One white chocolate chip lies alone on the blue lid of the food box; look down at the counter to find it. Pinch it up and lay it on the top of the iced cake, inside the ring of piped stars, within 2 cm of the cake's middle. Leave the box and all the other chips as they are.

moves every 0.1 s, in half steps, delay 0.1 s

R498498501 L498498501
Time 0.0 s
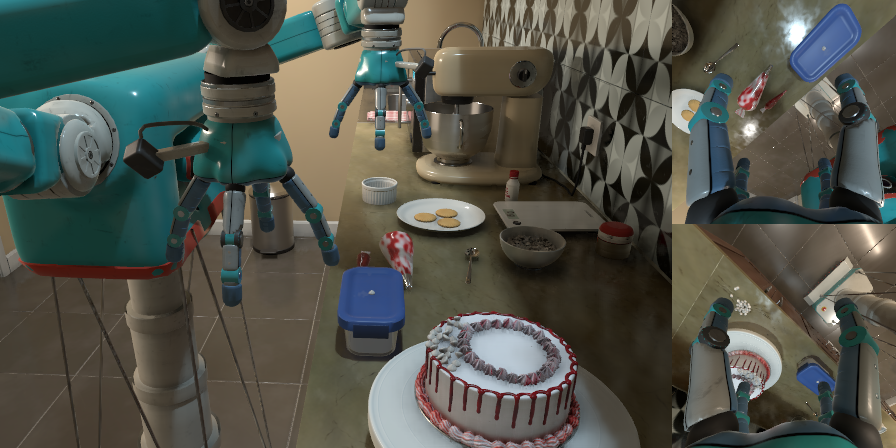C523 R483558363500600500508500600126t500427623i572500623m500572623r428500623e418518334 L520554465500600500493500400126t500573623i573500623m500427623r427500623e505515534

L498498504
L499498511
L499498524
L502498537
L502498550
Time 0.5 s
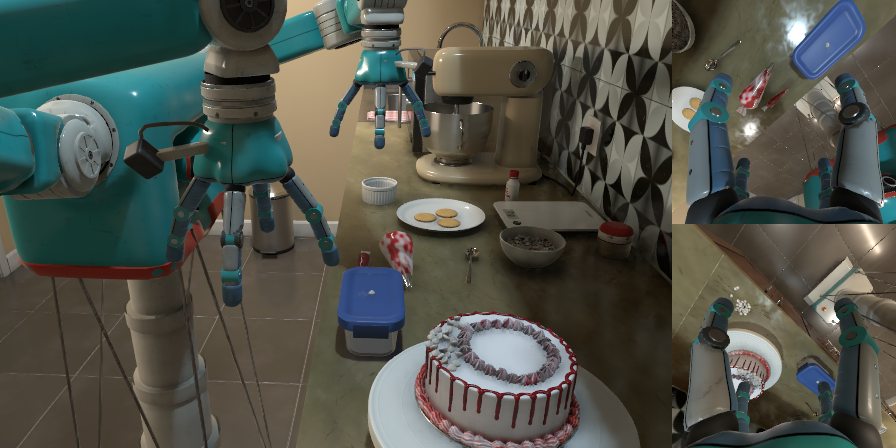C523 R483558363500600500508500600126t500427623i572500623m500572623r428500623e418518334 L520554469500600500493500400126t500573623i573500623m500427623r427500623e505516539

L502498557
L502496563
L503496564
L503496562
L501496553
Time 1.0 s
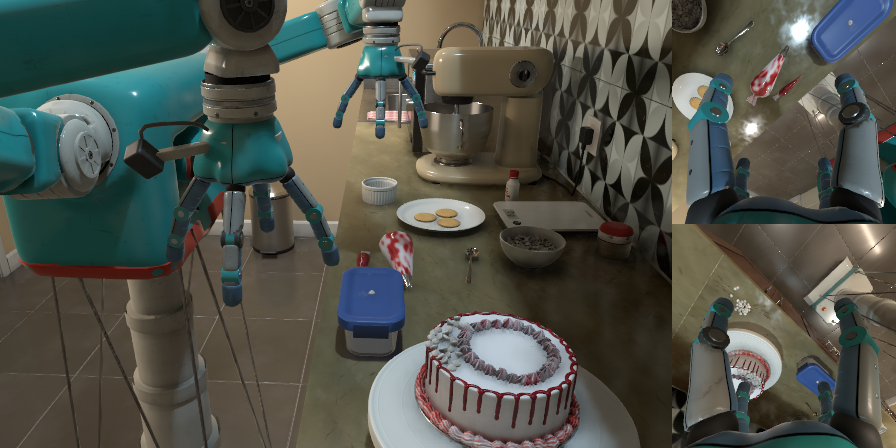C523 R483558363500600500508500600126t500427623i572500623m500572623r428500623e418518334 L521554486500600500493500400126t500573623i573500623m500427623r427500623e506517555

L501498540
L500498526
L498498514
hold
hold
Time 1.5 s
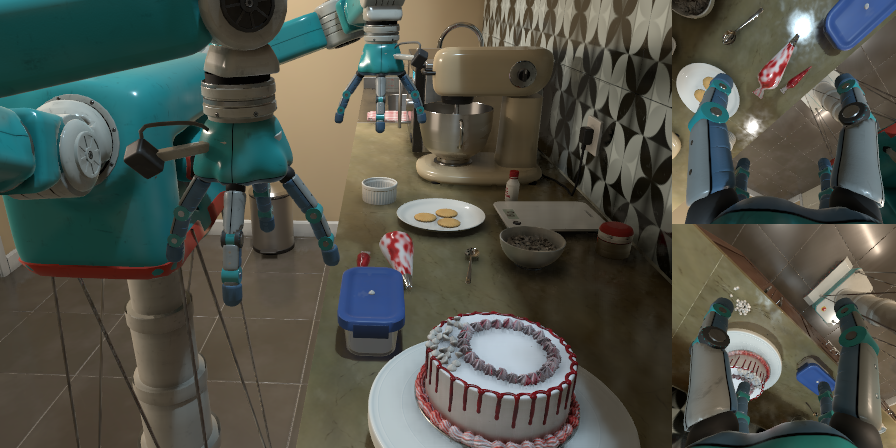C523 R483558363500600500508500600126t500427623i572500623m500572623r428500623e418518334 L522554492500600500493500400126t500573623i573500623m500427623r427500623e505517561

hold
hold
hold
L497494500
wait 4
R499500498502502499500
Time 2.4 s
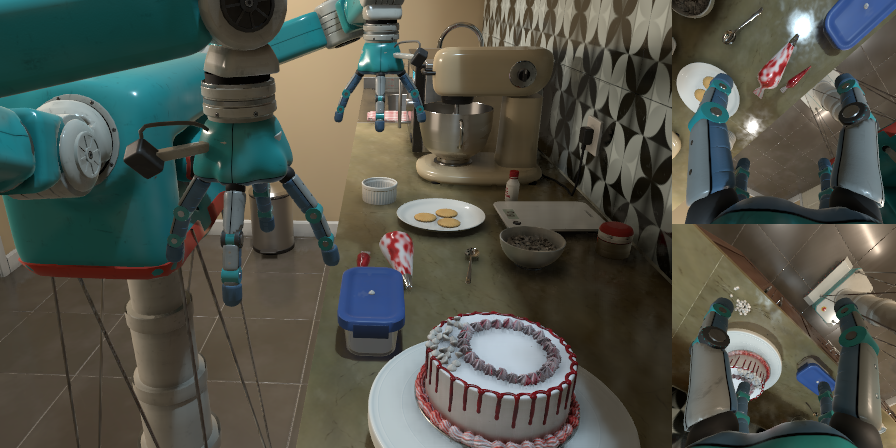C523 R483558363500600500508500600126t500427623i572500623m500572623r428500623e418518334 L522554492500600500493500400126t500573623i573500623m500427623r427500623e505517560

R503504497504504499500
R506508498506504498500
R510514500507506497500e507530489
R513518503510508497500e511542486
R518522506513506497500e516544487
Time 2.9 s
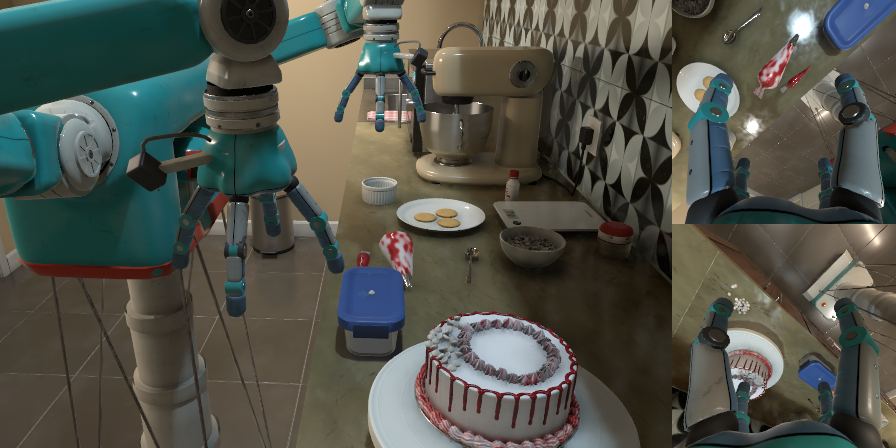C523 R485561363502600505512494599126t500427623i572500623m500572623r428500623e419524332 L522554492500600500493500400126t500573623i573500623m500427623r427500623e505517560

R524528511516506497500e521550488
R529532520516506497500e531552490
R534532529516504497500e542554495
R538534541516502500500e550552498
R544534554514500502500e562550504
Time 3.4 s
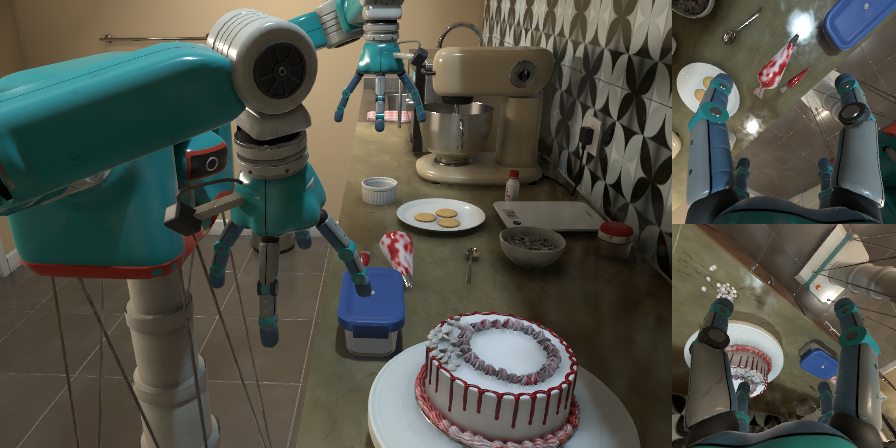C523 R493569368504598520516480597126t500427623i572500623m500572623r428500623e429538330 L522554492500600500493500400126t500573623i573500623m500427623r427500623e505517560

R547532568514496502500e572546509
R547530578511492501500e579538518
R545526587507490502500e585528526
R541522595503488503500e593520536
R538516601500484503500e592510541
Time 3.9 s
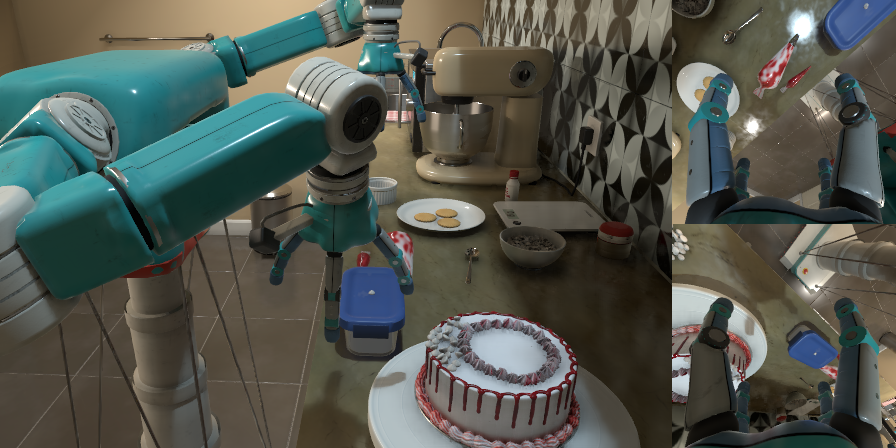C523 R506578388500596529511471595126t500427623i572500623m500572623r428500623e451547335 L522554492500600500493500400126t500573623i573500623m500427623r427500623e505517560

R530512601496482501500e590498548
R522508598492484499500e583490551
R517506594489484499500e579480557
R512506588485484497500e572472557
R506504577483484495500e563470559
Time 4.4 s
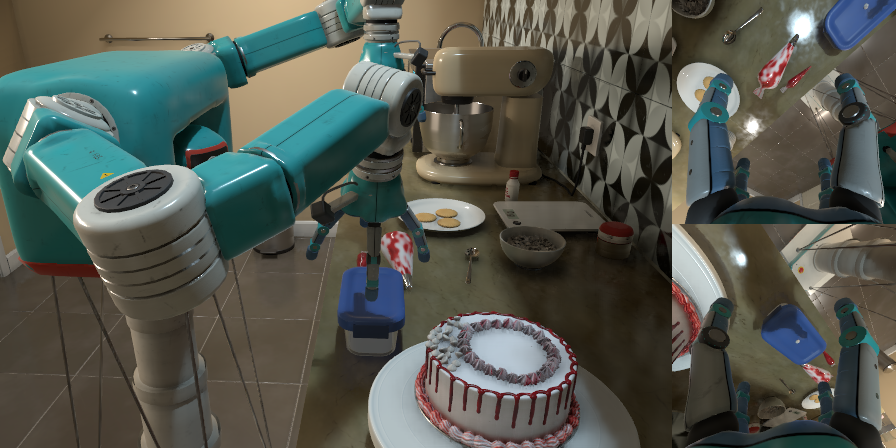C523 R513582415495598521496479598126t500427623i572500623m500572623r428500623e474543350 L522554492500600500493500400126t500573623i573500623m500427623r427500623e505518560

R504502566483486495500e554470557
R501500556484488493500e544466554
R498504545485490494500e532468543
R499502537488492494500e526474538
R500498526491494495500e518480529
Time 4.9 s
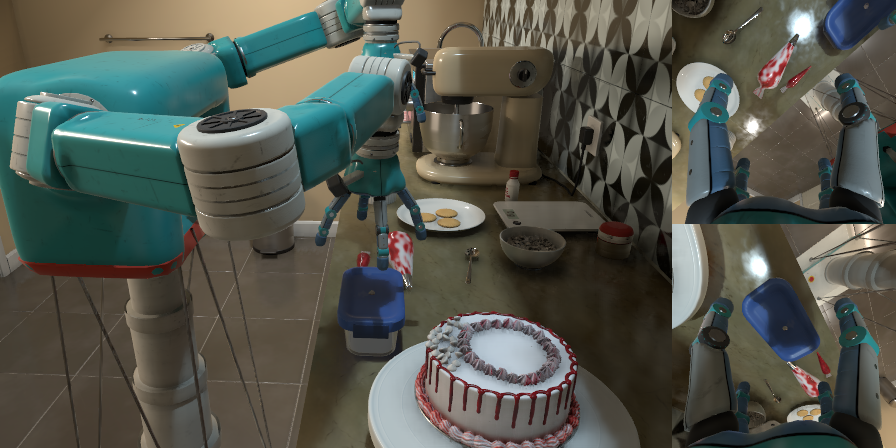C523 R515583430498600505484494599126t500427623i572500623m500572623r428500623e485535363 L522554492500600500493500400126t500573623i573500623m500427623r427500623e505517560

R498498517492496496500e512482521
R498498510e506492511
R498498504499500498500
hold
hold
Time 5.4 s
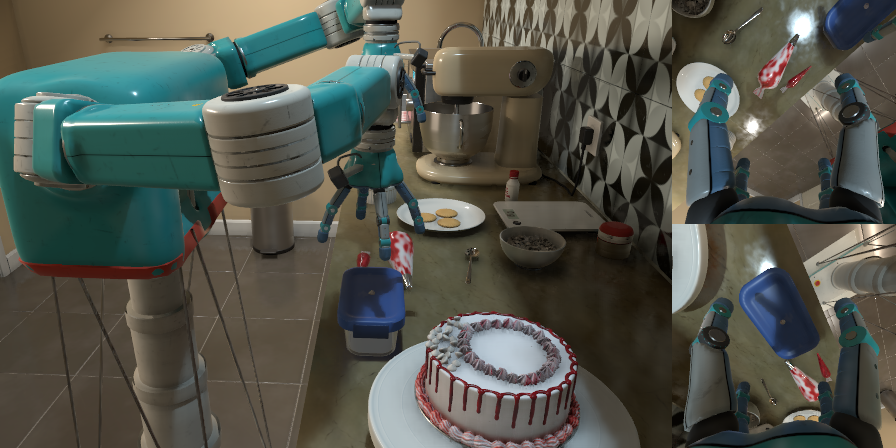C523 R515584433500600500482500598126t500427623i572500623m500572623r428500623e487533366 L522554492500600500493500400126t500573623i573500623m500427623r427500623e505517560

hold
hold
hold
R497496500
R496494498
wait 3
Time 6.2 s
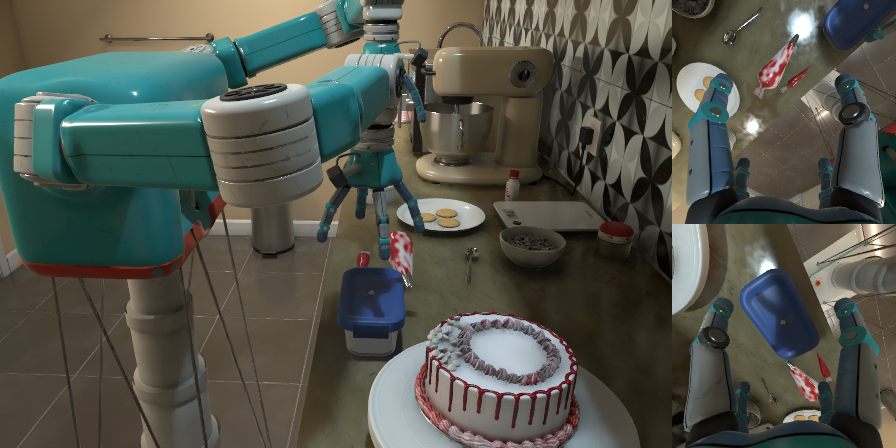C523 R515583433500600500482500598126t500427623i573500623m500572623r427500623e487533366 L522554492500600500493500400126t500573623i573500623m500427623r427500623e505517560

Ri502500499r498500499
Ri508500496r492500496
Ri516500491r484500491
Ri516500491r484500491
hold
Ri510500493r490500493
Ri508500494r492500494
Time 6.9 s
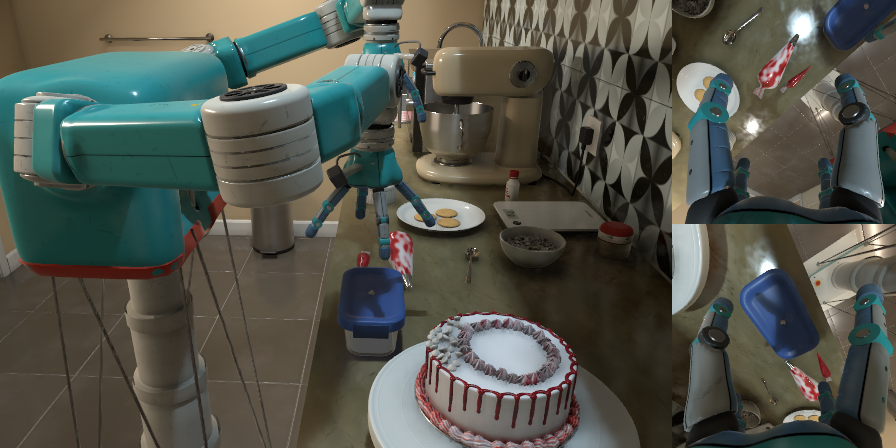C523 R515583433500600500482500598126t500427623i591500613m500572623r409500613e487533366 L522554492500600500493500400126t500573623i573500623m500427623r427500623e505517560

hold
hold
Rt500508500m500492500
R498498501t500512500m500488500
Rt500511500m500489500
Rt500509499m500490499
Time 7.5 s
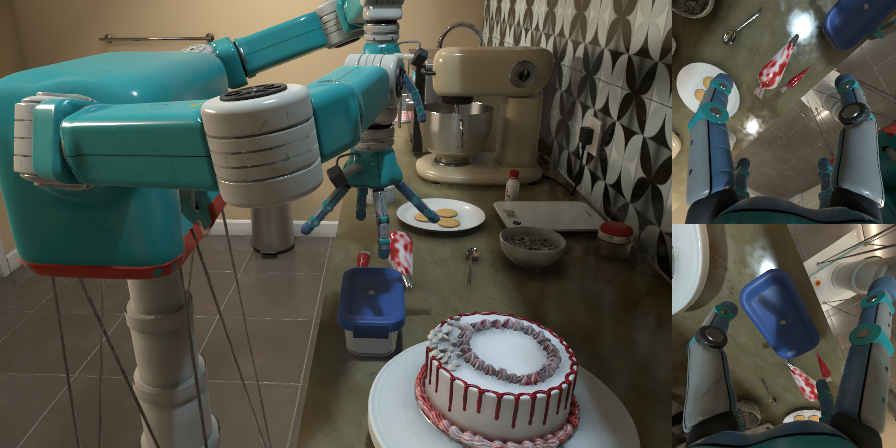C523 R515583433500600500482500598113t500437624i595500609m500563624r405500609e487533366 L522554492500600500493500400126t500573623i573500623m500427623r427500623e505517560

R497498500t500506500m500490500
Rt500505500m500489500
Rt500505500m500488500
Rt500507500m500489499
Rt500508500m500489495
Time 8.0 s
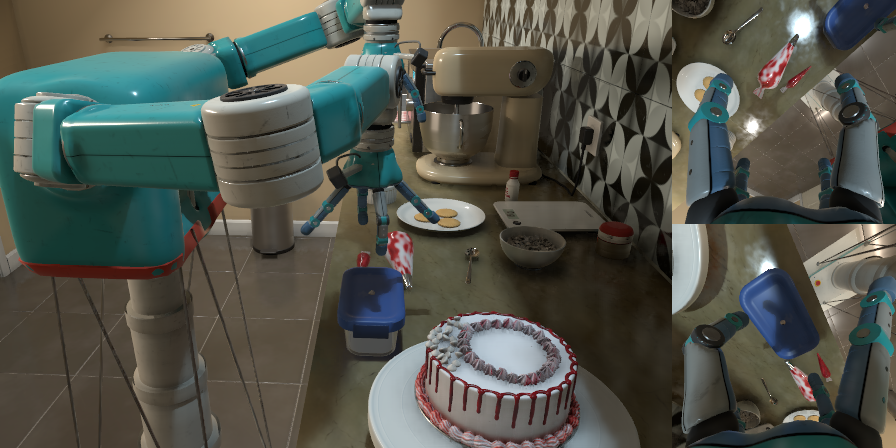C523 R515583433500600500482500598088t500446623i595500609m500548623r405500609e487533366 L522554492500600500493500400126t500573623i573500623m500427623r427500623e505517560

Rt500508500m500488491
Rt500508499m500487489
Rt500507497m500488492
Rt500509494m500489496
Rt500510491m500490498
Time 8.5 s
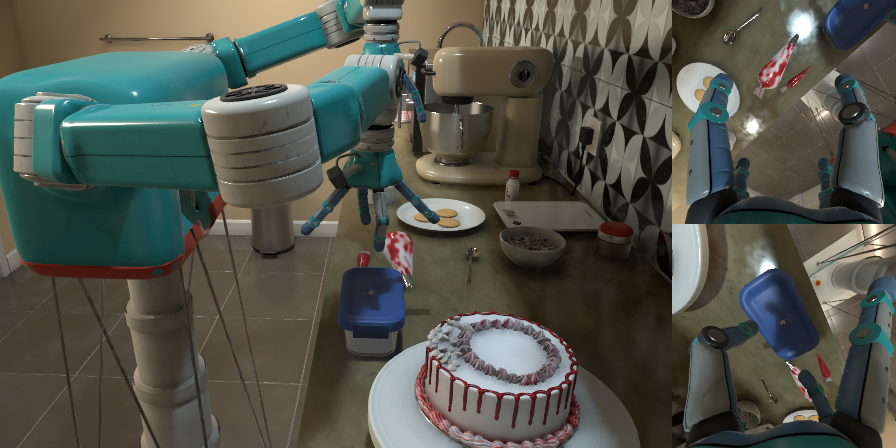C523 R515583433500600500482500598057t500459621i595500609m500529612r405500609e487533366 L522554492500600500493500400126t500573623i573500623m500427623r427500623e505517560

Rt500512491m500494500
Rt500510494m500495500
Rt500508497m500495500
Rt500506499
Rt500505500
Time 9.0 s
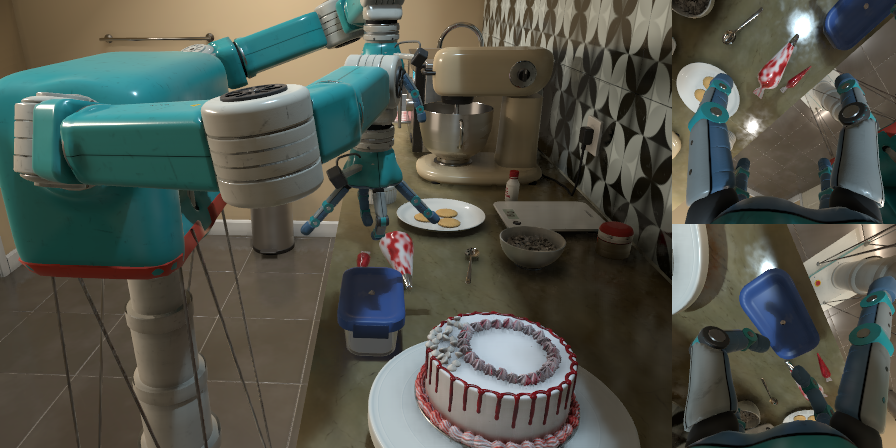C523 R515583433500600500482500598032t500474611i595500609m500519611r405500609e487533366 L522554492500600500493500400126t500573623i573500623m500427623r427500623e505517560

Rt500506500
Rt500503499m500497499
Rt500506496i499500501m500491495r501500501
Rt500500499i501500499m500499499r499500499
Rt500504498i499500500m500494497r501500500
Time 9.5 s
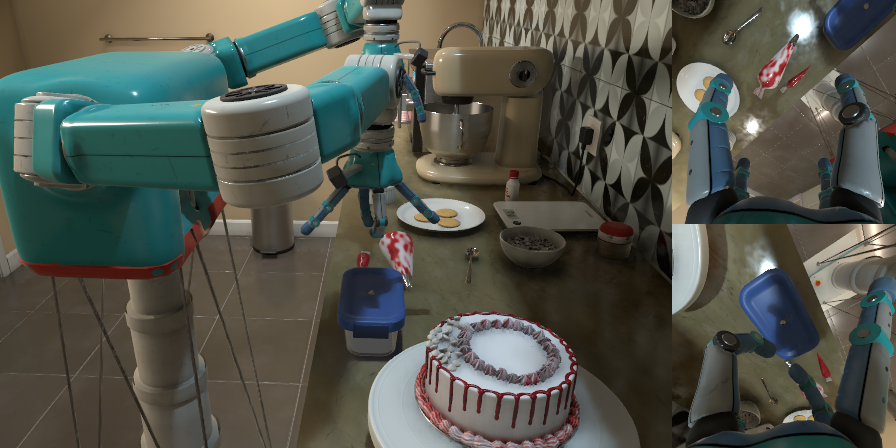C523 R515583433500600500482500598018t500482609i595500610m500513609r405500610e487533366 L522554492500600500493500400126t500573623i573500623m500427623r427500623e505517560

Rt500501502i501500499m500505503r499500499
R498500501t500501502i502500498r498500498
hold
R497502500m500502501
R497504500i503500497r497500497
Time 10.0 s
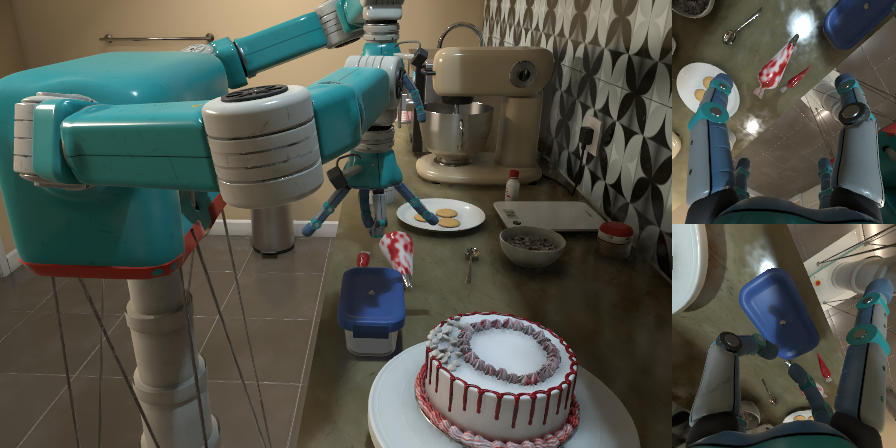C523 R515584433500600500482500598021t500483611i594500611m500517611r406500611e487533366 L522554492500600500493500400126t500573623i573500623m500427623r427500623e505517560

R497506500
R498506501i503500497
R498506501r498500498
R498508501
R498508501
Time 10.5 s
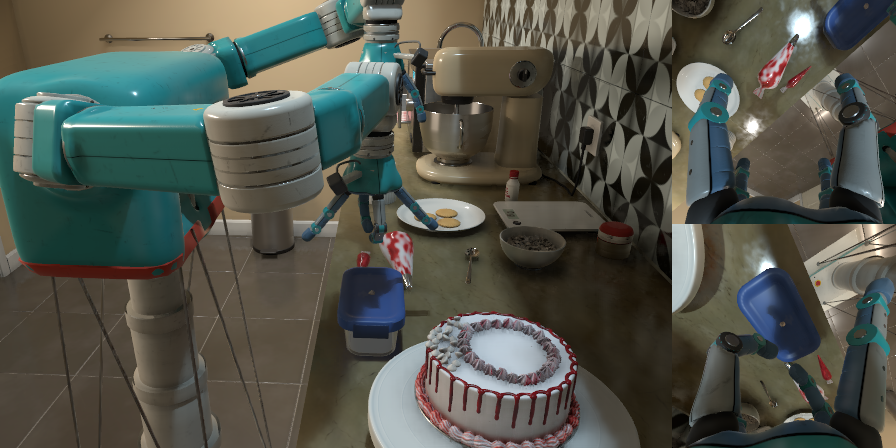C523 R515586433500600500482500598021t500483611i594500610m500517611r406500611e487535366 L522554492500600500493500400126t500573623i573500623m500427623r427500623e505517560

R497508500
R497510500r498500498
R498512501
R498512501
R498510501r498500498
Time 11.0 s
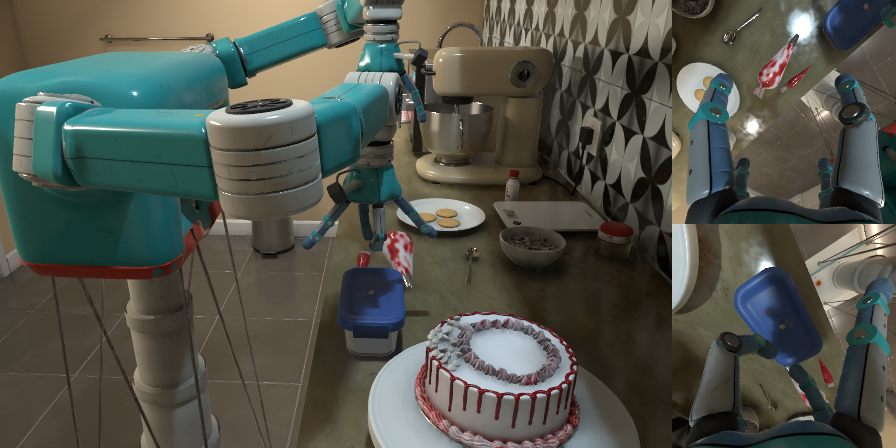C523 R515590433500600500482500598021t500483611i594500610m500517611r407500611e487537366 L522554492500600500493500400126t500573623i573500623m500427623r427500623e505517560

R498510501
R498512501
R498512501r498500498
R498510501
R498510501r498500498
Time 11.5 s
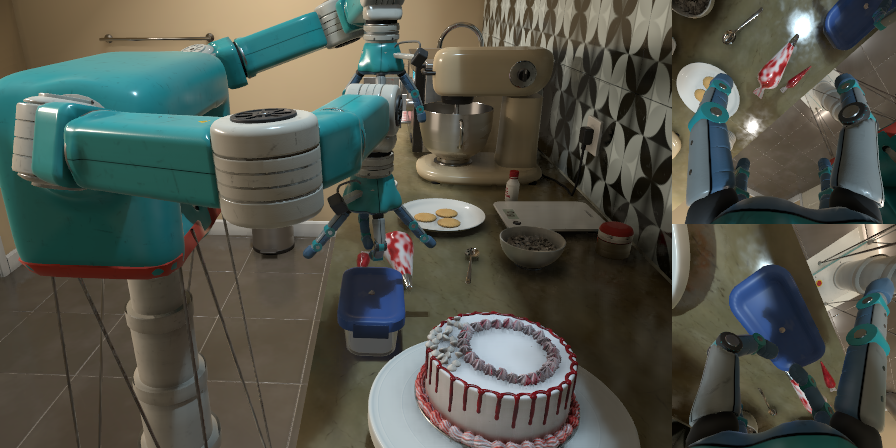C523 R515593434500600500482500598021t500483611i594500610m500517611r408500613e488539366 L522554492500600500493500400126t500573623i573500623m500427623r427500623e505517560

R498512501r498500498
R498512501
R498510501r497500497
R497508500
R497508500
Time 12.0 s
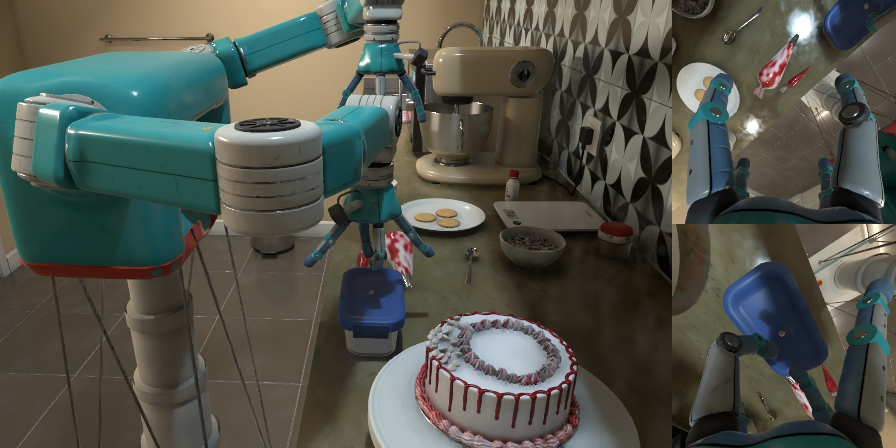C523 R515597434500600500482500598021t500483611i594500610m500517611r410500614e488541367 L522554492500600500493500400126t500573623i573500623m500427623r427500623e505517560

R498508501
R498508501
R498508501
R497506500
R497504500
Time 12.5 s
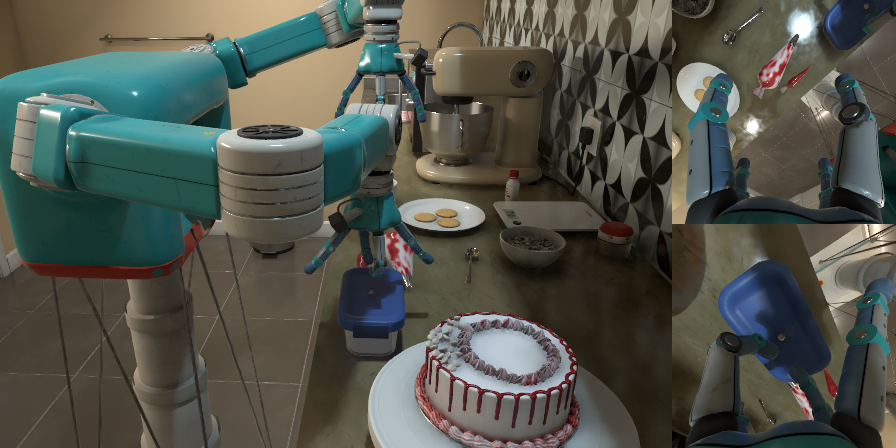C523 R515600434500600500482500598021t500483611i594500610m500517611r410500614e488542367 L522554492500600500493500400126t500573623i573500623m500427623r427500623e505517560

R497502500
R498502501
hold
hold
hold
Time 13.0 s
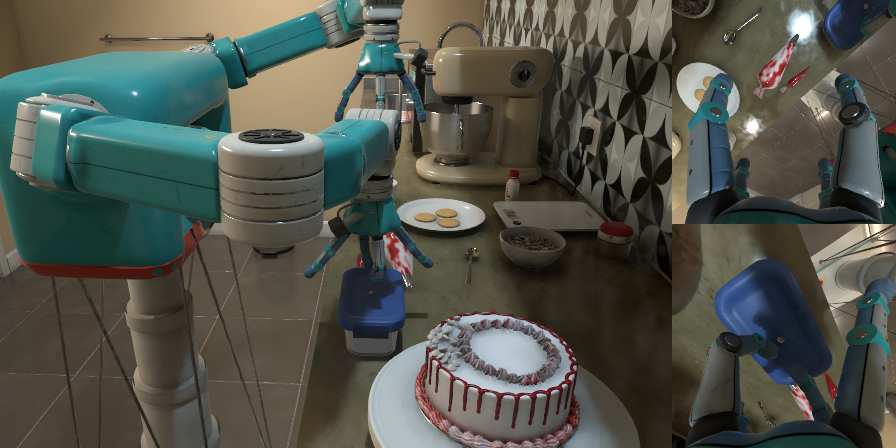C523 R515601434500600500482500598021t500483611i594500610m500517611r410500614e488543367 L522554492500600500493500400126t500573623i573500623m500427623r427500623e505517560

R497498500
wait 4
R500498500
R499502498
R499504498
R499506498
R500508497
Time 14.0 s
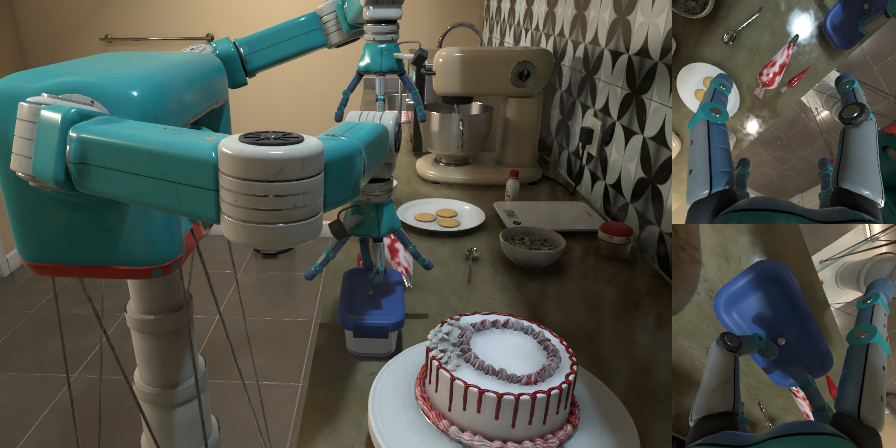C523 R515602434500600500482500598021t500483611i594500610m500517611r410500614e488543367 L522554492500600500493500400126t500573623i573500623m500427623r427500623e505517560

R500508497
R499508498
R499508498
R499508498
R499508498
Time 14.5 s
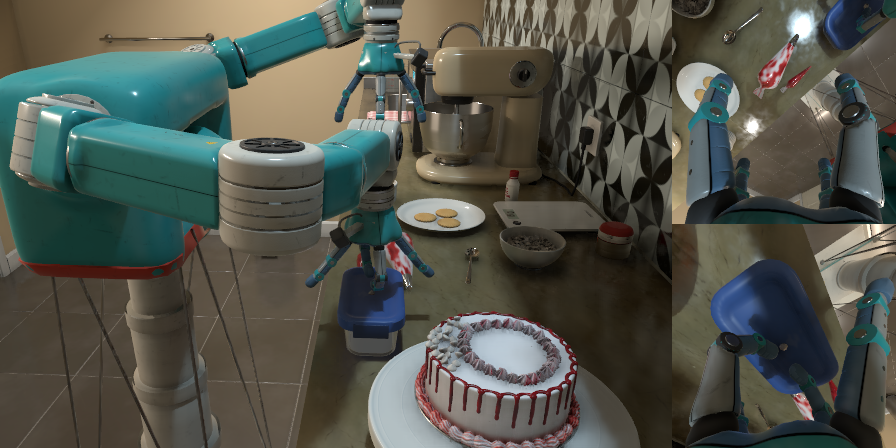C523 R515605433500600500482500598021t500483611i594500610m500517611r410500614e488545366 L522554492500600500493500400126t500573623i573500623m500427623r427500623e505517560

R500508500
R500508500
R497508500
R497506500
R497504500
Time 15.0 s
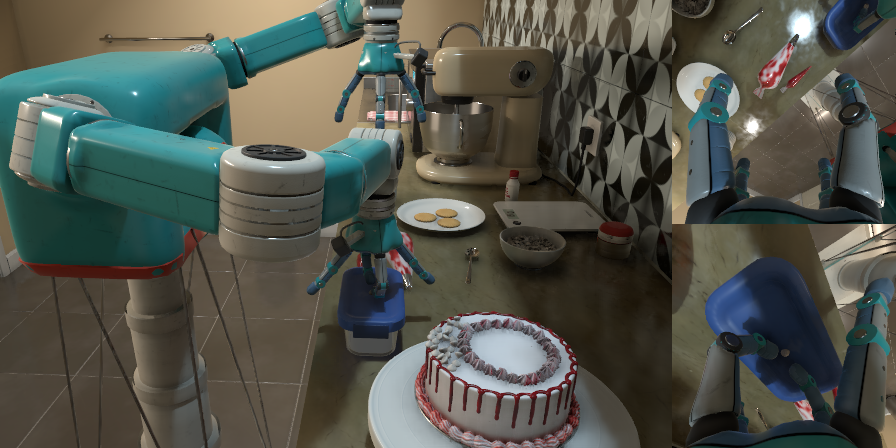C523 R515608433500600500482500598021t500483611i594500610m500517611r410500614e488547366 L522554492500600500493500400126t500573623i573500623m500427623r427500623e505517560

hold
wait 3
R497498500
R497500500
hold
R497500500
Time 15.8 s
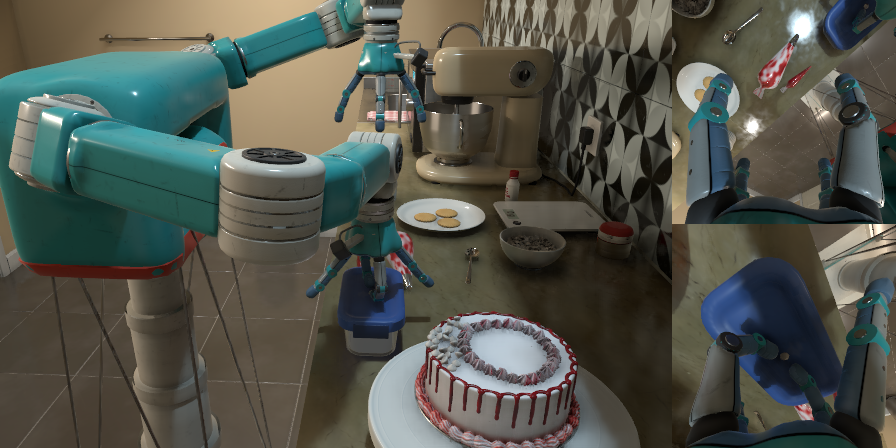C523 R515609433500600500482500598021t500483611i594500610m500517611r410500614e487547366 L522554492500600500493500400126t500573623i573500623m500427623r427500623e505517560

R498500501
R498500501
R498500501
R497500500
R497500500
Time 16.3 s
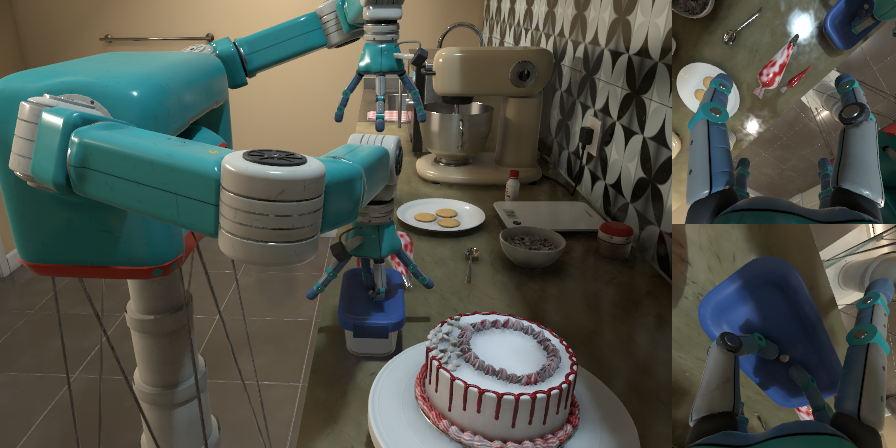C523 R515610433500600500482500598021t500483611i594500610m500517611r410500614e487548366 L522554492500600500493500400126t500573623i573500623m500427623r427500623e505517560

R497500500
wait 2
Rt500505500i502500498m500495500r494500494
hold
Rm500495500
Rt500504500m500495500
R499500498t500504500m500495500
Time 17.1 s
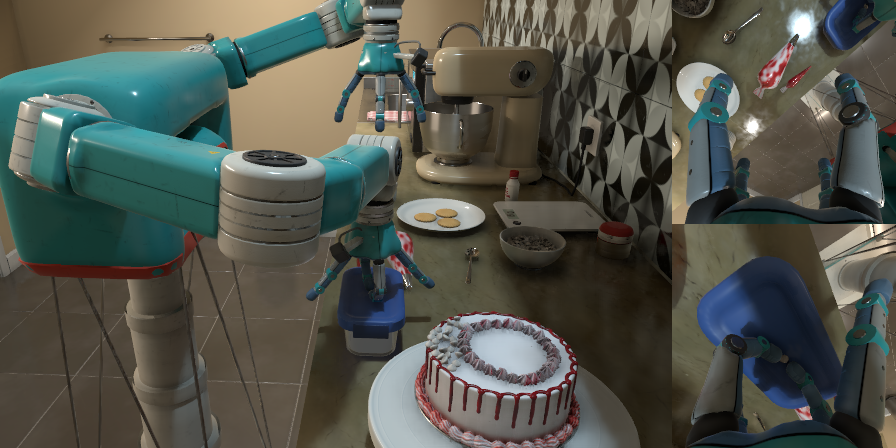C523 R515610433500600500482500598010t500488611i593500611m500512611r408500612e487548366 L522554492500600500493500400126t500573623i573500623m500427623r427500623e505517560

Rt500504500m500495500
Rt500504500m500495500
Rm500498501
Rt500501499i502500498m500497498r497500497
Rt500503497i499500500m500495496r499500499
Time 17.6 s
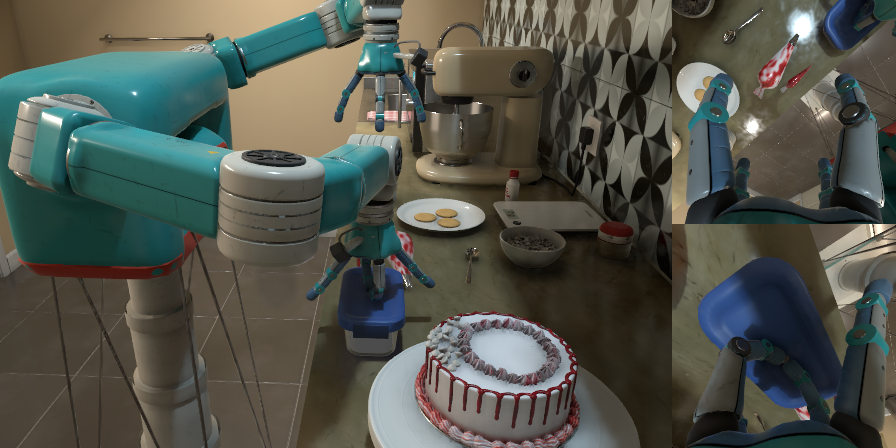C523 R515610433500600500482500598003t500492611i593500611m500508612r408500612e487548366 L522554492500600500493500400126t500573623i573500623m500427623r427500623e505517560

R498500501i497500502r502500501
Ri496500503m500494496r503500502
Rt500504498r502500502
Ri499500500r501500500
hold
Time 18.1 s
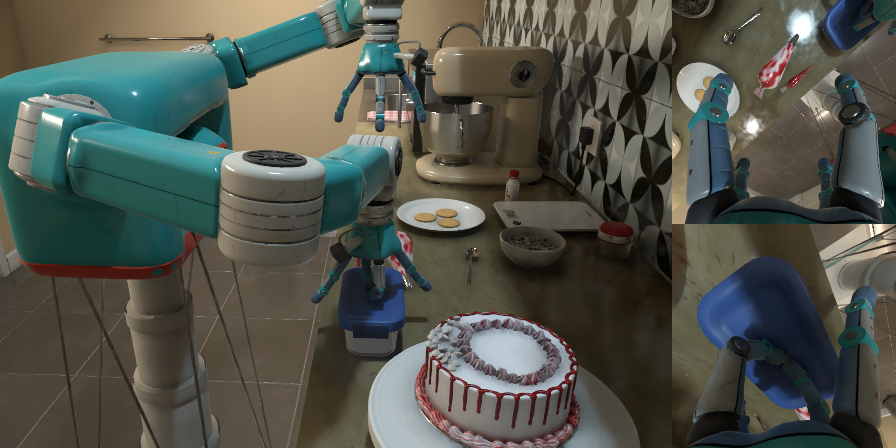C523 R515610433500600500482500598003t500491611i586500617m500508611r413500616e487548366 L522554492500600500493500400126t500573623i573500623m500427623r427500623e505517560

hold
Rr505500503
hold
hold
Rr504500502
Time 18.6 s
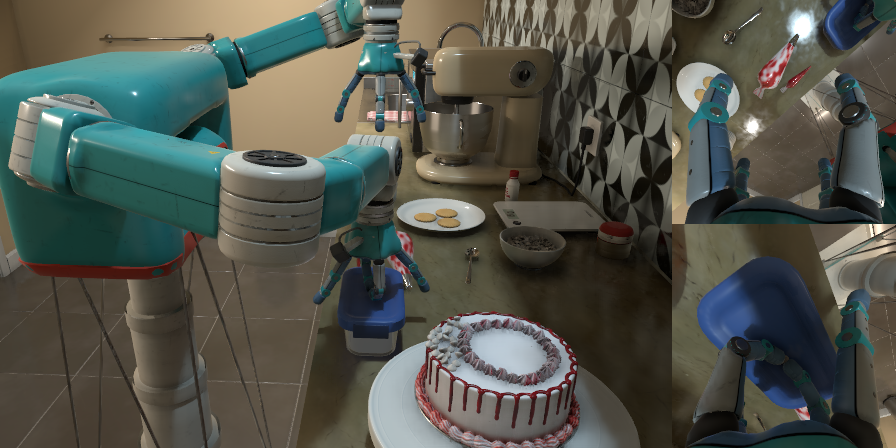C523 R515610433500600500482500598003t500492611i583500619m500508611r418500619e487548366 L522554492500600500493500400126t500573623i573500623m500427623r427500623e505517560

hold
hold
R500496500
R500492500
R500486500
R497482500
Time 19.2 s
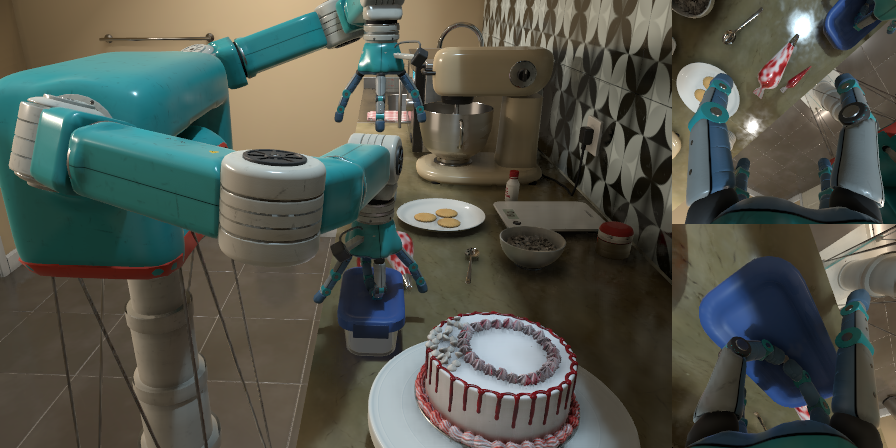C523 R515609433500600500482500598003t500492611i583500619m500508611r421500620e488547366 L522554492500600500493500400126t500573623i573500623m500427623r427500623e505517560

R497480500
R497478500
R498478501
R498478501
R498478501
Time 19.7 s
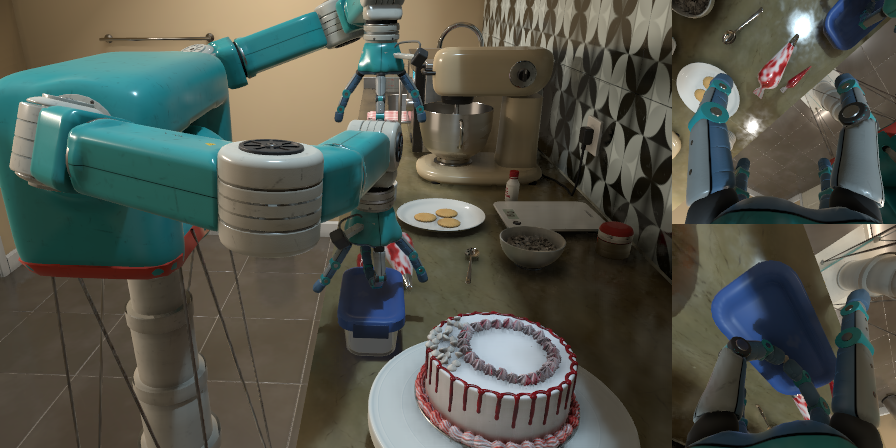C523 R515604433500600500482500598003t500492611i583500619m500508611r421500620e487544366 L522554492500600500493500400126t500573623i573500623m500427623r427500623e505517560

R497480500
R497482500
R497484500
R499488498
hold
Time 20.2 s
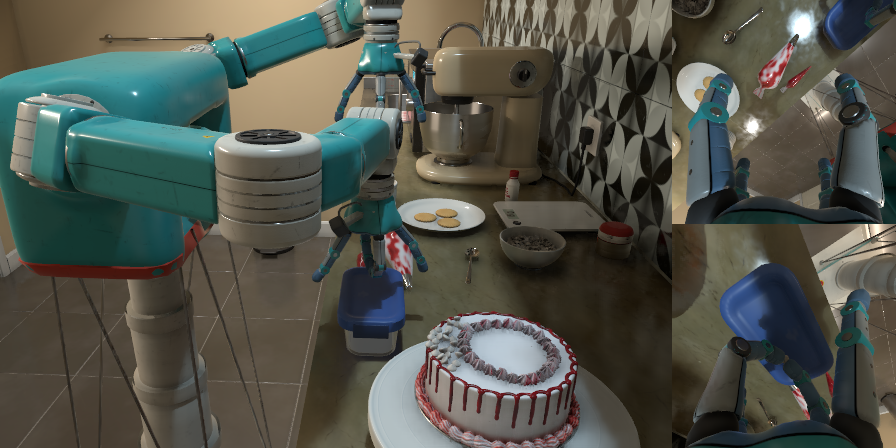C523 R515600433500600500482500598003t500492611i583500619m500508611r421500620e487542366 L522554492500600500493500400126t500573623i573500623m500427623r427500623e505517560

hold
R498498501
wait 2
R498496501
R498494501500498500500
R497488500500496500500
R499484498500494500500
R499482498500492500500
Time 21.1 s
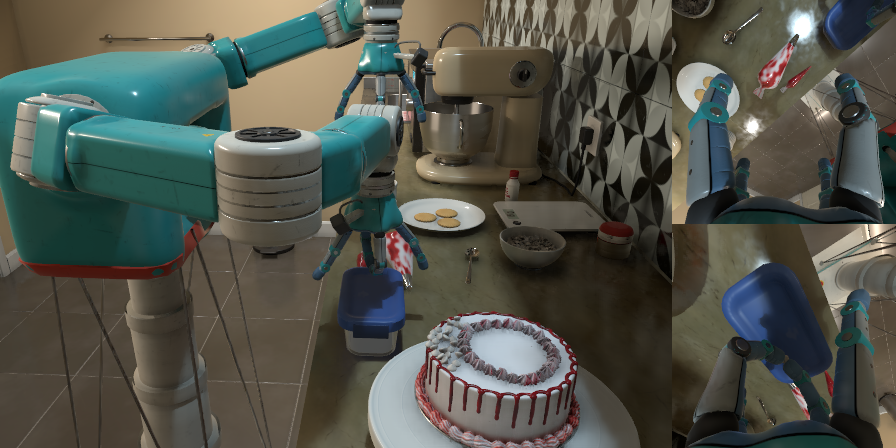C523 R515599433500600500480500598003t500492611i583500619m500508611r421500620e487541366 L522554492500600500493500400126t500573623i573500623m500427623r427500623e505517560

R499480498500490500500
R500476497500488500500
R501472494500488500500
R501470494500486500500
R502468493500484500500
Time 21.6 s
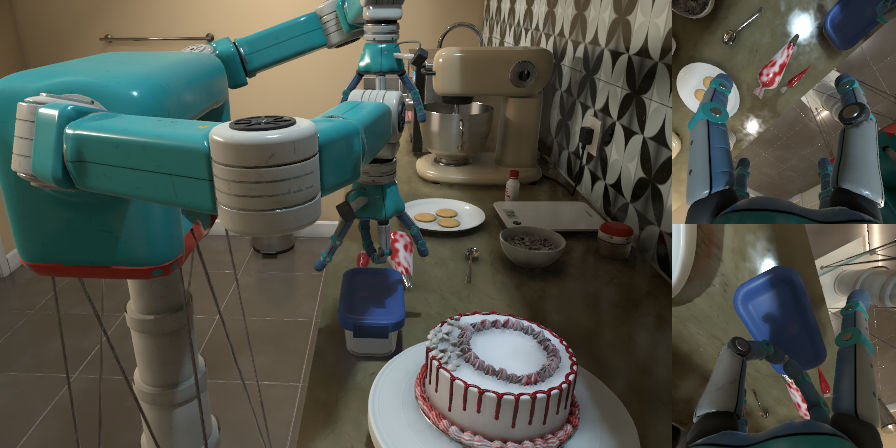C523 R516593432500600501470499595003t500492611i583500619m500508611r421500620e487538365 L522554492500600500493500400126t500573623i573500623m500427623r427500623e505517560

R504468489500482500500
R504470486500482500500
R506470482499480498500
R508470481500478500500
R510470477500478500500
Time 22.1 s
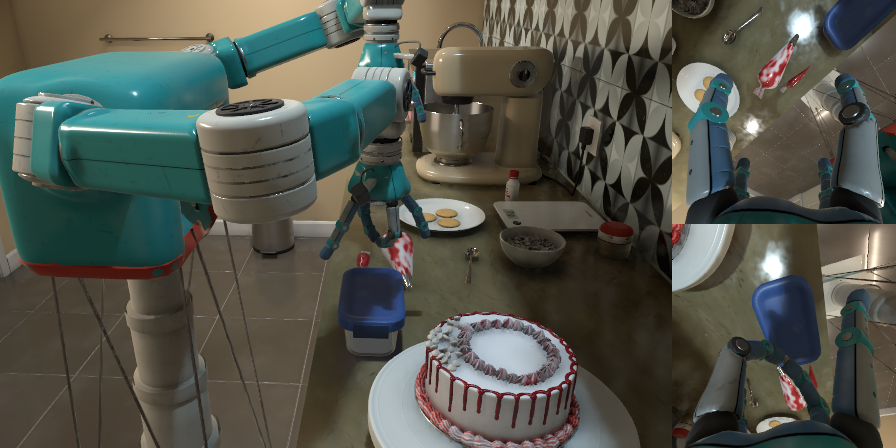C523 R517585428500600500453500588003t500492611i583500619m500508611r421500620e485535363 L522554492500600500493500400126t500573623i573500623m500427623r427500623e505517560

R513474472500478500500
R515476467500476500500
R515478465500476500500t500504496m500495497
R518480462499474498500
R520484458499474498500
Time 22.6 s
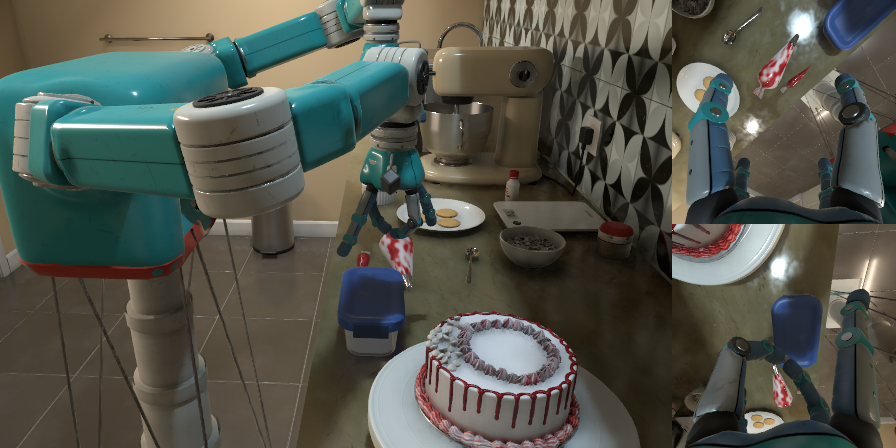C523 R522579420500600501435499576003t500492611i583500619m500509611r421500620e482532359 L522554492500600500493500400126t500573623i573500623m500427623r427500623e505517560

R524488453500476500500
R524490450500476500500
R524492450500474500500
R525492449500474500500
R526494446499476498500
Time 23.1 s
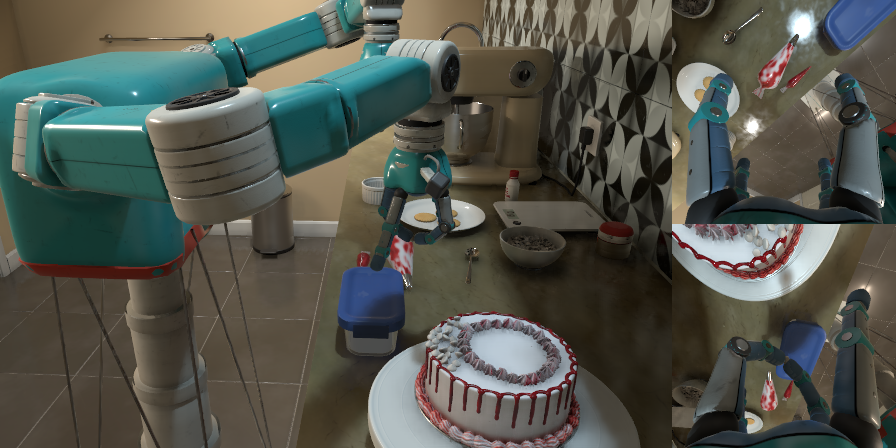C523 R528577407500600501419499558003t500492610i583500619m500509611r421500620e478532355 L522554492500600500493500400126t500573623i573500623m500427623r427500623e505517560

R526498446499478498500
R526500446500478500500
R526500446500478500500t500503498i503500498m500493496
R526500446499478498500
R525500449499480498500
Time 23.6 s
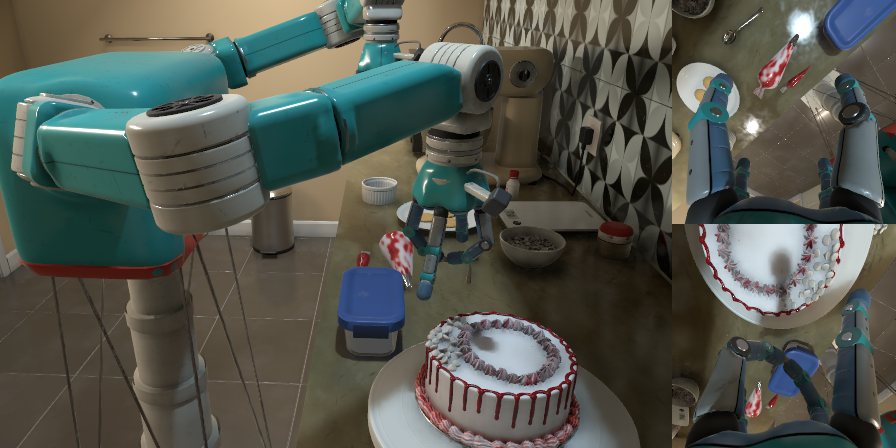C523 R536577392500600500408500540003t500492610i583500618m500509612r421500620e476533352 L522554492500600500493500400126t500573623i573500623m500427623r427500623e505517560

R522502451500482500500
R520504455500484500500
R519504459499486498500
R518502462499486498500
R516500466500488500500
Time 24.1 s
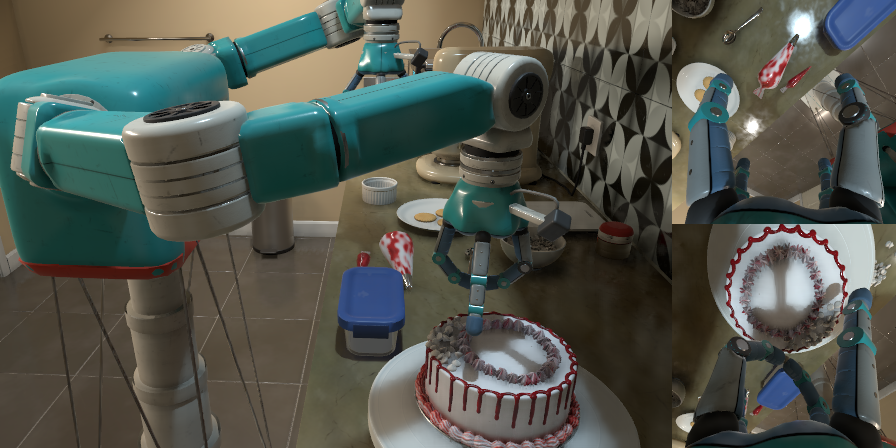C523 R542579379500600500403500525003t500492611i584500618m500508612r421500620e475534352 L522554492500600500493500400126t500573623i573500623m500427623r427500623e505517560

R513500472500490500500
R511500478500492500500
R507500484499494498500
R504498489499496498500
R502498493
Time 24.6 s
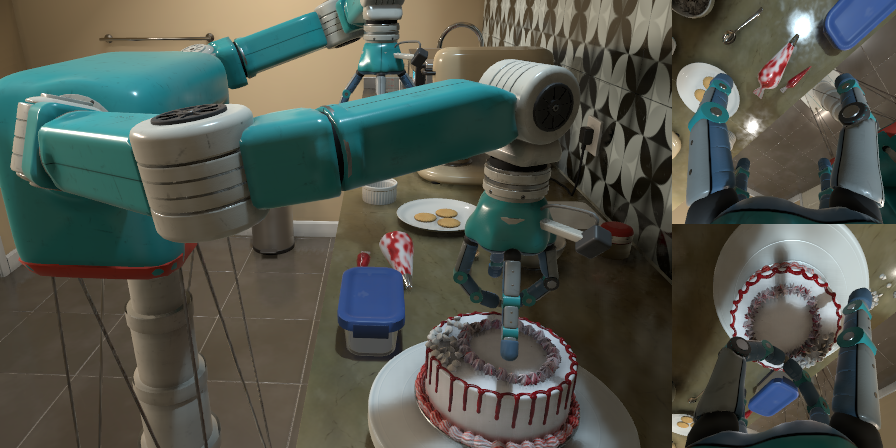C523 R545580373500600500402500517003t500492611i584500618m500508612r421500620e476535353 L522554492500600500493500400126t500573623i573500623m500427623r427500623e505517560

R500498497500498500500
hold
Rt500503499m500493495
hold
hold
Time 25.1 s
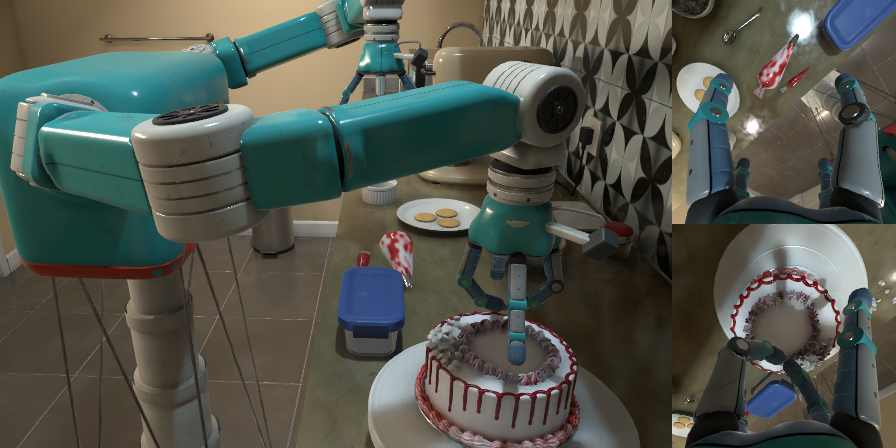C523 R546580372500600500401500516003t500492611i584500618m500508612r421500620e476535353 L522554492500600500493500400126t500573623i573500623m500427623r427500623e505517560

R499498498
R499500498
R500504500
R500506500
R500508500
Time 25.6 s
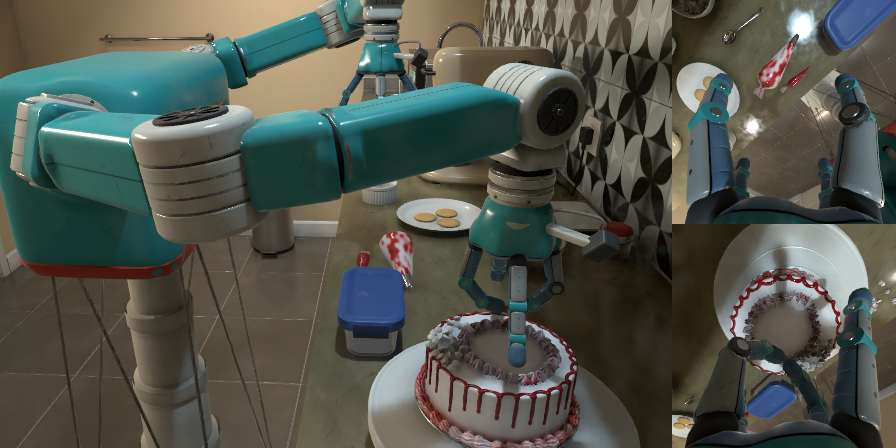C523 R546581372500600500401500516003t500491612i584500618m500508611r421500620e477535353 L522554492500600500493500400126t500573623i573500623m500427623r427500623e505517560

R500508500
R499508498
R499508498
R497508500
R498508501
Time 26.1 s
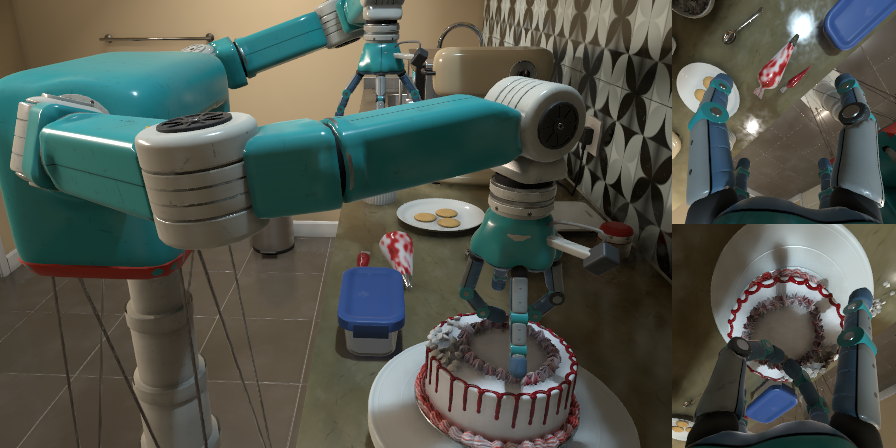C523 R547584372500600500401500516003t500491612i584500618m500508611r421500620e477537353 L522554492500600500493500400126t500573623i573500623m500427623r427500623e505517560

R500508500
R500508500
R500508500
R498508501
R497508500
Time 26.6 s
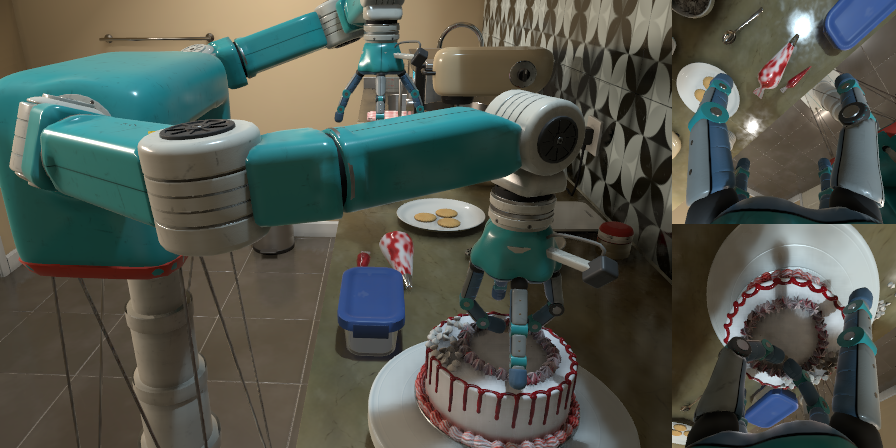C523 R547587372500600500401500516003t500491612i585500618m500508611r421500620e477538353 L522554492500600500493500400126t500573623i573500623m500427623r427500623e505517560

R497506500
R497506500
R498506501
R498504501
R497502500t500504497
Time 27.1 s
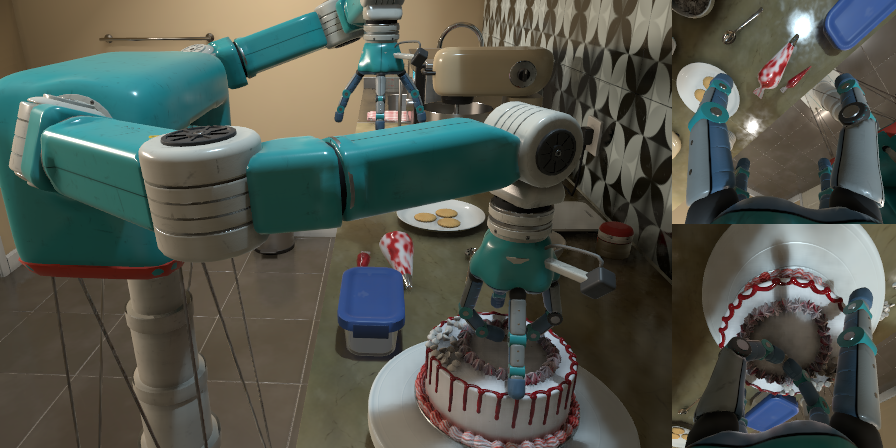C523 R547589372500600500401500516003t500491612i585500618m500508611r421500620e477539353 L522554492500600500493500400126t500573623i573500623m500427623r427500623e505517560

R497502500
R497502500
R498502501
R498502501
hold
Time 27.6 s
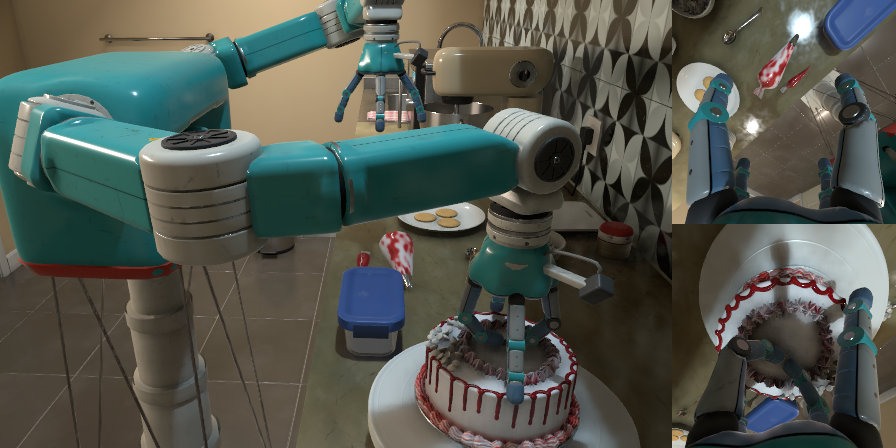C523 R547591372500600500401500516003t500491612i585500618m500508611r421500620e477540353 L522554492500600500493500400126t500573623i573500623m500427623r427500623e505517560

R497500500
R497502500
hold
R499500498
hold
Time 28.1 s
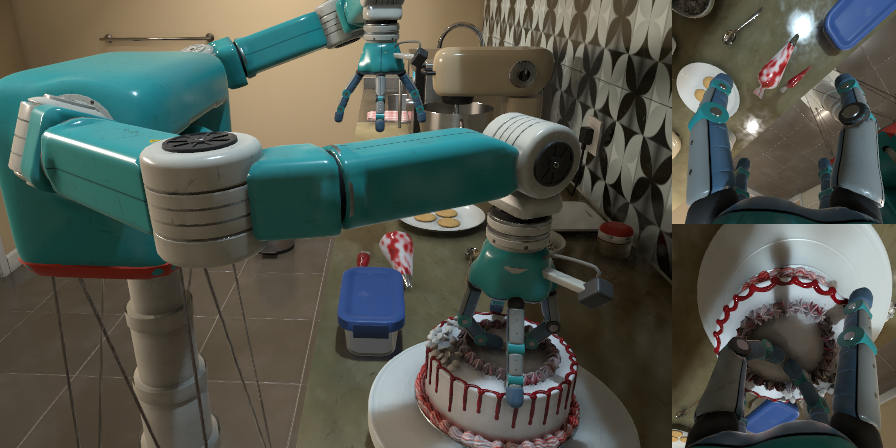C523 R547591372500600500401500516003t500491612i585500618m500508611r420500620e477540353 L522554492500600500493500400126t500573623i573500623m500427623r427500623e505517560

R497500500
R497500500
hold
hold
hold
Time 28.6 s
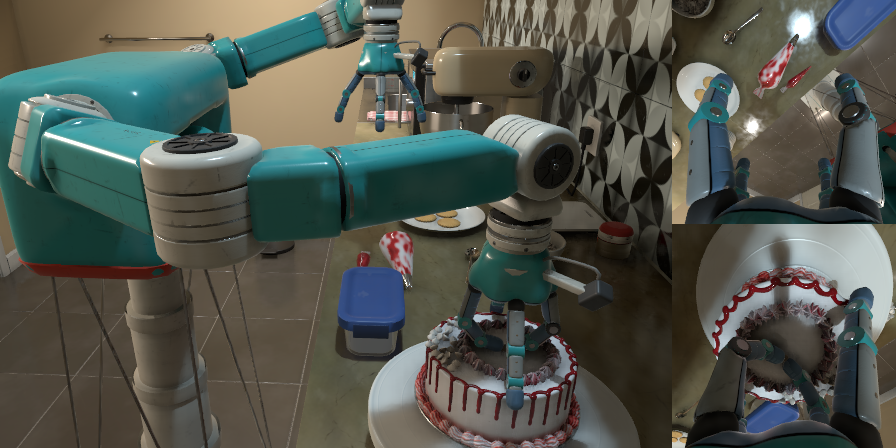C523 R547592372500600500401500516003t500491612i585500618m500508611r419500619e477540353 L522554492500600500493500400126t500573623i573500623m500427623r427500623e505517560

hold
R498498501
hold
Rt500503498m500496498
R497498500t500501499i501500500m500499499r501500500
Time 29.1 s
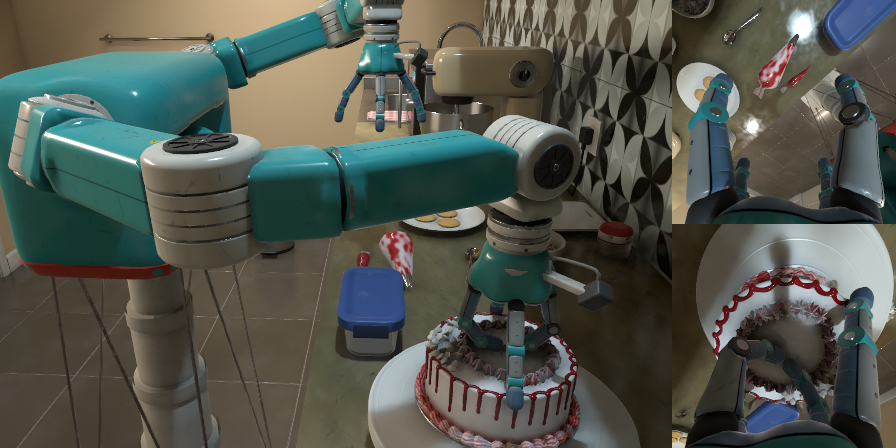C523 R547592372500600500401500516003t500491612i585500617m500508611r419500619e477540353 L522554492500600500493500400126t500573623i573500623m500427623r427500623e505517560

Rt500499500m500501500r499500500
Rt500497500m500503500r499500500
Rt500496500m500504500r500500501
Rt500495500i499500501m500505500r501500500
Ri500500501
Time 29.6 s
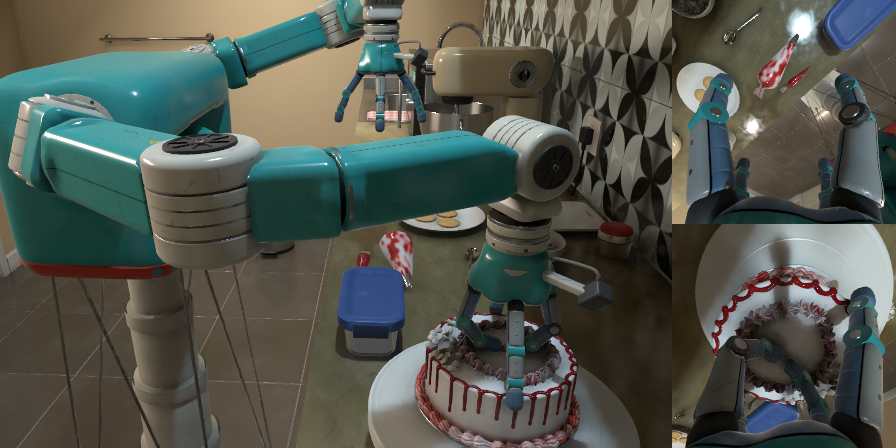C523 R547592372500600500401500516008t500489611i585500617m500510611r418500619e477540353 L522554492500600500493500400126t500573623i573500623m500427623r427500623e505517560

Rt500497500i499500501
Rt500499500
hold
hold
R498496501
R498494501
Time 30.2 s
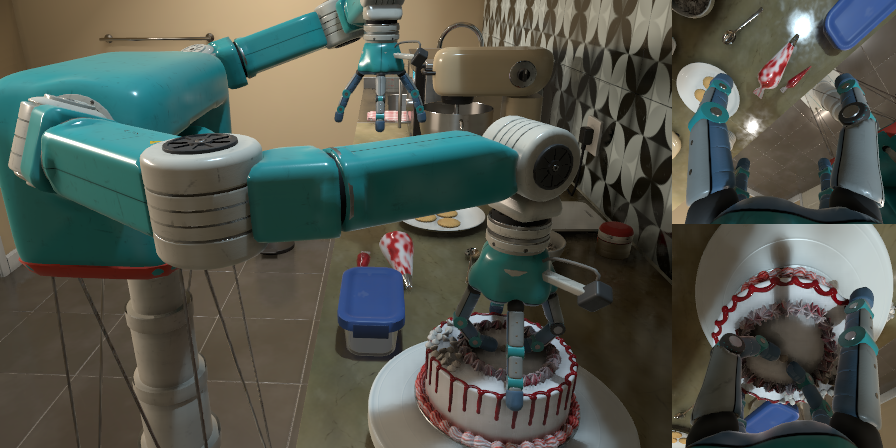C523 R547592372500600500401500516014t500485611i585500618m500513611r419500619e477540353 L522554492500600500493500400126t500573623i573500623m500427623r427500623e505517560

R497490500
R497486500
R497484500t500501500i503500498r496500498
R498484501i505500496r490500494
R500480500r488500493
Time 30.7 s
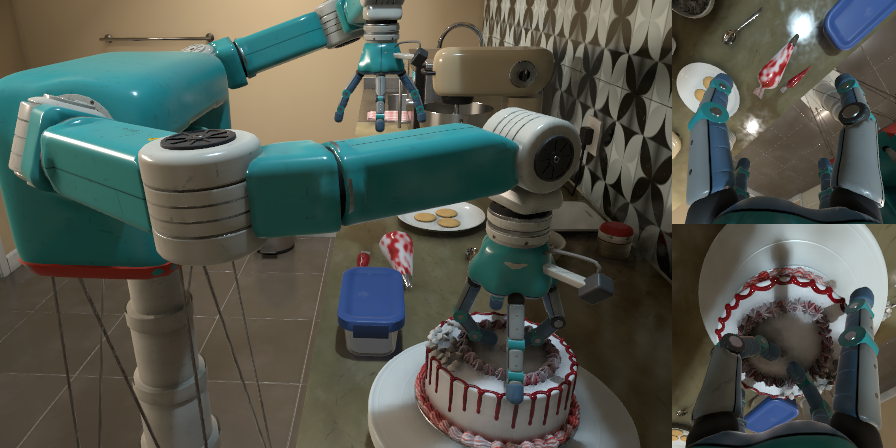C523 R547590372500600500401500516014t500486611i586500617m500513611r415500617e477539353 L522554492500600500493500400126t500573623i573500623m500427623r427500623e505517560

R500476500i509500493r490500493
R498474501i509500492r493500495
R496472501i508500493
R497468500i506500495r498500498
R497464500i503500497r499500499
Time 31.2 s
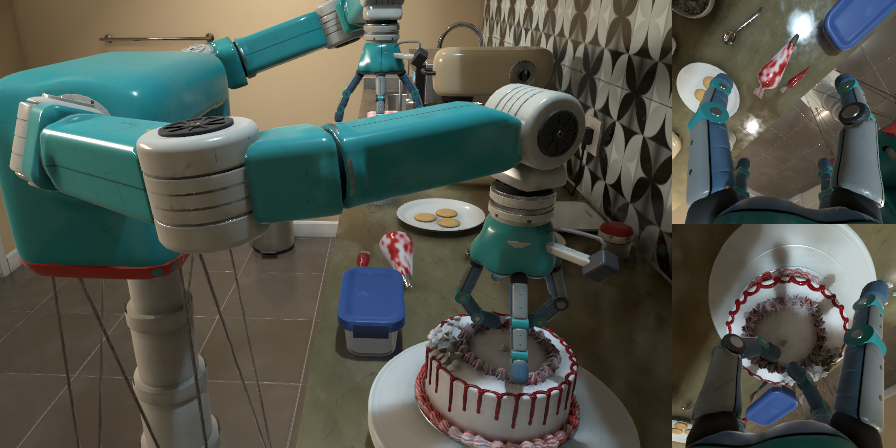C523 R547583372500600500401500516013t500486611i592500612m500513611r405500610e477536353 L522554492500600500493500400126t500573623i573500623m500427623r427500623e505517560

R497464500i503500497r498500498
R500464500i502500498
R500466500
R498470501
R497474500
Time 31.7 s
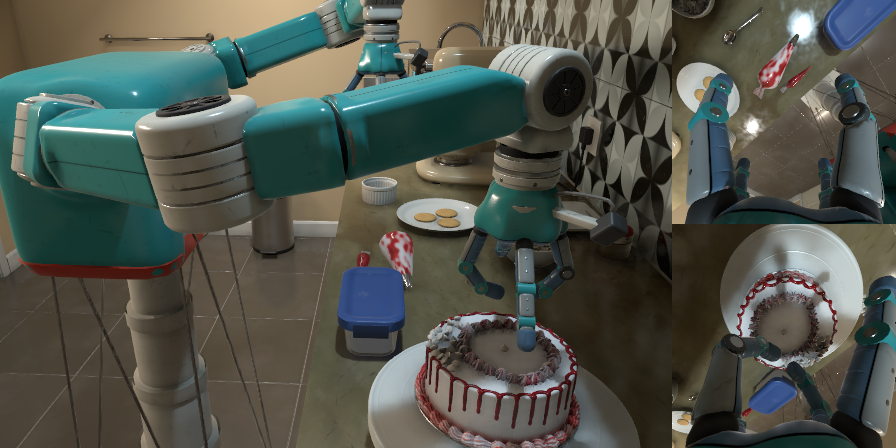C523 R547575372500600500401500516013t500486611i596500609m500513611r406500610e477533354 L522554492500600500493500400126t500573623i573500623m500427623r427500623e505517560

R497476500
R497482500
R498486501
hold
hold
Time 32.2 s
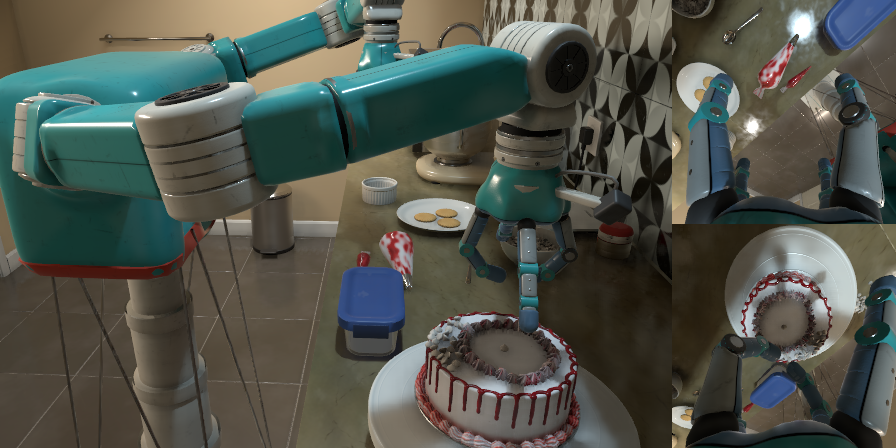C523 R547571372500600500401500516013t500486611i596500609m500513611r406500610e478531355 L522554492500600500493500400126t500573623i573500623m500427623r427500623e505517560

hold
R497496500t500492500m500508500
Rt500484500m500517500
R494492499t500481504m500524508
R493490501t500477511m500523511
R493488501t500473511m500529510
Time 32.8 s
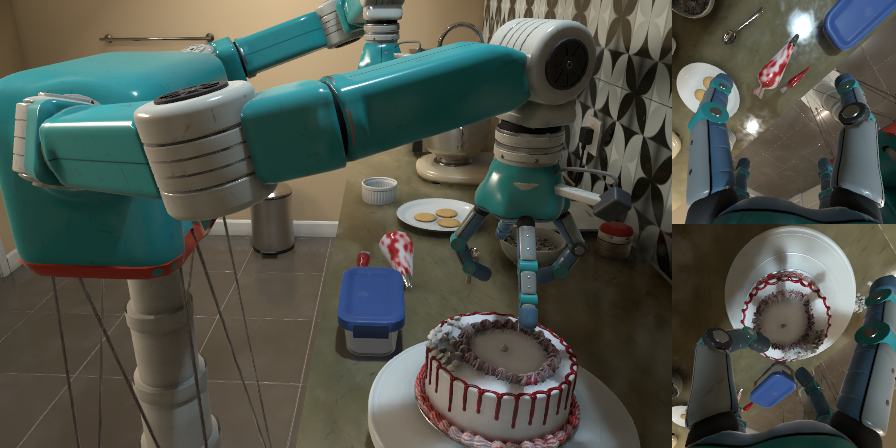C523 R546570372500600500401500516055t500466616i596500609m500535618r406500610e477531354 L522554492500600500493500400126t500573623i573500623m500427623r427500623e505517560

R493488501t500478507m500522505
R490486500
R487486500
R484484500
R482484499t500499500
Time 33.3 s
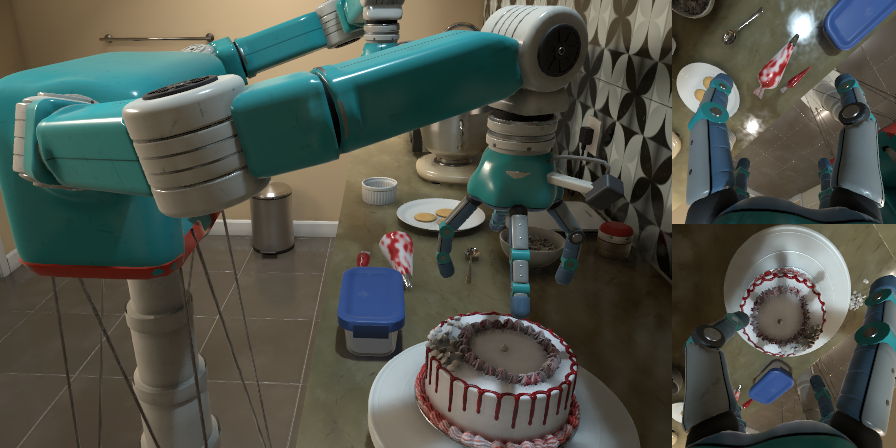C523 R544567372500600500401500516098t500444623i596500609m500556623r405500610e475529353 L522554492500600500493500400126t500573623i573500623m500427623r427500623e505517560

R479482499t500499500
R476484499
R473484499
R470486498
R468486498
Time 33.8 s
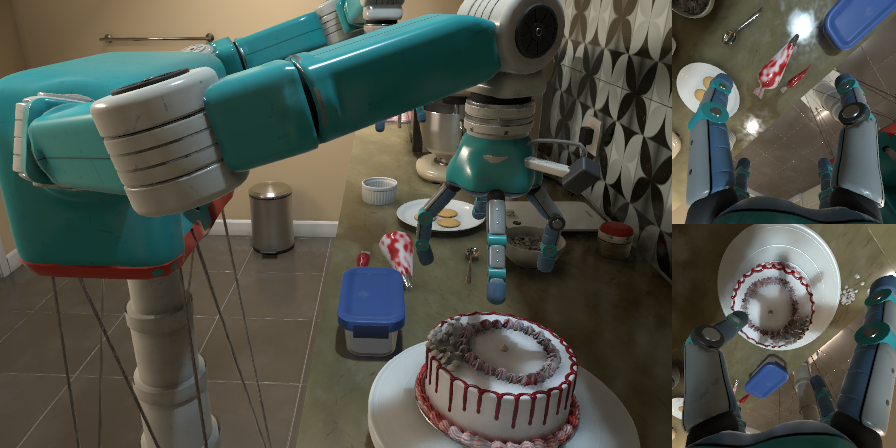C523 R538564371500600500401500516099t500444623i596500609m500556623r405500610e471528349 L522554492500600500493500400126t500573623i573500623m500427623r427500623e505517560

R468488498
R466488496
R465490498
R462492497
R463494496
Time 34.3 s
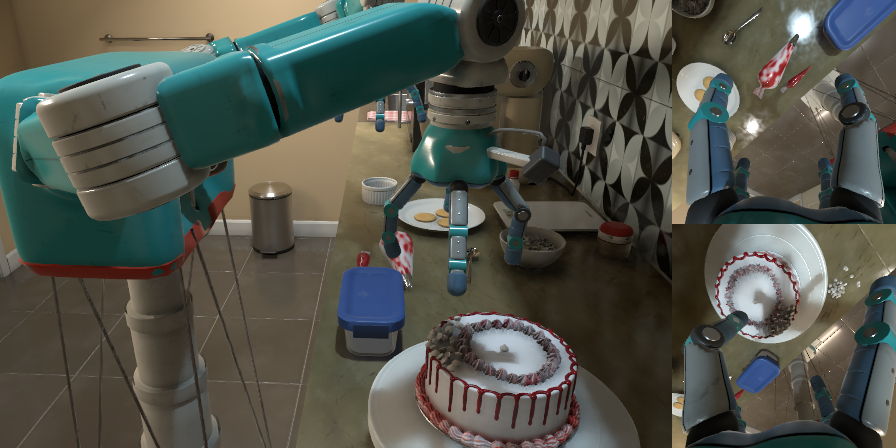C523 R529561371500600500401500516099t500444623i596500609m500556623r405500610e464526344 L522554492500600500493500400126t500573623i573500623m500427623r427500623e505517560

R466494496
R468494498
R470494498
R473496496
R478496498
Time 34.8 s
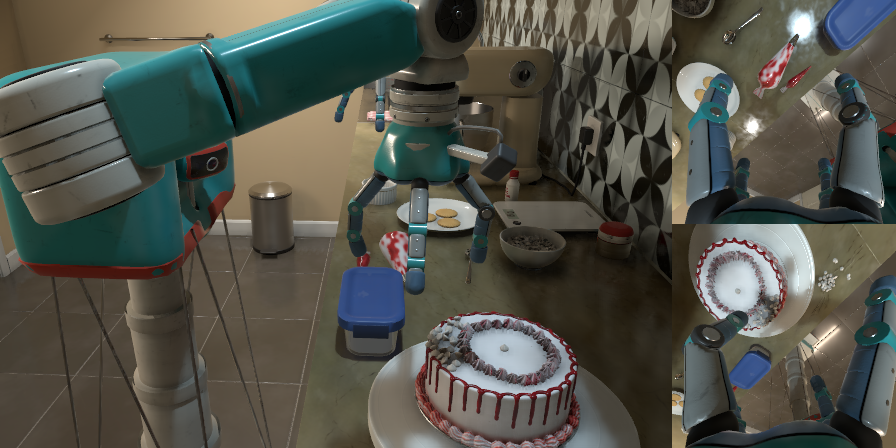C523 R521561370500600500401500516099t500444623i596500609m500556623r405500610e457525340 L522554492500600500493500400126t500573623i573500623m500427623r427500623e505517560

R482496499
R487496500
R492496499
hold
hold
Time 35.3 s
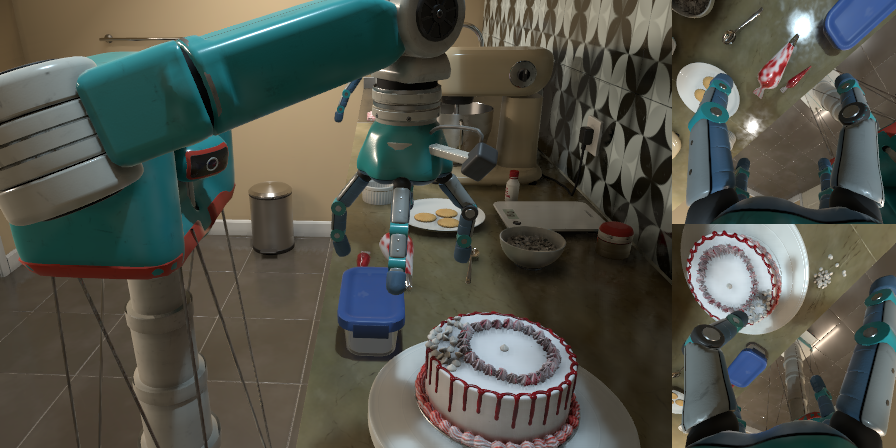C523 R518561370500600500401500516099t500444623i596500609m500556623r405500610e455525339 L522554492500600500493500400126t500573623i573500623m500427623r427500623e505517560

hold
hold
hold
hold
hold
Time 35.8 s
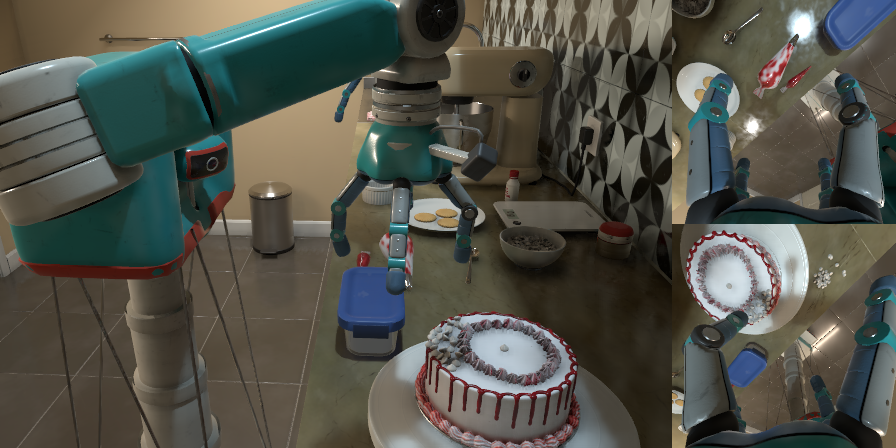C523 R518561370500600500401500516099t500444623i596500609m500556623r405500610e455525339 L522554492500600500493500400126t500573623i573500623m500427623r427500623e505517560

hold
hold
hold
hold
hold
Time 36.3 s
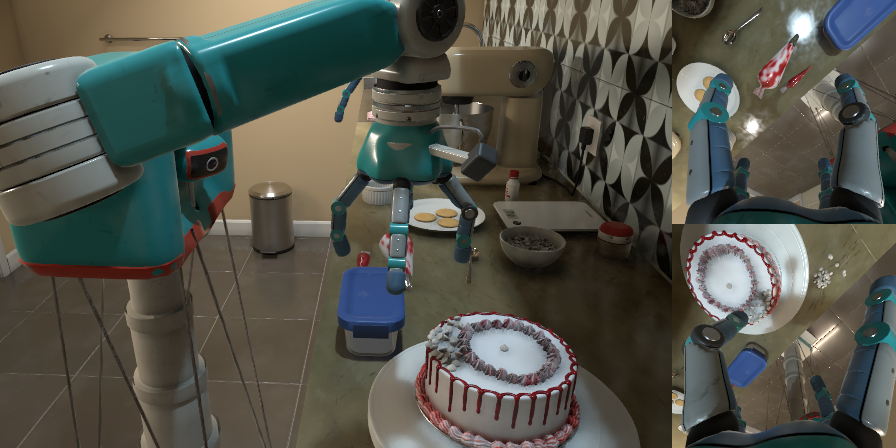C523 R518561370500600500401500516099t500444623i596500609m500556623r405500610e455525339 L522554492500600500493500400126t500573623i573500623m500427623r427500623e505517560

done
